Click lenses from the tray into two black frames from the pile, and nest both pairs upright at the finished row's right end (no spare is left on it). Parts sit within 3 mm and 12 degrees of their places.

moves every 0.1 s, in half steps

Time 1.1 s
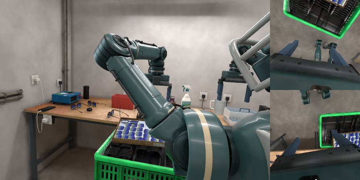C510 R613540423500600500400500504110e675518397 L526548426500600500600500496110e486498363

hold
R500496500 L500496500
R500484500e500484500 L500484500e500484500
R500470500e500468500 L500470500e500468500
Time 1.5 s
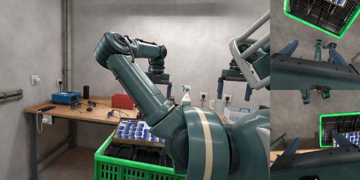C510 R613537423500600500400500504110e675517397 L526545427500600500600500496110e486497363

R500456500e500458500 L500456500e500458500
R500448500e497454500 L500448500e503456500
R500448500e496454499 L500448500e503454500
R500454500e499456499 L500454500e501456499
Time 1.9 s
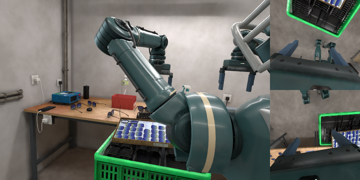C510 R613526423500600500400500504110e674507396 L526534426500600500600500496110e486488363

R500460500e500458500 L500460500e500460500
R500462500e500460500 L500462500e500460500
R500462500e501462501 L500462500e499460501
R500460500e500458500 L500458500e500458500
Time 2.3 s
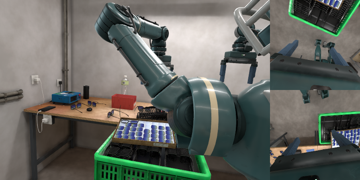C510 R613518423500600500400500504110e674498396 L526526427500600500600500496110e486479363

R500460500e500458500 L500460500e500458500
R500460500e500460500 L500460500e500460500
R500466500e503464500 L500468500e497462500
R500482500e504474501 L500482500e496472501
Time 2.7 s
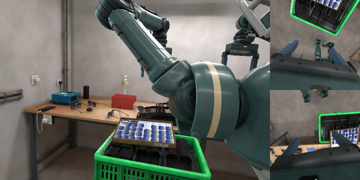C510 R613510423500600500400500504110e675490396 L526518426500600500600500496110e486470363

hold
hold
hold
hold
hold
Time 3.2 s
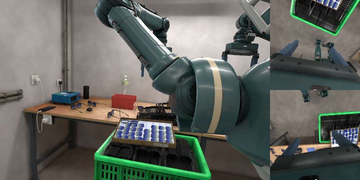C510 R613510423500600500400500504110e675489397 L526518426500600500600500496110e486469363

R500498500
B500501500
B501503500
B501505499
B501507499
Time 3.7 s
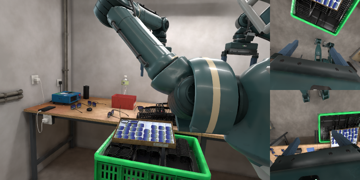C510 R612510423500600500400500504110e674488397 L525518427500600500600500496110e485469364

B501509499
B501510499
B502512498
B502513498
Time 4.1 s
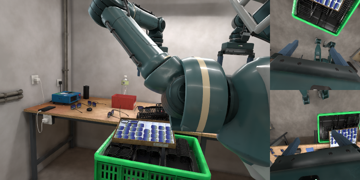C510 R608510424500600500400500504110e670488397 L522518428500600500600500496110e481469365

B503515498
B503516498
B503518497
B503520497
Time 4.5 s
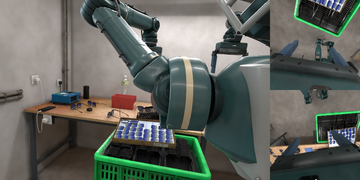C510 R602510425500600500400500505110e664488398 L516518430500600500600500495110e474469367

B503521497
B503522497
B504524496
B504526496
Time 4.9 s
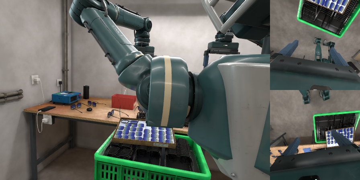C510 R594510427500600500400500506110e655488399 L507518432500600500600500494110e465469370

B504527496
B504528496
B505529496
B505530496
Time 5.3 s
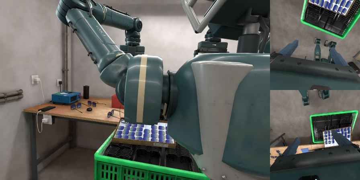C510 R583510429500600500400500507110e644488401 L497518436500600500600500493110e454469374

B505532496
B505533496
B505534495
B506535495
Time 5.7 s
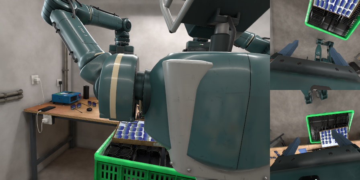C510 R571510432500600500400500508110e631488403 L484518440500600500600500491110e441469379

B506536495
B506536495
B506537494
B506538494
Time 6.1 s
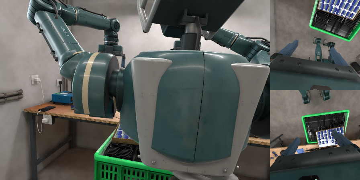C510 R557510436500600500400500510110e617488405 L471518445500600500599500490110e426469384

B506539495
B506539495
B506540494
B506541494
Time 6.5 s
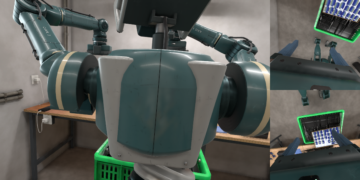C510 R542510440500600500401500512110e602488408 L456518450500600500599500488110e411469390

B507541494
B507541494
B507541494
B506542495
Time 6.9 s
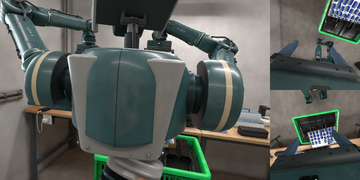C510 R527510444500600500401500513110e586488412 L441518456500600500599500486110e395469397

B506542494
B507542494
B507542494
B507542494
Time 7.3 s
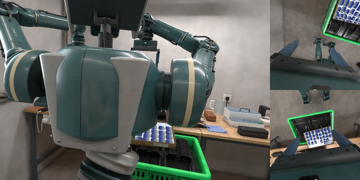C510 R511510449500600500401500515110e570488415 L426518462500600500599500485110e378469404

B507542494
B507541494
B506541494
B506541494
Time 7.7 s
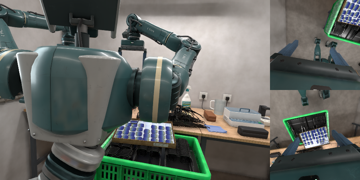C510 R496510454500600500401500517110e554488419 L411518469500600500599500483110e362469412

B506541495
B506540495
B506539494
B507539494
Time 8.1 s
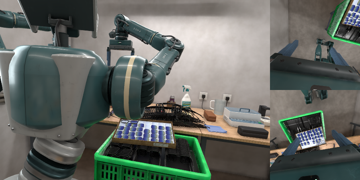C510 R481510459500600500402500518110e539488423 L396518475500600500598500481110e347469419

B507538495
B506537495
B505536495
B505536495
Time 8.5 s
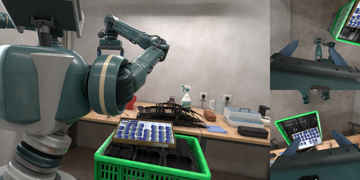C510 R467510464500600500402500520110e524488428 L383518481500600500598500480110e332469426

B506535495
B506534495
B505533495
B505532496
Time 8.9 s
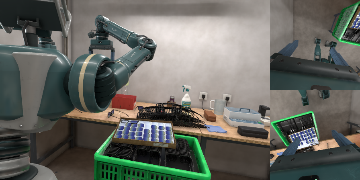C510 R455510469500600500402500521110e511488431 L370518488500600500598500478110e319469433

B505531496
B505529496
B504528496
B504527496
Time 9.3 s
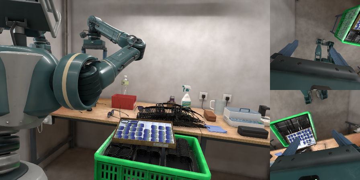C510 R444510473500600500403500523110e500488435 L360518493500600500597500477110e308469438

B504525496
B504524496
B503522497
B503521497
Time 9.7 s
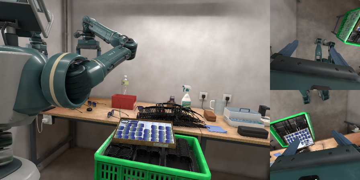C510 R436510477500600500403500524110e491488438 L351518497500600500597500476110e299469443

B503520497
B503519497
B503517498
B503515498
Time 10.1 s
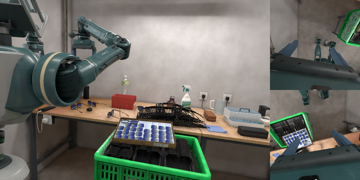C510 R429510479500600500403500524110e484488440 L345518501500600500597500475110e292469447

B502513498
B501511498
B501510499
B502508499
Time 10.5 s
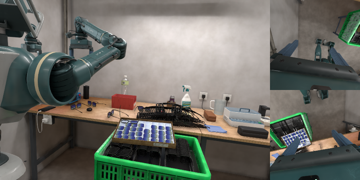C510 R425510481500600500403500525110e480488442 L341518503500600500597500475110e288469450

B501507499
B501505499
B500503500
hold
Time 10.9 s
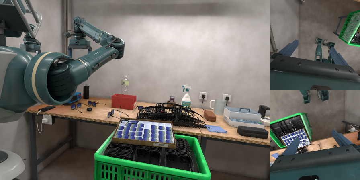C510 R423510482500600500403500525110e478488443 L339518504500600500597500475110e286469451

B502502498
B507505493
B512509486
B518513480
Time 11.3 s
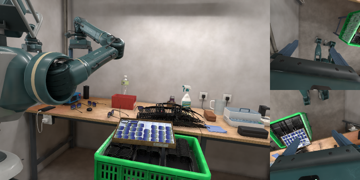C510 R423510484500600500404500527110e477488444 L340518507500600500596500473110e286469456

B524517474
B530521468
B535524462
B539527457
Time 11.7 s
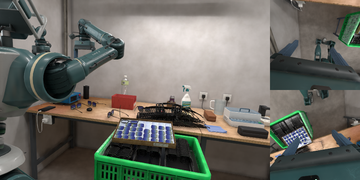C510 R427510493500600500407500536110e477488448 L346518524500600500593500464110e288469478

B542529453
B546532450
B549533447
B552535444
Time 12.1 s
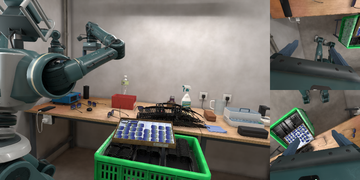C510 R435510508500600500413500549110e478488456 L359518550500600500587500451110e295469513

B553535442
B554536441
B554535442
B553535443
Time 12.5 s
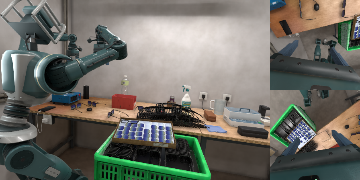C510 R447510523500600500423500563110e481488464 L380518578500600500577500436110e310469552

B552535444
B550534445
B547532448
B543529453
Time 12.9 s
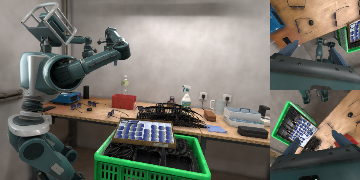C510 R460510535500600500434500575110e484488471 L403518600500600500566500425110e330469586

B539527457
B535524462
B531521466
B525518472
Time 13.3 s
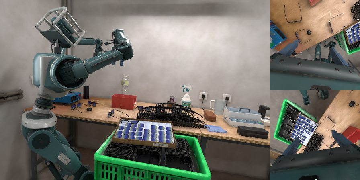C510 R471510542500600500443500582110e487488476 L422518614500600500557500418110e348469608

B519514478
B514510485
B508506492
hold
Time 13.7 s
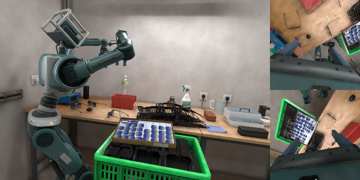C510 R476510545500600500447500585110e489488478 L431518619500600500552500415110e356469617

hold
hold
hold
hold
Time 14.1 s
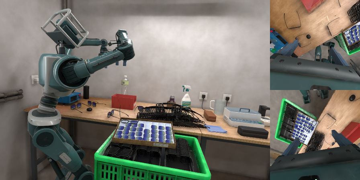C510 R476510545500600500447500585110e489488478 L431518618500600500552500415110e356469617

hold
hold
R509510495500512500460e502496484 L500500500500500500460
R520524489503526500460e501490466 L500500500500500500460
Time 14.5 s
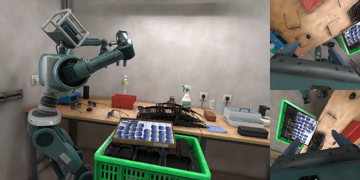C510 R477512544500600500452500588105e489488477 L431518619500600500552500415101e356469617

R536540479504546499460e501484443 L500500500500500500460
R549554473506562500460e501484432 L500500500500500500460
R556564469507574502460e507498432 L500500500500500500460
R559570469506578503462e511520439 L500500500500500500460
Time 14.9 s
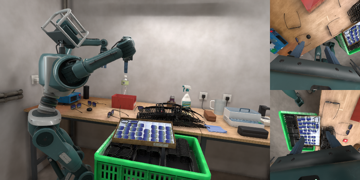C510 R488524538501600504498496600069e489486464 L431518618500600500552500415065e356469617

R560572467506578503500e512530446 L500500500500500500460
R561572466506578503500e511532448 L500500500500500500460
R560570464507580504500
R559570466507580504500
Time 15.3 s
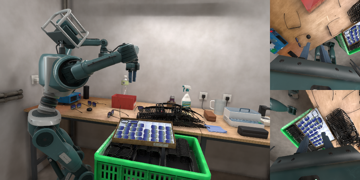C510 R501539530501600508554493584044e492493453 L430518618500600500552500415029e356469617

R560570467507578504500
R561570466507578504500
R561570466508580506500
R560570467508578509500
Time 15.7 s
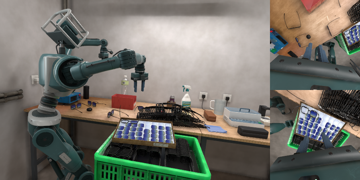C510 R514554523503599513591493540044e493501445 L431518618500600500552500415021e356469617

R560570467508578509500
R557572467507574507500
R549576473506558506500
R537582478506540506500
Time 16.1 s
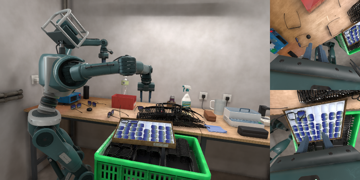C510 R525570516504599516600498493044e493508439 L430518618500600500553500415021e356469617

R526586486503522503500
R516590490501510501500
R510592493
R510592493e507530513
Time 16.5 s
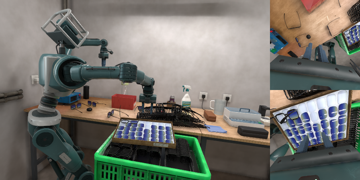C510 R528590514503599517599499485044e494516440 L430518619500600500552500415021e356469617

R510590493
R511580495
R507562496
R506540497
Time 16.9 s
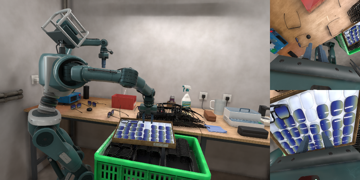C510 R530605513503599517599499485044e495522442 L431518618500600500553500415021e356469617

R501520499
hold
hold
hold
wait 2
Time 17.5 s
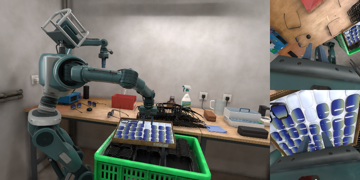C510 R530607513503599517599499486044e495523443 L431518619500600500553500415021e356469617

L497496506
L491494511500502497500
L487490518502502493500e476506498
L481488524502504493500e469504497
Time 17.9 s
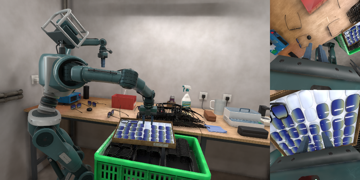C510 R530607513503599517599499486044e495524443 L428517621503600500552499414021e353469617

L477486528502504490500e465506501
L472486535502504490500e458510502
L467486538503506489500e453516501
L462484539502508487500e448520500
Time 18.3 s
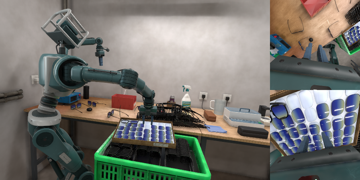C510 R530607513503599517599499486044e495524443 L422514629511599501548495412021e344472617

L461486540502510484500e446524502
L458488543503512483500e443530502
L457494542503514483500e442538503
L455498540502516482500e443544505
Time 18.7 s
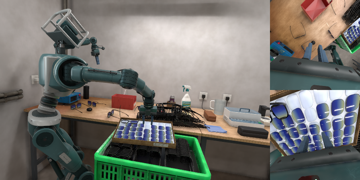C510 R530606513503599517599499486044e495524443 L413511638524597501538491408021e332478618

L457504539503520480500e446550505
L463508536503522480500e452558508
L471514531505526479500e457564511
L481518527506530477500e466568514
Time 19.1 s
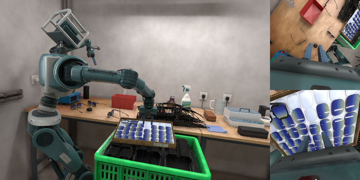C510 R530606513503599517599499485044e495524443 L406514645539592497519489403021e321491620

L490524521508532476500e476574515
L501526516508536476500e486576517
L514526509510540476500e497576520
L530522502515542475500
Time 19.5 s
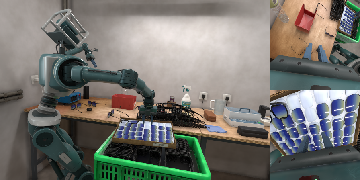C510 R530606513503599517599499486044e495524443 L407519648554584490490494401021e318507624

L548518495519546471500e525576529
L575508492523550464500e546578533
Re503496500 L604492486531552457500e567578538
L622474480535550450500e583566537
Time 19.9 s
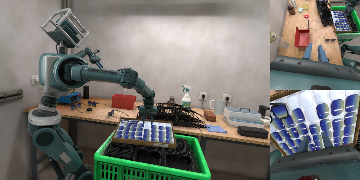C510 R530606513504599517599499485044e495523443 L425519645571568481457521412021e328524631

L629466470535544453500e596554533
L629478459530538462500e603544526
L630504450526530478500e610532519
L627538439518524496500e610524511
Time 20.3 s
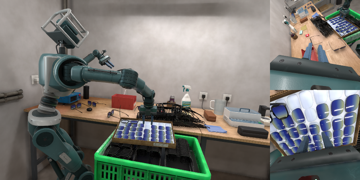C510 R530606513504599517599499485044e495524443 L453517636578556473443548434021e350533636

L624564427517520512500e615518504
L618574417518516519500e612508495
L605570410521514519500e608502488
L594562404525514517500e604494481
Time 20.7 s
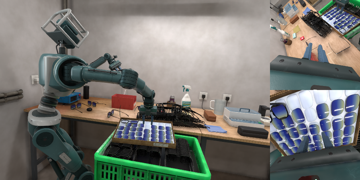C510 R530607513504599517599499485044e495524443 L477531617567569473429549450021e374535635

L585558404529514516500e599488476
Re501496501 L577548407532514513500e594480471
L564540411532514511500e585478468
L555532416534512506500e577474465
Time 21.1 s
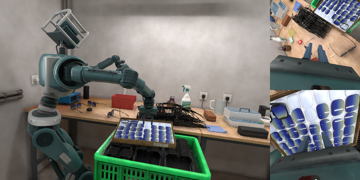C510 R530607513504599517599499486044e495523443 L492541597558580484420552471021e395531629

L548530423535512505500e570474463
L541522430534510503500e562472463
L534518437531510501500e552476464
L529512444530510499500e544476465
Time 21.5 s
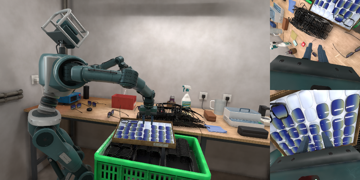C510 R530606513504599517599499485044e495523443 L501545582556583499418556491021e409526621

L524510452527508499500e539478468
L521508461523506498500e534482472
L516504468520506498500e524484476
L510502473516506499500
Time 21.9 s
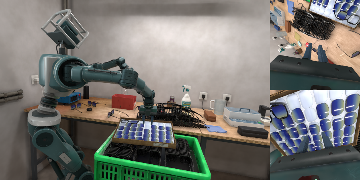C510 R530607513503599517599499486044e495524443 L505547574558581510418558505021e416521615

L507502482511504497500
L506502489507502499500
hold
hold
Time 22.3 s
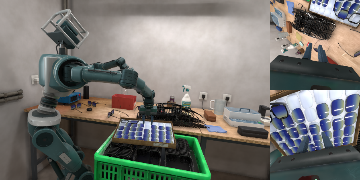C510 R530606513503599517599499485044e495524443 L506547572558580513419558508021e418520612

hold
L500518500
L500540500
L500570500
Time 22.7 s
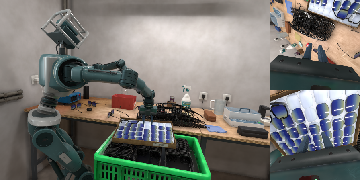C510 R530607513503599517599499485044e495524443 L506552572558580513419558508021e418523613

L500592500
L499608499
L499614499e492552500
L500614500
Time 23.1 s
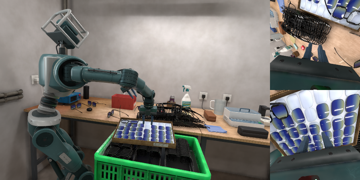C510 R530606513503599517599499485044e495523443 L506575572558580513419558508021e416534613

L504610501
L511598503
L518582505
L524562505
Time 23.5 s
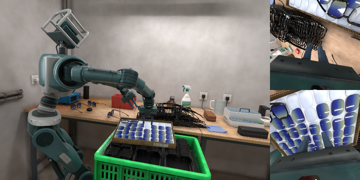C510 R530607513503599517599499485044e495523443 L508595572558580513419558508021e416544610

L525548506
L521532505
L515520505
hold
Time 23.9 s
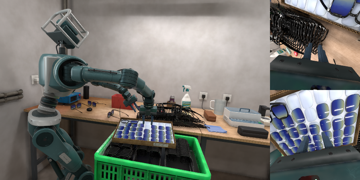C510 R530607513503599517599499486044e495523443 L513602573558580513419558508021e417547606

L503504500
hold
L500500500
L500500500500500500489
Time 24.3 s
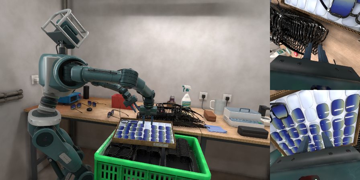C510 R530607513503599517599499486044e495523443 L513602573558580513419558508020e418548606

L507506502501498499500
L517514503
L523518503501498499500
L523518503501498499500
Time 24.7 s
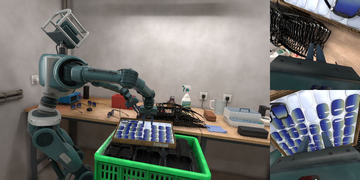C510 R530607513503599517599499485044e495523443 L516605574559580514419558508009e419549603

L515518505
L511516503
L508514503
L507512502
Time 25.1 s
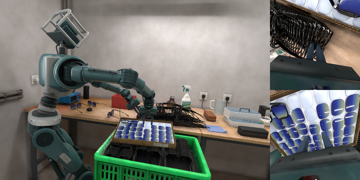C510 R530607513503599517599499485044e495523443 L519608575559579515419559507009e421550600

hold
hold
L501504501500500500491
hold
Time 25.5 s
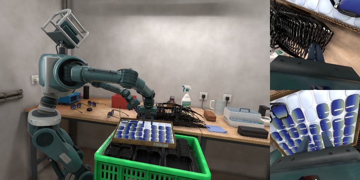C510 R530606513504599517599499485044e495523443 L519608575559579515419559508004e421550600

L500502500
hold
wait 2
L500496500500498506500
L500492497498498513500
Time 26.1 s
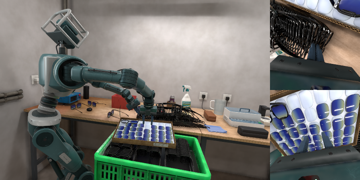C510 R530607513503599517599499486044e495523443 L519608575558580515418557507003e421550599

L500482497498496521500
L499476496499494528500
L499470496501494533500
L497468494501494535500
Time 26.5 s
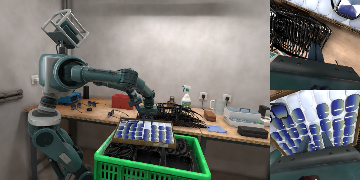C510 R530606513504599517599499485044e495523443 L519604574541590516409541505003e427544593

L493464493498494538500
L487460493498492538500
L479462493499492537500
L468466492499494534500
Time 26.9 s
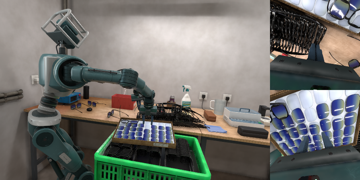C510 R530607513503599517599499485044e495523443 L516596572514598517401514500003e435536577

L453474495499496531500
L443480499500496525500
L441476502500496514500e483498572
L441468505
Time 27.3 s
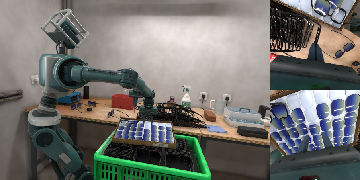C510 R530607513503599517599499486044e495523443 L505591572496599517400497497003e434533581

L443454507499498496500
L450442506495496489500
L456440503486484480500
L462448504478470474500
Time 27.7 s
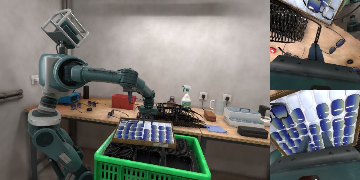C510 R530607513503599517599499486044e495523443 L495579573504599512400505492003e426532600

L466460502467456474500
L470468501458448474500
L470470501452444476500
L469470499451444481500
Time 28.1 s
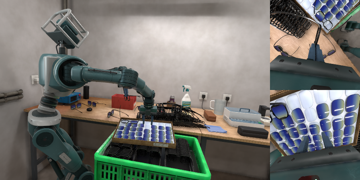C510 R530607513503599517599499486044e495523443 L488572573522597489412515454003e413539615

L469472499447446485500e426540547
L467474501442450489500
L465476504441452493500
L465480504438454496500
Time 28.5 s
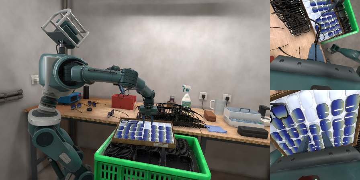C510 R530606513503599517599499486044e495523443 L481566574539584463437495422003e396548624

L463482502436456500500
L462482504435460504500
L460480505433464506500
L460480505431468509500
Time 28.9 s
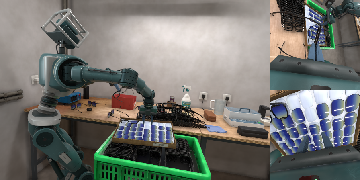C510 R530607513503599517599499486044e495523443 L472562574552562442463455419003e378558627

L460480505430472511500
L460480505428478514500
L457478505428482517500
L457478508429486518500
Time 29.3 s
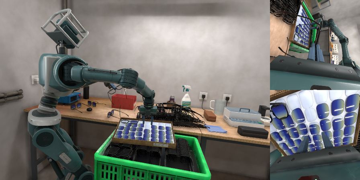C510 R530607513503599517599499486044e495523443 L464557576559533426483416449003e361565625

L460478508429492518500
L465480506433496517500
L472486505449498513500
L480490505466500511500
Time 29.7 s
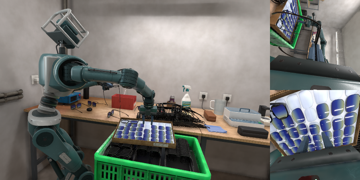C510 R530607513503599517599499486044e495523443 L456553577560505420497400492003e350571620

L489496503483500505500
L497500500493500501500
hold
hold
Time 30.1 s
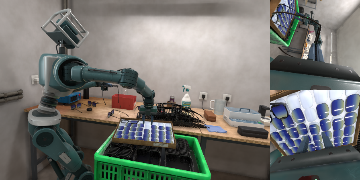C510 R530607513503599517599499485044e495523443 L455553578560499420500400501003e349572618

R500524506499500499503
R501548510
R500560511500500500496
R500556511500502500500
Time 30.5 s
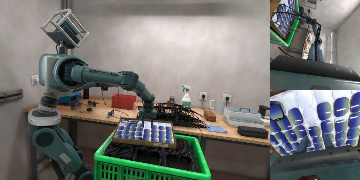C510 R530615515504599516599499486043e496527447 L455553578560499420500400500003e349572618

R500544508
R500528506
R500512503
hold
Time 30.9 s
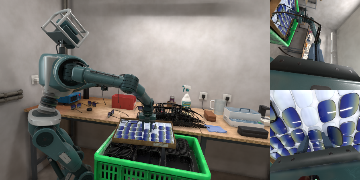C510 R530621516504599516599498485043e496531450 L455553578560499420500400500003e349572618

R500502500500500500492
hold
hold
hold
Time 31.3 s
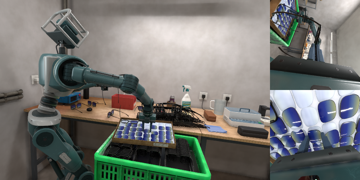C510 R530621516504599516599499485039e496531450 L455553578560499420500400500003e349572618

hold
hold
hold
hold
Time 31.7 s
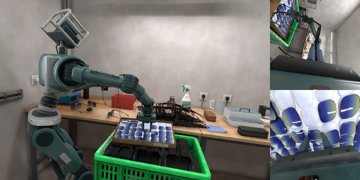C510 R530621516504599516599499485039e496531450 L455553578560499420500400500003e349572618

R500490497
R500472494
R500446492 L500498500
R499422493
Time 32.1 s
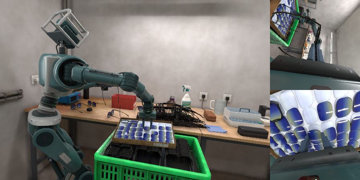C510 R530613515504599516599498485039e496528447 L455553578560499420500400500003e349572618

R496404496
R493394498e493448476
R490388504 Le499494504
R487382510
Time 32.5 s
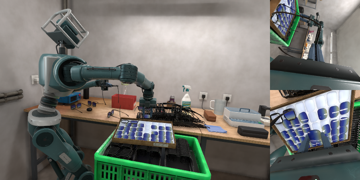C510 R528590515504599516599498485039e495517441 L455552578560499420500400501003e349572619

R483382514
R474390516499504501500
R456408529497510503500
R436426543497516503500
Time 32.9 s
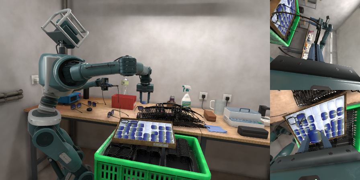C510 R521568520504599515598499480039e494509441 L455552578560499420500400500003e349571619

R420442555496522504500
R411452563496524507500e502458554
R408456566496526507500
R407456565494526506500
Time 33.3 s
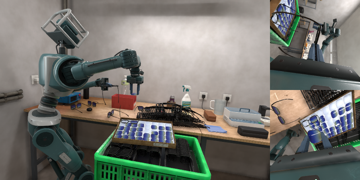C510 R502558533503599511593501462039e494500451 L455553578560499420500400500003e349571619

R407456565496528504500
R407454565496528504500
R407454565496528504500
R407456565494526506500e473454582
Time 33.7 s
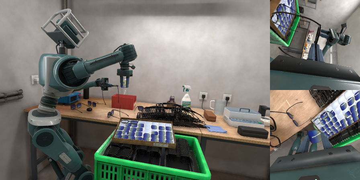C510 R482548547502600507583502444039e492492467 L455552578560499420500400500003e349571619

R405464566494526506500
R401472567496528504500
R398484567496528504500
R401492567496526501500
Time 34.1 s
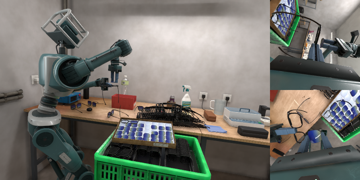C510 R461543561500600502570502429039e484484486 L455552578560499420500400500003e349571619

R415504559496522501500
R433512548497518503500
R458514529500512503500
R480512514
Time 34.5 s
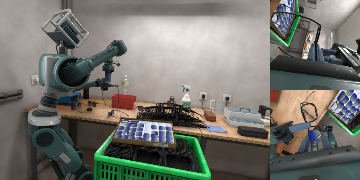C510 R449545570499600500561501421039e476483500 L455552578560499420500400500003e349571619

R494508503500502500500
hold
hold
hold
R501506499500498500500
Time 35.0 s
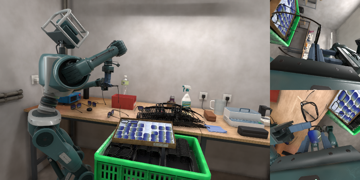C510 R449546570499600500561501421039e476483501 L455552578560499420500400500003e349571619

R503512497
R504518496499496499500
R504520496
R500520497
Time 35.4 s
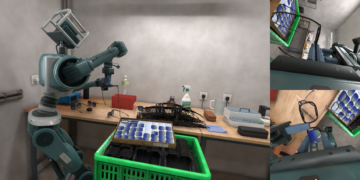C510 R449550570500600499563500422039e477485501 L455552578560499420500400500003e349571619

R501516499500498500500
R501512499
R500508500
hold
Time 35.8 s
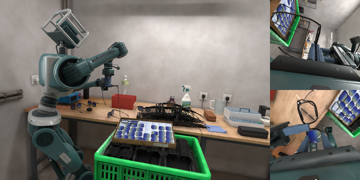C510 R449552570500600499563500423039e477486501 L455552578560499420500400500003e349571619

hold
hold
R500502500501500499500
R501504501
R501504501
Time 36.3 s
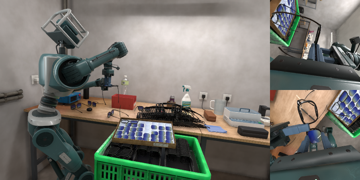C510 R449552570501600500563500423039e477486501 L455553578560500420500400500003e349571619

R500502500500500500515
R500502500500500500506
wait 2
R500500500
R500492500
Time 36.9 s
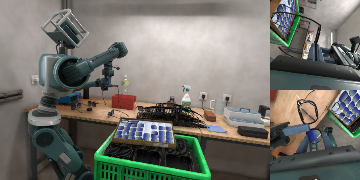C510 R449552570500600500563500423045e477486501 L455553578560500420500400500003e349571619

R500484500
hold
R500496500
hold
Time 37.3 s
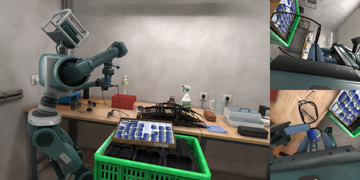C510 R449550570500600500563500423045e477485501 L455552578560499420500400500003e349571619

R500500500499500499467
hold
hold
hold
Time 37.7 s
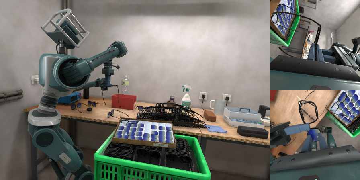C510 R449550570501600500563499423019e477485501 L455552578560499420500400500003e349571619

hold
hold
R499504499
R499512499
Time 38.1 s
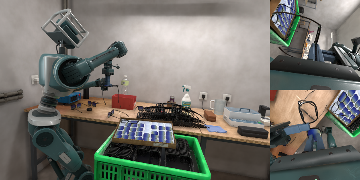C510 R449551570501600500563499423012e477485501 L455552578560499420500400500003e349571619

R499520499
R500522500
R499520499
hold
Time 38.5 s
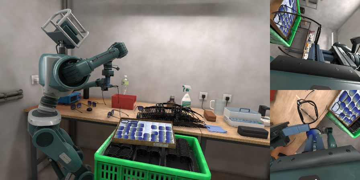C510 R449553570501600500563499423012e477486502 L454554578560501420500400498003e349571619

R499504499
R500486500
R500478500500500500532
R500478500
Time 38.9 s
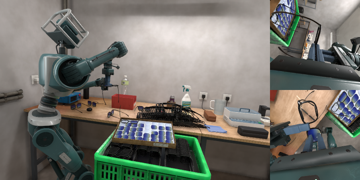C510 R449550570501600500563500423021e477485501 L455552578560499420499400501003e349571619

R500484500
R501492501
hold
hold
hold
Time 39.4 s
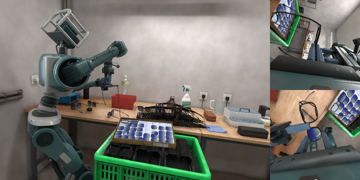C510 R449549570501600500563499423044e477484501 L455552578560499420500400500003e349571619

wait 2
R509494492500496500500
R523486483500492500500
R547484466503484500500e525492451
R572488450504476499500
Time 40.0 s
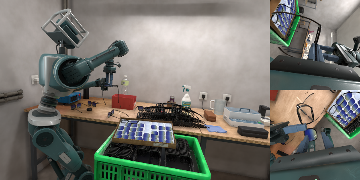C510 R454546566501600501568500427044e479483496 L455552578560499420500400500003e349571619

R587500438506472497500
R593514432506468497500
R596528432506466497500
R595538434506468497500 L500500500
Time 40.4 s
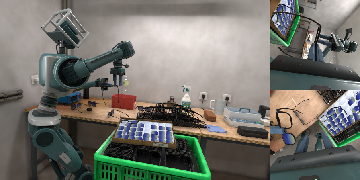C510 R474549552502600506583502444044e489488476 L455552578560499420500400500003e349571619

R595544434506468497500
R593546432504466496500
R593548432506466494500e513540415
R592548434506468494500
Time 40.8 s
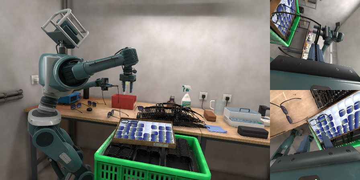C510 R494559538503599511594501466044e494498457 L455553578560499420500400500003e349571619

R590550435506468494500
R586552439504470493500
R569558450503476494500
R549568464503484497500
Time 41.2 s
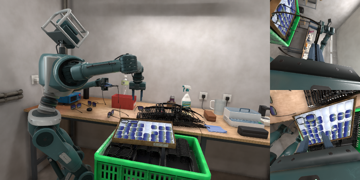C510 R511570525504599515599498487044e494507444 L455553578560500420500400500003e349571619

R529580478501492499500
R516588488e504530499
R509592492e506532506
R506592492e504530507
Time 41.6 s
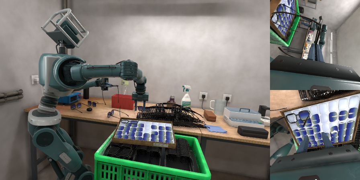C510 R516588521503599516600498490044e495514443 L455552578560499420500400500003e349571619

R506588492
R509578495501500499500
R506558494
R503540494
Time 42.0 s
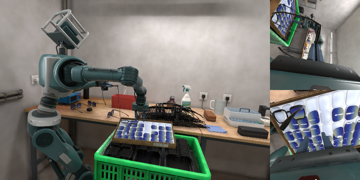C510 R517605520504599516600498490044e496521444 L455552578560499420500400500003e349572619

R501518499
R500506500
hold
hold
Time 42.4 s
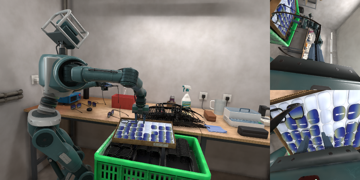C510 R517607519504599516600498490044e496522445 L455553578560499420500400500003e349572619

R501514501500500500476
R501530504
R500542506
R499544504
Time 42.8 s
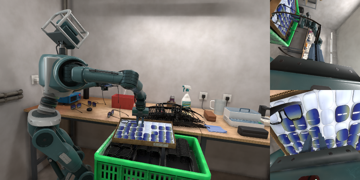C510 R517614520504599516600498490020e496525447 L455553578560499420500400500003e349572619

R499540504
R501532504500502500500
R506522503
R507514502
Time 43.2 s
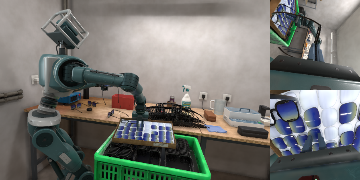C510 R518620521504599516599498490020e497528449 L455552578560499420500400500003e349572619

R508506500
R511506500
R510506499
R504504499
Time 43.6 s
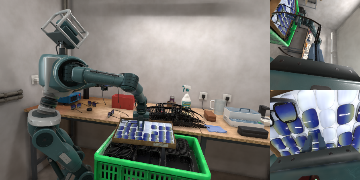C510 R519620521504599516599498490020e497529450 L454552578560499420500400500003e349572619

R503498497
R501490496500500500500
R500490497
R500494500500500500526
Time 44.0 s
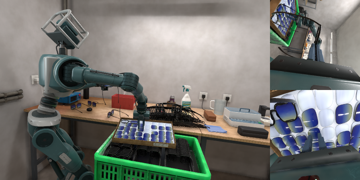C510 R520618521504599517599498490020e497528449 L455553578560499420500400500003e349572619

hold
hold
hold
hold
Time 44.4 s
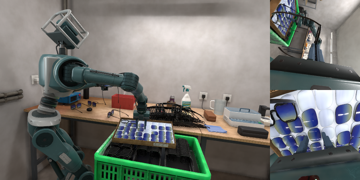C510 R520618521504599516599498490046e497528449 L455552578560499420500400500003e349572619

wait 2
R499506501
R499512501
R499514501
R501512501
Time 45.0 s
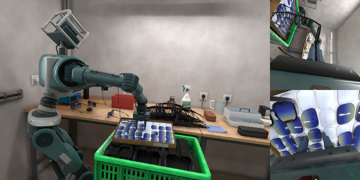C510 R519620521504599516599498490046e497529450 L455553578560499420500400500003e349572619

R501506501
hold
R500506500500500500490
hold
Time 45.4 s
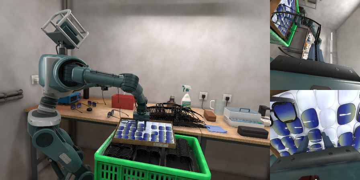C510 R519621521503599516599499490045e497529450 L454552578560499420500400500003e349572619

hold
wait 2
R500504500500500500496
hold
hold
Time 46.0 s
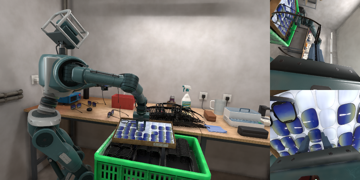C510 R519621521504599516599498490039e497529450 L454552578560499420500400500003e349572619

R500490497
R500474494
R500448492e499468482
R497428491
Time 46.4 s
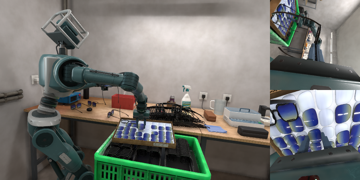C510 R519615520504599516599498490039e497526448 L455553578560499420500400500003e349572619

R496410496
R493398498
R490390504
R490384510
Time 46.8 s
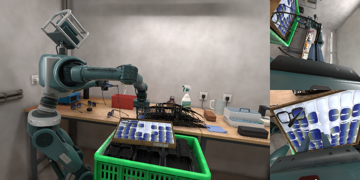C510 R518594520504599517599498490039e495517442 L455552578560499420500400500003e349572619

R487386515500496500500e494450497
R485392520499490499500
R474408531497476497500
R465424542496460496500
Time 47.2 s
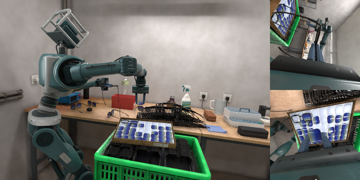C510 R514571524504599516600496498039e494508443 L455553578560499420500400500003e349571619

R455440551494444494500
R448452558493432493500
R444458563492426491500
R442458564493426493500e500472569
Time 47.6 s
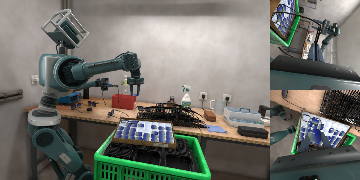C510 R504560536502599512589493544039e495503455 L455553578560499420500400500003e349571619

R442458564494426494500e494472569
R444458563494426494500
R445458561494426494500
R445458561494424494500
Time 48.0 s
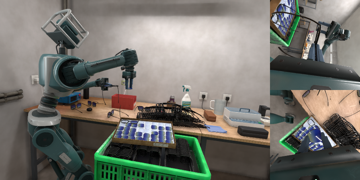C510 R492551550501600508553492585039e494497470 L455553578560499420500400500003e349572619

R444462563494424497500
R442468564494426497500
R441476565494426497500
R439486567496424499500
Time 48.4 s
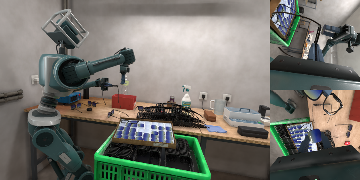C510 R480544564500600504499496600039e489495487 L455553578560500420500400500003e349572619

R441494568496424499500e463498580
R441500568497428500500
R447506557497438500500
R457512544497450500500
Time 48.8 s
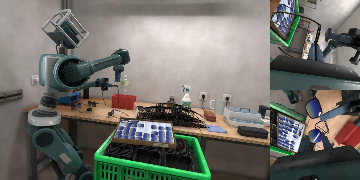C510 R467543578499600500450499586039e481496503 L455553578560499420500400500003e349572619

R474514528500468500500
R487514515500484500500
hold
hold
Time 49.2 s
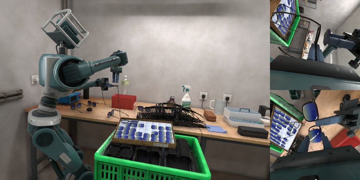C510 R463546582499600499437500577039e479498508 L455553578560499420500400500003e349572619

hold
R500506500
R499512501501500501500
R500520503
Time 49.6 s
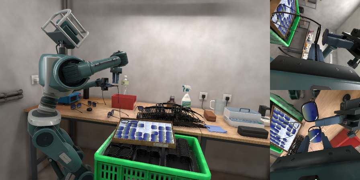C510 R463548582498600500437499578039e479499508 L455553578560499420500400500003e349572619

R500522503501500504500
R499520501
R499516501
R499512501
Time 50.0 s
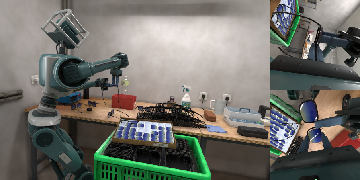C510 R463552582496600500437497578039e480501508 L455553578560499420500400500003e349572619

hold
R500502500
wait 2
R501500499
hold
R503500497500502500500
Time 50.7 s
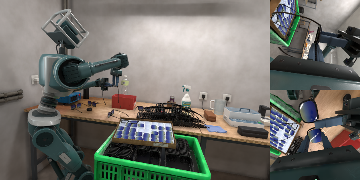C510 R463552582496600500437497578039e480502508 L455553578560500420500400500003e349572619

hold
R500500497
hold
R500500500
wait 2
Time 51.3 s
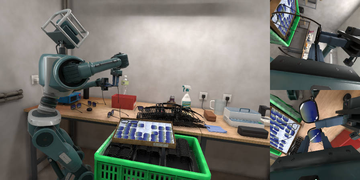C510 R463552582496600500438497578039e480502508 L455553578560500420500400500003e349572619

R499502499
hold
hold
R500502500500500500515
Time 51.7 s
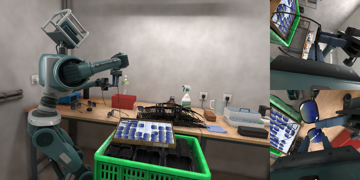C510 R463552582497600500438497578039e481502508 L455553578560500420500400500003e349571619

R500502500500500500506
hold
hold
R500498500
R500492500
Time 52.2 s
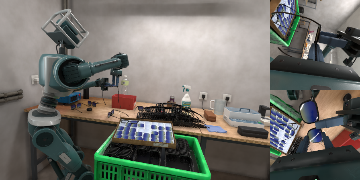C510 R463552582497600500438497578045e481502508 L455553578560499420500400500003e349572619

R501484499
hold
R500494500
hold
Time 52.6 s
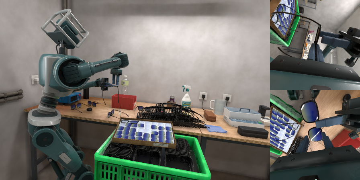C510 R463550582497600500438498578045e480501507 L455552578560499420500400500003e349572619

R499500501500500500467
hold
hold
hold
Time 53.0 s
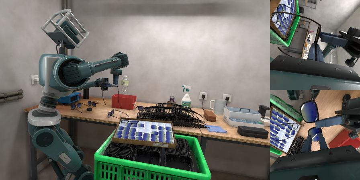C510 R463550582497600500438498578019e480501508 L455553578560499420500400500003e349572619

hold
hold
R500504500
R500512500
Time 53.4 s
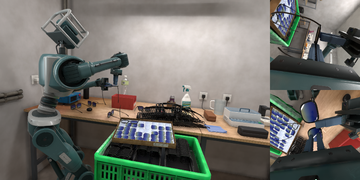C510 R463551582497600500438498578012e480501508 L455553578560499420500400500003e349572619

R500520500
R500522500
R500518500
R500514500
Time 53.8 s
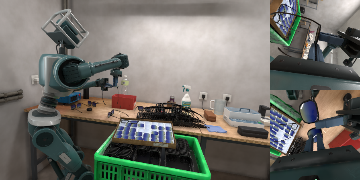C510 R463553582497600501438497578012e481502508 L454554578560501420502400500003e348571619

R501502499
R501486499
R501476499500500500532
R500476500
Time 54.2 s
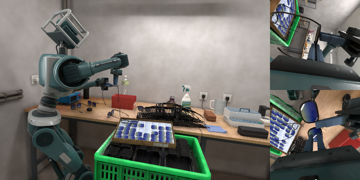C510 R463550582496600501438497578018e480501507 L455552578560499420499400500003e349571619

R500484500
R500492500
hold
R500500500
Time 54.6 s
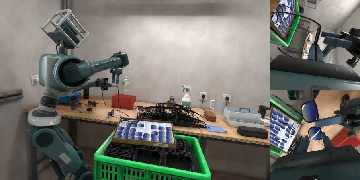C510 R463548582496600501438497578044e480500507 L455552578560499420500400500003e349572619

hold
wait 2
R509494495500506500500
R520488486500516500500
R542484471500534500500
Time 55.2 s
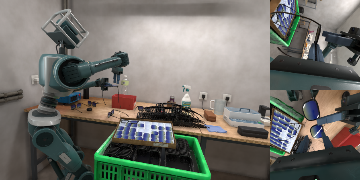C510 R466547580497600501444497583044e481500506 L455553578560499420500400500003e349572619

R562488457500552500500
R577496448503566500500
R585506444503572500500e537492426
R586516442504574501500e532496427 L500502500503500500500
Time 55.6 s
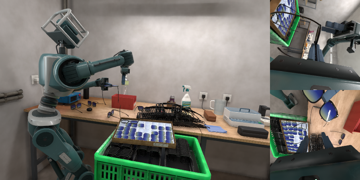C510 R483547568498600504490495599044e488498493 L455552578560500420500400500003e349571619

R586524442504574501500 L501504499509500497500
R585530444503574503500 L503508500520502492500
R585532444503574503500 L506514500534504486500
R585534444504574504500 L507524502550506483500
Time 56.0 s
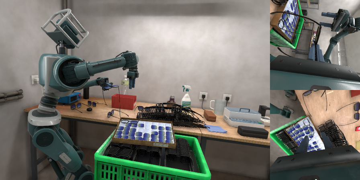C510 R501553556499600508543493590044e493500478 L455555578559510420492402482003e350570620

R583534442506574503500 L508528503561508480500
R583534442504574504500 L507528504563512479500
R583536445506574506500 L506528503563516479500
R585536444506574506500 L507530504564520480500
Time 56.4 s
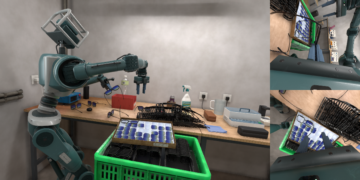C510 R519561544501599512584493553044e496505466 L457561578555537426473423442003e355565624

R586534442506574506500e504514458 L506530506563524481500
R583534445507572507500e502514465 L506528506561528483500
R576538449507568507500 L506528506560532484500
R562548457506552506500 L507526507558534486500
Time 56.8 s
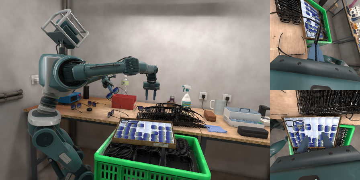C510 R536569532503599516600497504044e497509458 L458567580547562437450460423003e363562627

R549558470503536503500 L505526509555536488500
R530572482501520501500 L504526507555540491500
R517582492 L504526507554544493500
R513586493 L504524507551546495500
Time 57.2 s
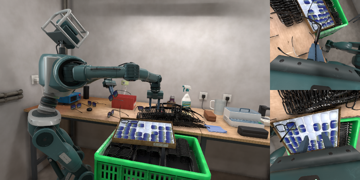C510 R541585528503599517600498492044e498516458 L459573581535581453426494434003e373558628

R511584495 L504524507548548498500
R510582496 L504524507548550501500
R509576497 L503524509545554504500
R507558499 L503522509542554506500
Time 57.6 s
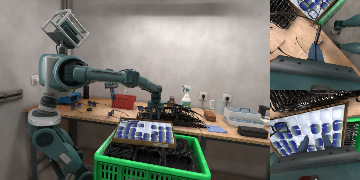C510 R544601527503599517600498492044e498525460 L460578583520594473406510468003e384553627

R504538499 L503522509539556509500
R501518499 L503522509538556511500
L503522509535556513500e548472487
R500500500 L501530507528548515500e540466492
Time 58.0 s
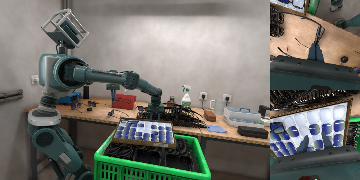C510 R544605527504599517600498492044e498527461 L461583585504600495401505511003e394548625

L503542506522538515500e530474493
L501558504514524509500
L501566501506512503500
L500558500
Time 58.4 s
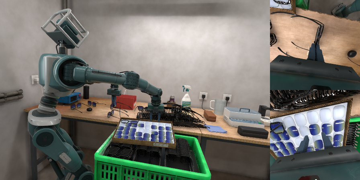C510 R544605527504599517600498492044e498527462 L461595586498600503403497526003e398547623

L500540500
L500518500
L500506500
hold
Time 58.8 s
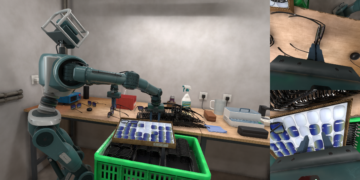C510 R544605527504599517600498492044e498527462 L461599586499600503403498526003e397549623

hold
L499510499
L497522500
L497534500
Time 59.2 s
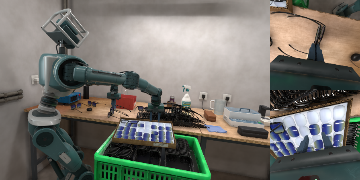C510 R544605527504599517600498492044e498527462 L461602585499600503403498526003e397550622

L499540501501500499500
L500536500
L500530500
L500524500
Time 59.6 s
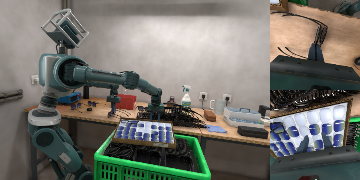C510 R544605527504599517600498492044e498527462 L461610586499600504403498526003e396554621

L500520500
L500516500
L500512500
L500506500
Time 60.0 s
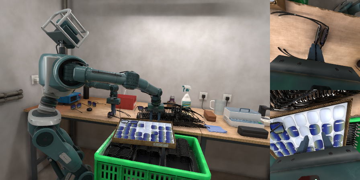C510 R544605527504599517600498492044e498527462 L461613586499600504403498526003e396555621

L500502500500500500514
L500502500500500500509
hold
hold
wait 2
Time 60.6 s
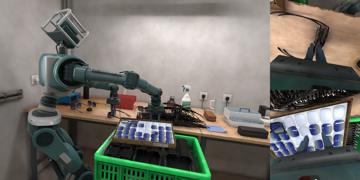C510 R544605527504599517600498492044e498527462 L461613586499600504403498526012e396555621

L500484500
L499466501
L499446501
L499436501500500500508
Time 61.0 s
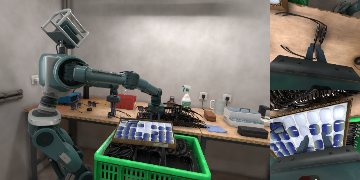C510 R544605527504599517600498492044e498527462 L460607586499600504403498526012e396553622

L500432500
L500442500
L500466500
L499488501
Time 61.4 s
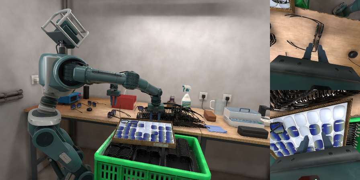C510 R544605527504599517600498492044e498527462 L460595586499600503403499526020e397548623

hold
hold
hold
hold
L520500495502498493500
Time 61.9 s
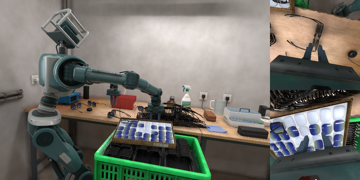C510 R544605527504599517600498492044e498527462 L461595586500600504403499526020e397548623

L543500487502496484500
L573498477505492473500
L600496471505486462500
L615494467507484455500
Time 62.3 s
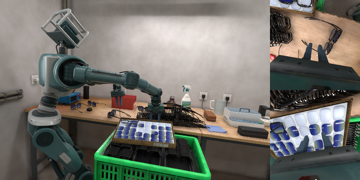C510 R544605527504599517600498492044e498527462 L478594581521597507404519519020e403549619

L622492466505484451500
L622492466504486452500
L619496468502486453500e542510457
L602506476502490462500
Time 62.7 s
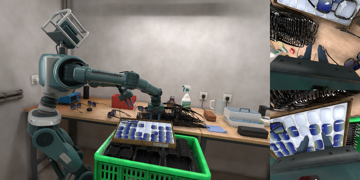C510 R544605527504599517600498492044e498527462 L503594574550585513414549510020e412552610

L584516486501494472500
L558530497500496483500
L541538505
L525534506
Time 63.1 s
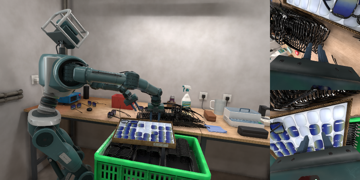C510 R544605527504599517600498492044e498528461 L514600573558580515419558508020e417555603

L517522503
L508512503
hold
hold
hold
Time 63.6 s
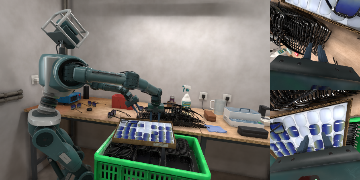C510 R544605527504599517600498492044e498528461 L516602574558580515419558508020e418555601

L510506502500500500490
L520512503
L524516505
L525518506
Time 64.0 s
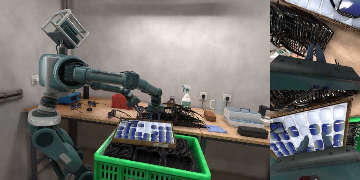C510 R544605527504599517600498492044e498528461 L519604574558580515419558508010e419555598

L520518506
L511516503
L508514503
L507512502
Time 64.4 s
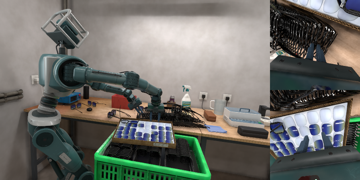C510 R544605527504599517600498492044e498528461 L522608575558580515419558508010e421556595

L504508501
hold
L501506501501500501500
L501504501501500501490
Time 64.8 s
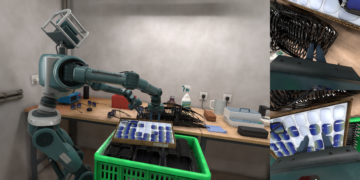C510 R544605527504599517600498492044e498528461 L523608575558580515419558508010e421556594

hold
L500504500500500500500
L500502500
hold
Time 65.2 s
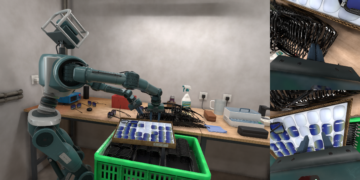C510 R544605527504599517600498492044e498528461 L523609575558580515419558509003e421556594

hold
L500496500500500506500
L501490499500498511500
L500480497500496520500
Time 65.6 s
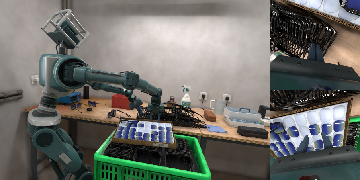C510 R544605527504599517600498492044e498528461 L523608575553583516415553508003e423555593

L499474493499494528500
L497470494498494532500
L494466494499494534500
L486464494501494535500
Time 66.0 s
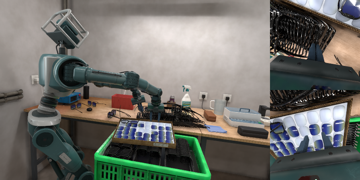C510 R544605527504599517600498492044e498528461 L522601574531593517405531504003e431546583

L479462493501494535500
L466466494499494534500
L455470496498494532500
L445476500498494530500
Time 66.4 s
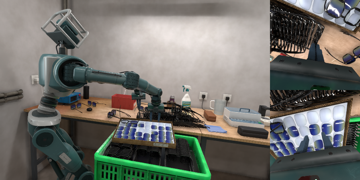C510 R544605527504599517600498492044e498528461 L514594573507598517400507500003e436537573

L441476502500494525500
L441470502501496516500
L443460502500498506500
L448446503497496494500e466508588
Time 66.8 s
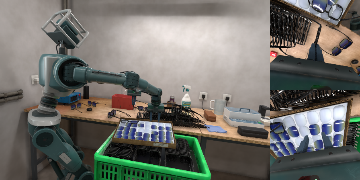C510 R544605527504599517600498492044e498528461 L502586573498598517400499497003e432539584

L455436505493490487500
L459442503483478480500
L463454502472464474500
L466464502464454474500
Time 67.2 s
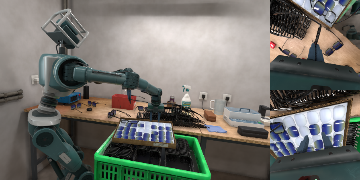C510 R544605527504599517600498492044e498527461 L494575574512599504403513477003e423541601

L467468501457446475500
L469470499451444478500
L469470499448446481500
L466472499447448485500
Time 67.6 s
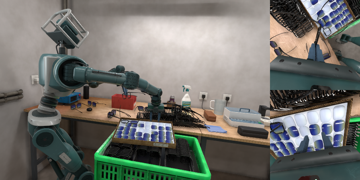C510 R544605527504599517600498492044e498527461 L487568574531592478423511437003e411552611

L463474499442450489500
L463478502441452493500
L462482504439456497500
L460484502436460500500
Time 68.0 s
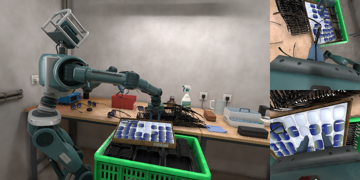C510 R544605527504599517600498492044e498527461 L479564574546575454449480416003e396565614

L459482501435462504500
L459480501432466507500
L459480503432470510500
L457482505429474513500
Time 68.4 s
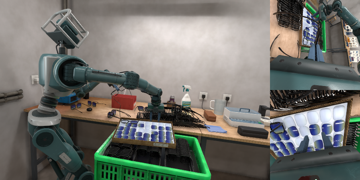C510 R544605527504599517600498492044e498527461 L470559575556550434472437428003e381577611

L456480506429478516500
L456480506428482517500
L457480505429488518500
L459480506432492519500
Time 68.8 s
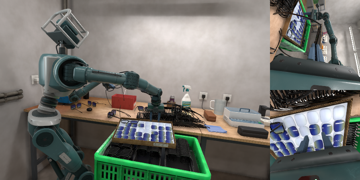C510 R544605527504599517600498492044e498527461 L460555577560520423490406468003e368586604

L462480506436496517500
L470486504450498515500
L480492502467500509500
L490494501484502504500
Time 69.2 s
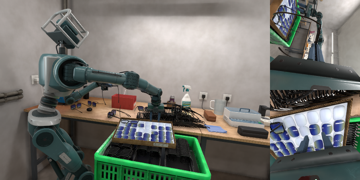C510 R544605527504599517600498492044e498527461 L454553578561500420500400500003e361590597

hold
L500500500500500500500
hold
R500504500500502500503
R501520504
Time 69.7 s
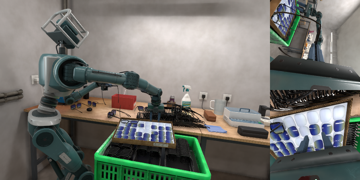C510 R544605527504599517600498492047e498528462 L454552578560500420500400500003e361590597

R501540510500502500496
R501552513
R503552511
R503540509
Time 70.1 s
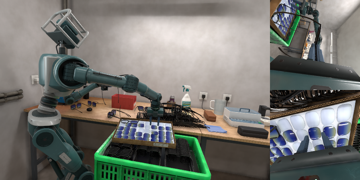C510 R544615529504599517600498491043e497533466 L454552578560500420500400500003e361590597

R501524504
R501512501
hold
hold
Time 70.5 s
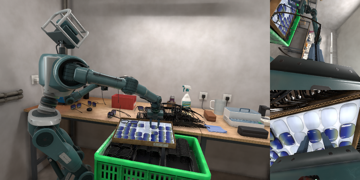C510 R545618530504599517600498491043e497536468 L454552578560500420500400500003e361590597

R500500500500500500492
hold
hold
hold
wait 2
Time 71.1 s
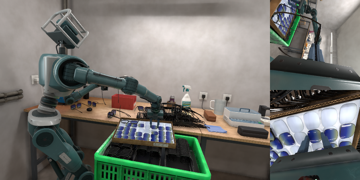C510 R545618530504599517600498491039e497536468 L454552578560500420500400500003e361590597

R499486499
R497468497
R496444493e507460479
R493424490
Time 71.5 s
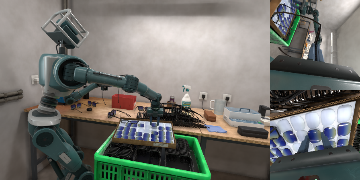C510 R544612529504599517600498491039e497531465 L454552578560500420500400500003e361590597

R492404494
R489394497
R487384501
R484380507499502501500
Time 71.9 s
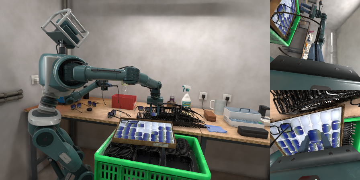C510 R542590528504598517600497491039e498519459 L454552578560500420500400500003e361590597

R474388514499504501500
R461400518497508503500
R439420526497514503500e493450501
R416436537496520504500
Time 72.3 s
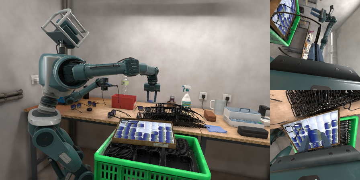C510 R534568532504599515599498484039e497508457 L454552578560500420500400500003e361590597

R400450543494524506500
R393454548494526506500
R392456549494528506500
R393456548494528506500
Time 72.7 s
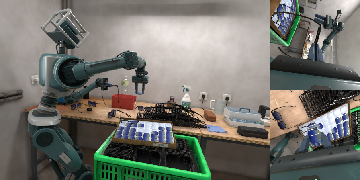C510 R511558542503599511594500466039e495500463 L454552578560500420500400500003e361590597

R393458548496528504500e484456549
R393460548496528504500e478454555
R390458547494528506500 L500500500
R392458549493528504500
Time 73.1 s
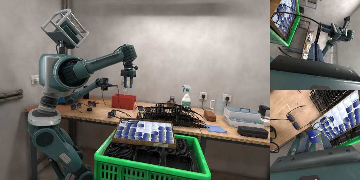C510 R488549552502600506585501447039e491491474 L454553578560500420500400500003e361590597

R392464549494528503500
R390474547494530503500
R390484547494530503500
R390494547494528503500
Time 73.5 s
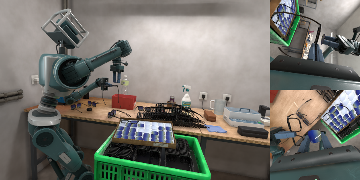C510 R465543563502600501572500430039e482484490 L454552578560500420500400500003e361590597

R404504542496524501500
R426510535497518500500
R453512523499512501500
R477512511
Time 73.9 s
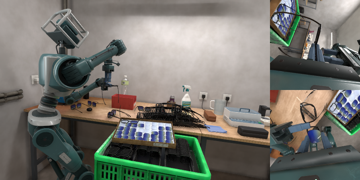C510 R449544570501600498561498421039e474482502 L454552578560500420500400500003e361590597

R493510504
hold
R500500500
hold
hold
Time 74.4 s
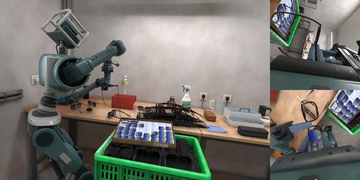C510 R448546571501600498561498421039e474483503 L454552578560500420500400500003e361590597

hold
R501506499500502500500
R501512499
R503516497501500501500
R503520497503500500500
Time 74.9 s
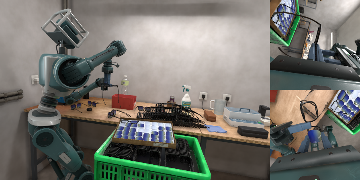C510 R448548571500600498560499420039e475484502 L454552578560500420500400500003e361590597

R503520497e503500497
R501516499
R500510500
R500508500
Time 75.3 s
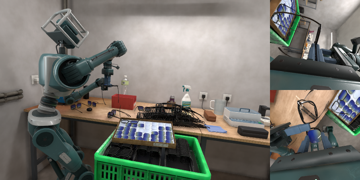C510 R448551570500600499560499420039e476484502 L454552578560500420500400500003e361590597

hold
hold
hold
R500504500
R499508501
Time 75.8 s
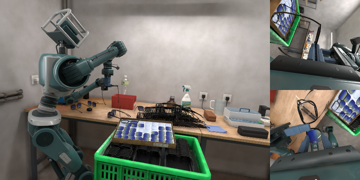C510 R448552570500600499560499420039e476484502 L454552578560500420500400500003e361590597

hold
R500502500501500501514
R500502500501500501506
R500502500500500500500
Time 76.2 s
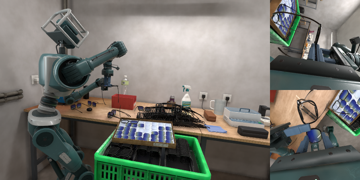C510 R448552570500600500560500420049e476485502 L454553578560500420500400500003e361590597

hold
R500500500
R501492499
R500486500
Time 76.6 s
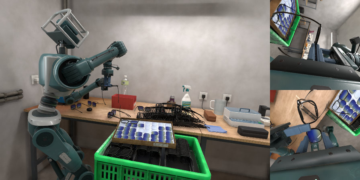C510 R448552570500600500560500420045e476484502 L454552578560500420500400500003e361590597

R500488500
R500494500
hold
hold
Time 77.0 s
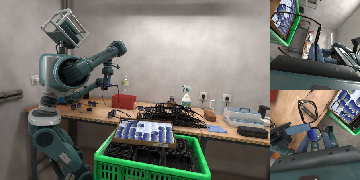C510 R448550570500600500560500420045e476484502 L454552578560500420500400500003e361590597

R500500500500500500467
hold
hold
hold
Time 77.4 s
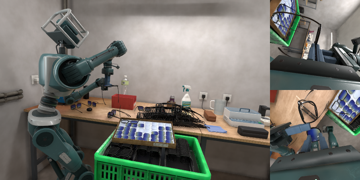C510 R448550570500600500560500420021e476484502 L454552578560500420500400500003e361590597

hold
hold
R500502500
R500508500
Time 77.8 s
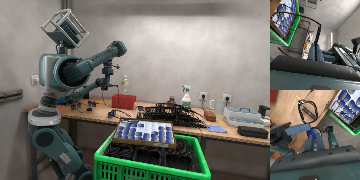C510 R448550570500600500560500420012e476484502 L454552578560500420500400500003e361590597

R500516500
R499520501
R500522500
R499518499
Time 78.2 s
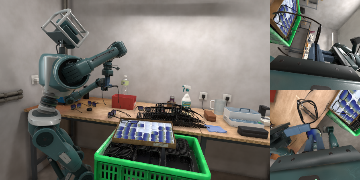C510 R448553571500600500560500420012e476485502 L454554578560502420500400498003e361590597

R499510499
R500496500
R500482500499500501532
R500478500
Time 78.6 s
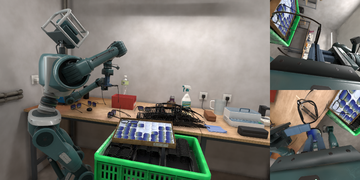C510 R448551570500600500560500420020e476484502 L454552578560500420500400500003e361590597

R500478500500500500500
hold
hold
hold
hold
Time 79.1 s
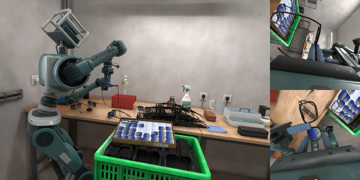C510 R448549570500600500560500420044e475483502 L454552578560500420500400500003e361590597

hold
hold
R507492493500496500500
R519486482501492499500
R543486461504486499500
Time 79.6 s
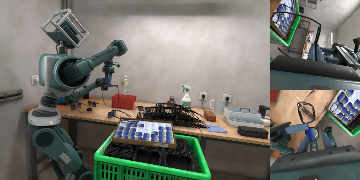C510 R451547568501600501563500423044e477483500 L454552578560500420500400500003e361590597

R563490442504478499500
R578500428504472499500
R585512421506470497500
R585526418506468497500e543526395
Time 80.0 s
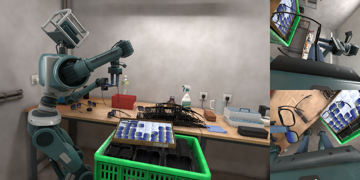C510 R468548552501600505578502437044e487485481 L454552578560500420500400500003e361590597

R585534418506468497500e534532397
R584538420504468496500e527538399
R585540421504468496500e519544399
R585540421504468496500e510544401
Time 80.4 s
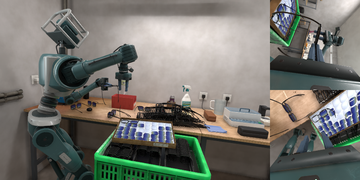C510 R486556535502600510590502457044e492493458 L454553578560500420500400500003e361590597

R585540421506468494500
R582540421504468493500
R582542421504468493500
R578544425503470494500
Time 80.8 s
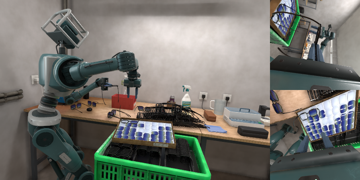C510 R503565518503599514598500480044e492503438 L454552578560500420500400500003e361590597

R571550432503474494500
R552562450504482496500
R535572467503488497500e493526476
R520582481e500522494
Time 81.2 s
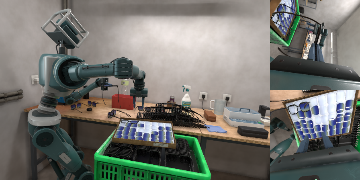C510 R513579508504599517600498492044e489511429 L454552578560500420500400500003e361590597

R510588487e504526501
R504590490e507528507
R506588492 Le504500493
R506586492
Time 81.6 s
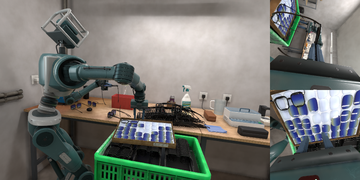C510 R514598506504599517600498492044e491517430 L454552578560500420500400500003e361590597

R507580493
R506560494
R501538496
R501518499
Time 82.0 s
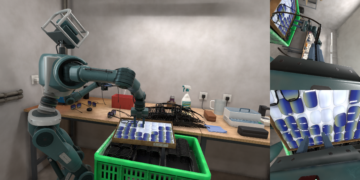C510 R515609505504599517600498492044e492522432 L454552578560500420500400500003e362591596

hold
hold
hold
R500516503500500500476
R501536504
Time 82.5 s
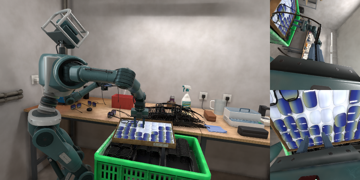C510 R516611505504598517600497492039e492523433 L454552578560500420500400500003e362591596

R500548506
R501548507500502500500
R501540507e507512521
R503530506
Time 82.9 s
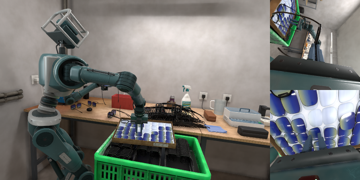C510 R516620507504599516600498491020e493527437 L454552578560500420500400500003e361590596

R505516511
R505506517
R507500521
R508500523
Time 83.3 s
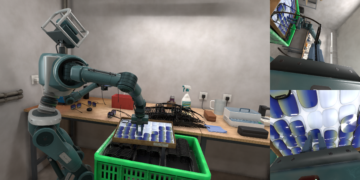C510 R517622510504599516600497491020e495528440 L454552578560500420500400500003e361590596

R508500523
R507500519
R504502513
R503502506
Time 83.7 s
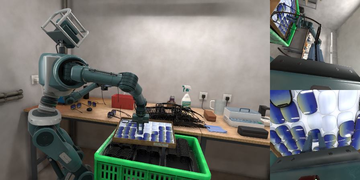C510 R518621513504599516600498491020e495528444 L454552578560500420500400500003e361590596

R500498503
R500494500
R500490500
R500486497500500500524
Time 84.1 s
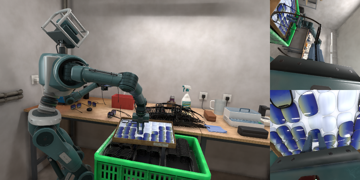C510 R518620513504599516600498491020e495527443 L454552578560500420500400500003e361590596

hold
hold
R500500500
hold
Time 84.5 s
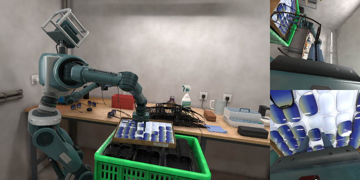C510 R518619513504599516600498491044e495527443 L454552578560500420500400500003e361590596

hold
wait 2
R500506500
R499512499500502500503
R497516500
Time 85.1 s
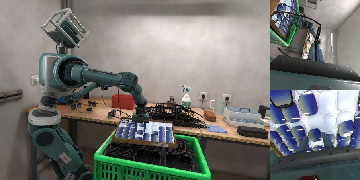C510 R518621513504599516599498490047e495527443 L454552578560500420500400500003e361590596

R499514501500500500496
R501508501
R501504501
hold
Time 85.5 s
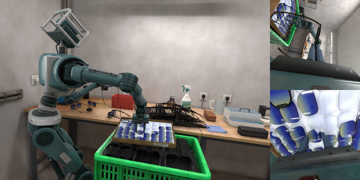C510 R518622513504599516600498490043e495528444 L454552578560500420500400500003e361590596

hold
R500502500500500500493
hold
hold
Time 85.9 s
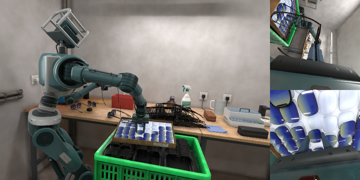C510 R518622513504599516600498490039e495528444 L454552578560500420500400500003e361590596

hold
R500488497
R499472496
R499448493
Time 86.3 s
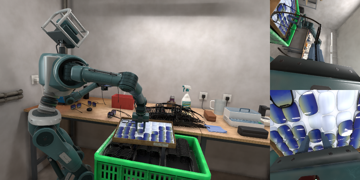C510 R518618512504599516600498490039e495527442 L454552578560500420500400500003e361590596

R497428491
R494410494e492456472 Le500502500
R494398500e492454477
R493390504e492456483
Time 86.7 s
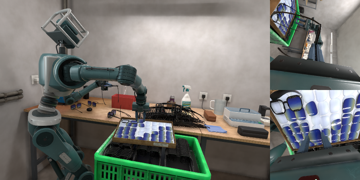C510 R517598512504599517600497490039e493519436 L454552578560500420500400500003e361590596

R490386510e492458486
R488386514e493458493
R487390518499494501500
R477406528496480499500
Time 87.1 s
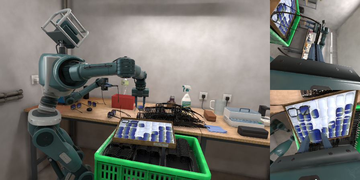C510 R514575515504599516600497494039e492510434 L454552578560500420500400500003e361590596

R465420542496464496500
R455436557496448493500
R449448568493434493500
R446456571492428491500e510468574
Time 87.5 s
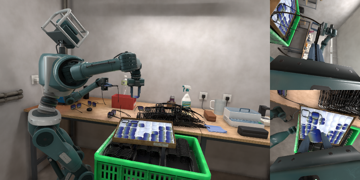C510 R505561527502599513594493535039e494504444 L454552578560500420500400500003e361590596

R445458573493426493500e504468576
R444458571494426494500e500472578
R442458572494426494500
R442456572494426494500
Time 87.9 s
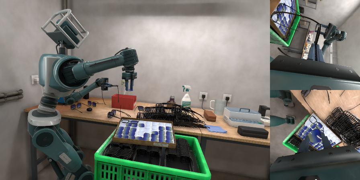C510 R493552543501600509561492579039e494498461 L454552578560500420500400500003e362591596

R442458572494426494500
R445462573493426496500
R443466574494426497500
R442476575494426497500
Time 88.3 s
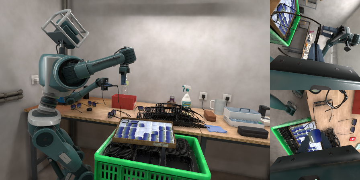C510 R481544559500600505511495599039e491494479 L454552578560500420500400500003e362591596

R441484577496426499500e467492590
R439492578496426499500
R441498577496428499500
R448506567497436500500
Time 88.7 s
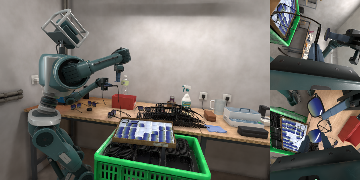C510 R468543576500600501458499591039e483494499 L454552578560500420500400500003e362591596

R459512553497450500500
R475514532499468499500
R487514515500484500500
hold
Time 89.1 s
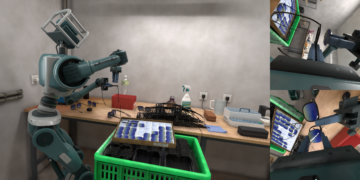C510 R463546582500600499440500580039e478497508 L454552578560500420500400500003e362591596

hold
R500500500
hold
R500502500
R500506500
R500512503
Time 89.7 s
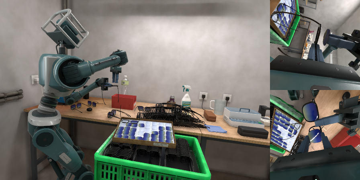C510 R463546582500600500440500580039e479497508 L454552578560500420500400500003e362591596

R500518503
R501522501
R500520500
R500516500
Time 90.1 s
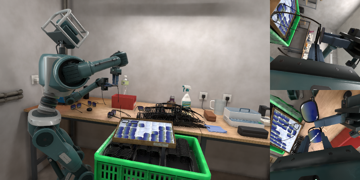C510 R463550582500600500441500580039e479499508 L454552578560500420500400500003e362591596

R500510500
R500506500
R500504500
hold
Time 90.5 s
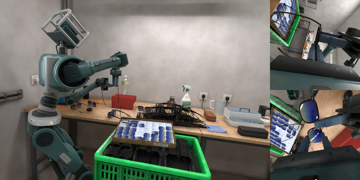C510 R463552582500600500441500580039e479500508 L454552578560500420500400500003e362591596

hold
hold
R500502500501500501500
R499504499501498501500
hold
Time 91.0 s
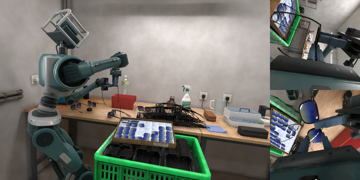C510 R463552582499600500440499580039e480501508 L454553578560500420500400500003e362591596

R500502500500500500514
R500502500500500500506
hold
hold
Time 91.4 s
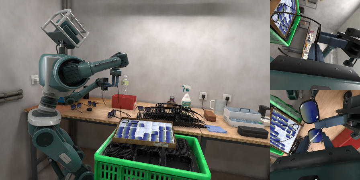C510 R463552582499600500440499580045e480501508 L454553578560500420500400500003e361591596

R500500500
R500492500
R500486500
R500488500
hold
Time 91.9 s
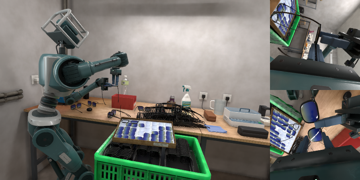C510 R463551582499600500440499580045e480500508 L454552578560500420500400500003e362591596

hold
R500500500500500500467
hold
hold
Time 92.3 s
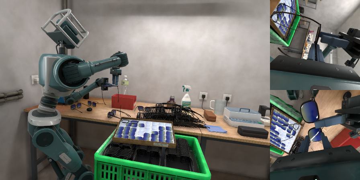C510 R463550582499600500440499580034e480500508 L454552578560500420500400500003e362591596

hold
hold
hold
hold
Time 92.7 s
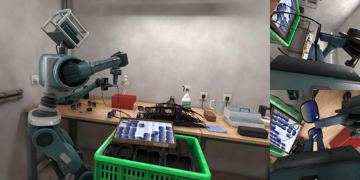C510 R463550582499600500440499580012e480500508 L454552578560500420500400500003e362591596

R500508500
R500516500
R501522501
R501522501
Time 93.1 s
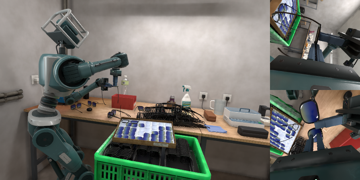C510 R463553582499600500440499580012e480501508 L454553578560501420502400500003e361591597

R500518500
R500510500
R500496500
R500480500499500499532
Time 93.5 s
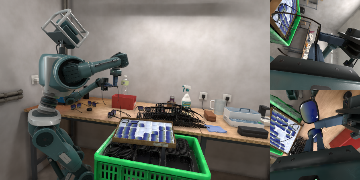C510 R463552582499600500440499580013e480501508 L454552578560500420501400500003e361591597

R500476500
R499480499
R500490500
R500496500
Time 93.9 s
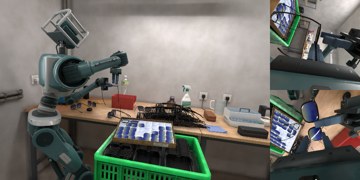C510 R463549582499600500440500580044e479499508 L454552578560500420500400500003e362591596

R500498500
hold
R501498499
R504494490
R508490476
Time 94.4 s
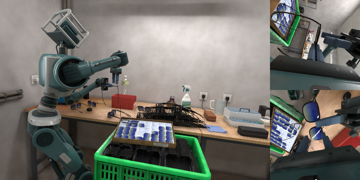C510 R463548581499600500440500580044e480499507 L454552578560500420500400500003e362591596

R515492449
R525498423e542490426
R533506404e548494406
R535512395e547502396
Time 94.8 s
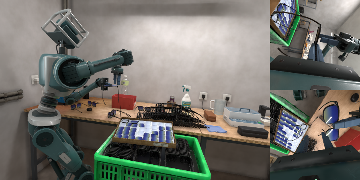C510 R469548564499600501440499580044e487497493 L454552578560500420500400500003e362591596

R537514389e542508390 L500502500501500499500
R539514388e533512387 L501504499506500497500
R536514388e523516386 L504508499520502492500
R533514387e513518384 L506514500536504488500
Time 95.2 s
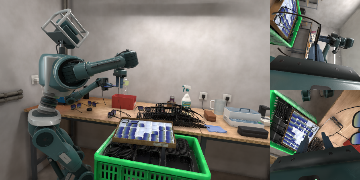C510 R476551540499600501440499580044e494499469 L455554578560505420496401490003e362590597

R536512388e505518381 L510522502548506484500
R536512388e497522381 L513526502558508480500
R535514386e487526380 L513530502561512477500
R535516386e475530379 L510530502563518479500
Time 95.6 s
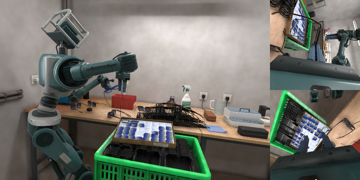C510 R483554516499600501440499580044e494504444 L457560578556529423479415452003e366586604

R536514388500500500500e465530383 L510530504563522479500
R535512389 L510528504561524480500
R535512389 L510528504560526481500
R535514389 L510530504560530484500
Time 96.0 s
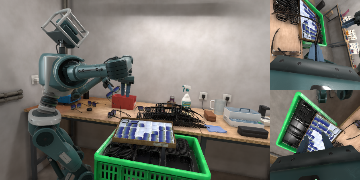C510 R490556492499600501440498580044e484511419 L459566579549555432456448427003e370580610

R536514393 L510528504558534486500
R533512402 L510526504554538487500
R524508424 L508528506554542490500
R516506451 L507528507553544491500
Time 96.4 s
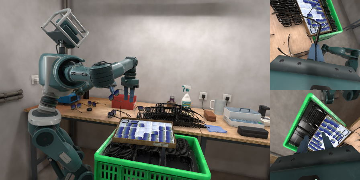C510 R496559473499600501440498580044e471518404 L461572580537576447431484429003e378573616

R508504476 L507526507550546494500
L510524507548548495500
L510524507545550498500e544460516
L507524507544552502500e539450521
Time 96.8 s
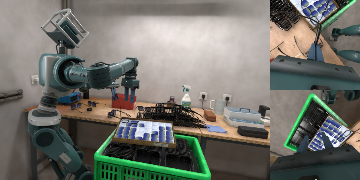C510 R497559471499600501440499580044e469519402 L463577581523591465410506457003e387565619

R501498501 L507524507542554504500e539440523
L507522507539556506500e541444513
R500500500 L507522510537556509500e544444508
L508522509534556512500e545442504
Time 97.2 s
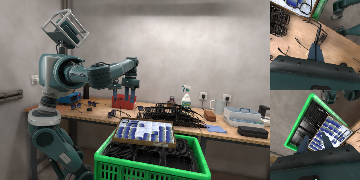C510 R497559472499600501440499580044e469519403 L465582583507599486400507500003e396553622

L507532507527548513500e538454499
L506542506521538510500e527478491
L501558504513524507500e512506489
L501568501507512504500
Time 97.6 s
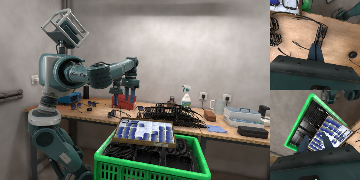C510 R497559472499600501440499580044e469519403 L466593584498600499403498525003e402548621

L500558500
L500538500
L500518500
L500506500
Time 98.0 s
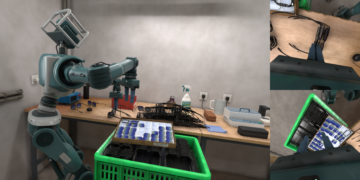C510 R497559472499600501440499580044e469519403 L466600584498600500403498525003e401552619

hold
hold
L500510500
L500522500500500497500
L500534500
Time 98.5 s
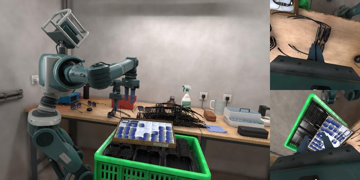C510 R497559471499600501440499580044e469519403 L466603584499600500403499525003e400553619

L499538501500502497500
L499536501
L500530503
L500524500
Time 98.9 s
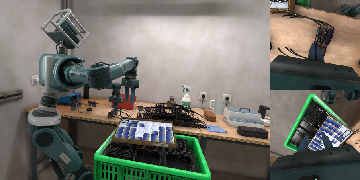C510 R497559472499600501440499580044e469519403 L466610585499600500403500526003e399556619

L500518500
L500514500
L500512500
L501508499
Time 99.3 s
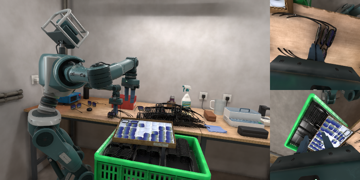C510 R497559472499600501440499580044e469519403 L466613585500600500403500526003e398557618

L500504500500500500515
L500500500500500500509
hold
hold
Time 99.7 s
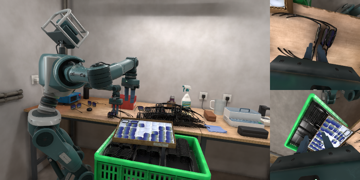C510 R497559472499600501440499580044e469519403 L466613585500600500403500526018e398557618

hold
hold
hold
hold
L500488500
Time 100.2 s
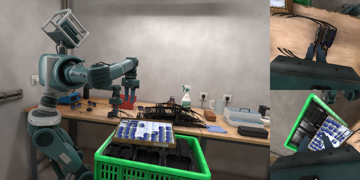C510 R497559472499600501440499580044e469519403 L466613584500600500403500526012e398557618

L499472501
L499456501
L499444501499498501528
L500432500
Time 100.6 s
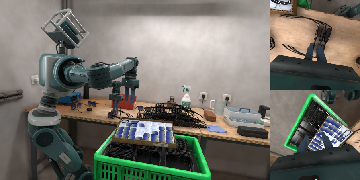C510 R497559472499600501440499580044e469519403 L466603585499600499403499525018e399554619

L500426500500500500500
L500432500
L500446500
L500472500
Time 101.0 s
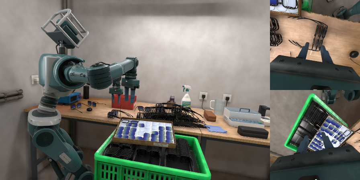C510 R497559471499600501440499580044e469519403 L466590585500600499403500526040e401549621

L500490500
hold
hold
hold
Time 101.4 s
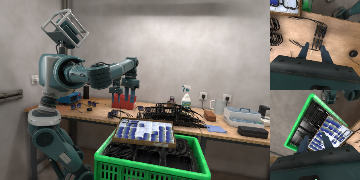C510 R497559471499600501440499580044e469519403 L466589585500600499403500526040e401548621

hold
hold
hold
hold
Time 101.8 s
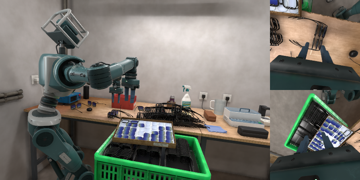C510 R497559471499600501440499580044e469519403 L466590585500600499403500526040e401548621

done
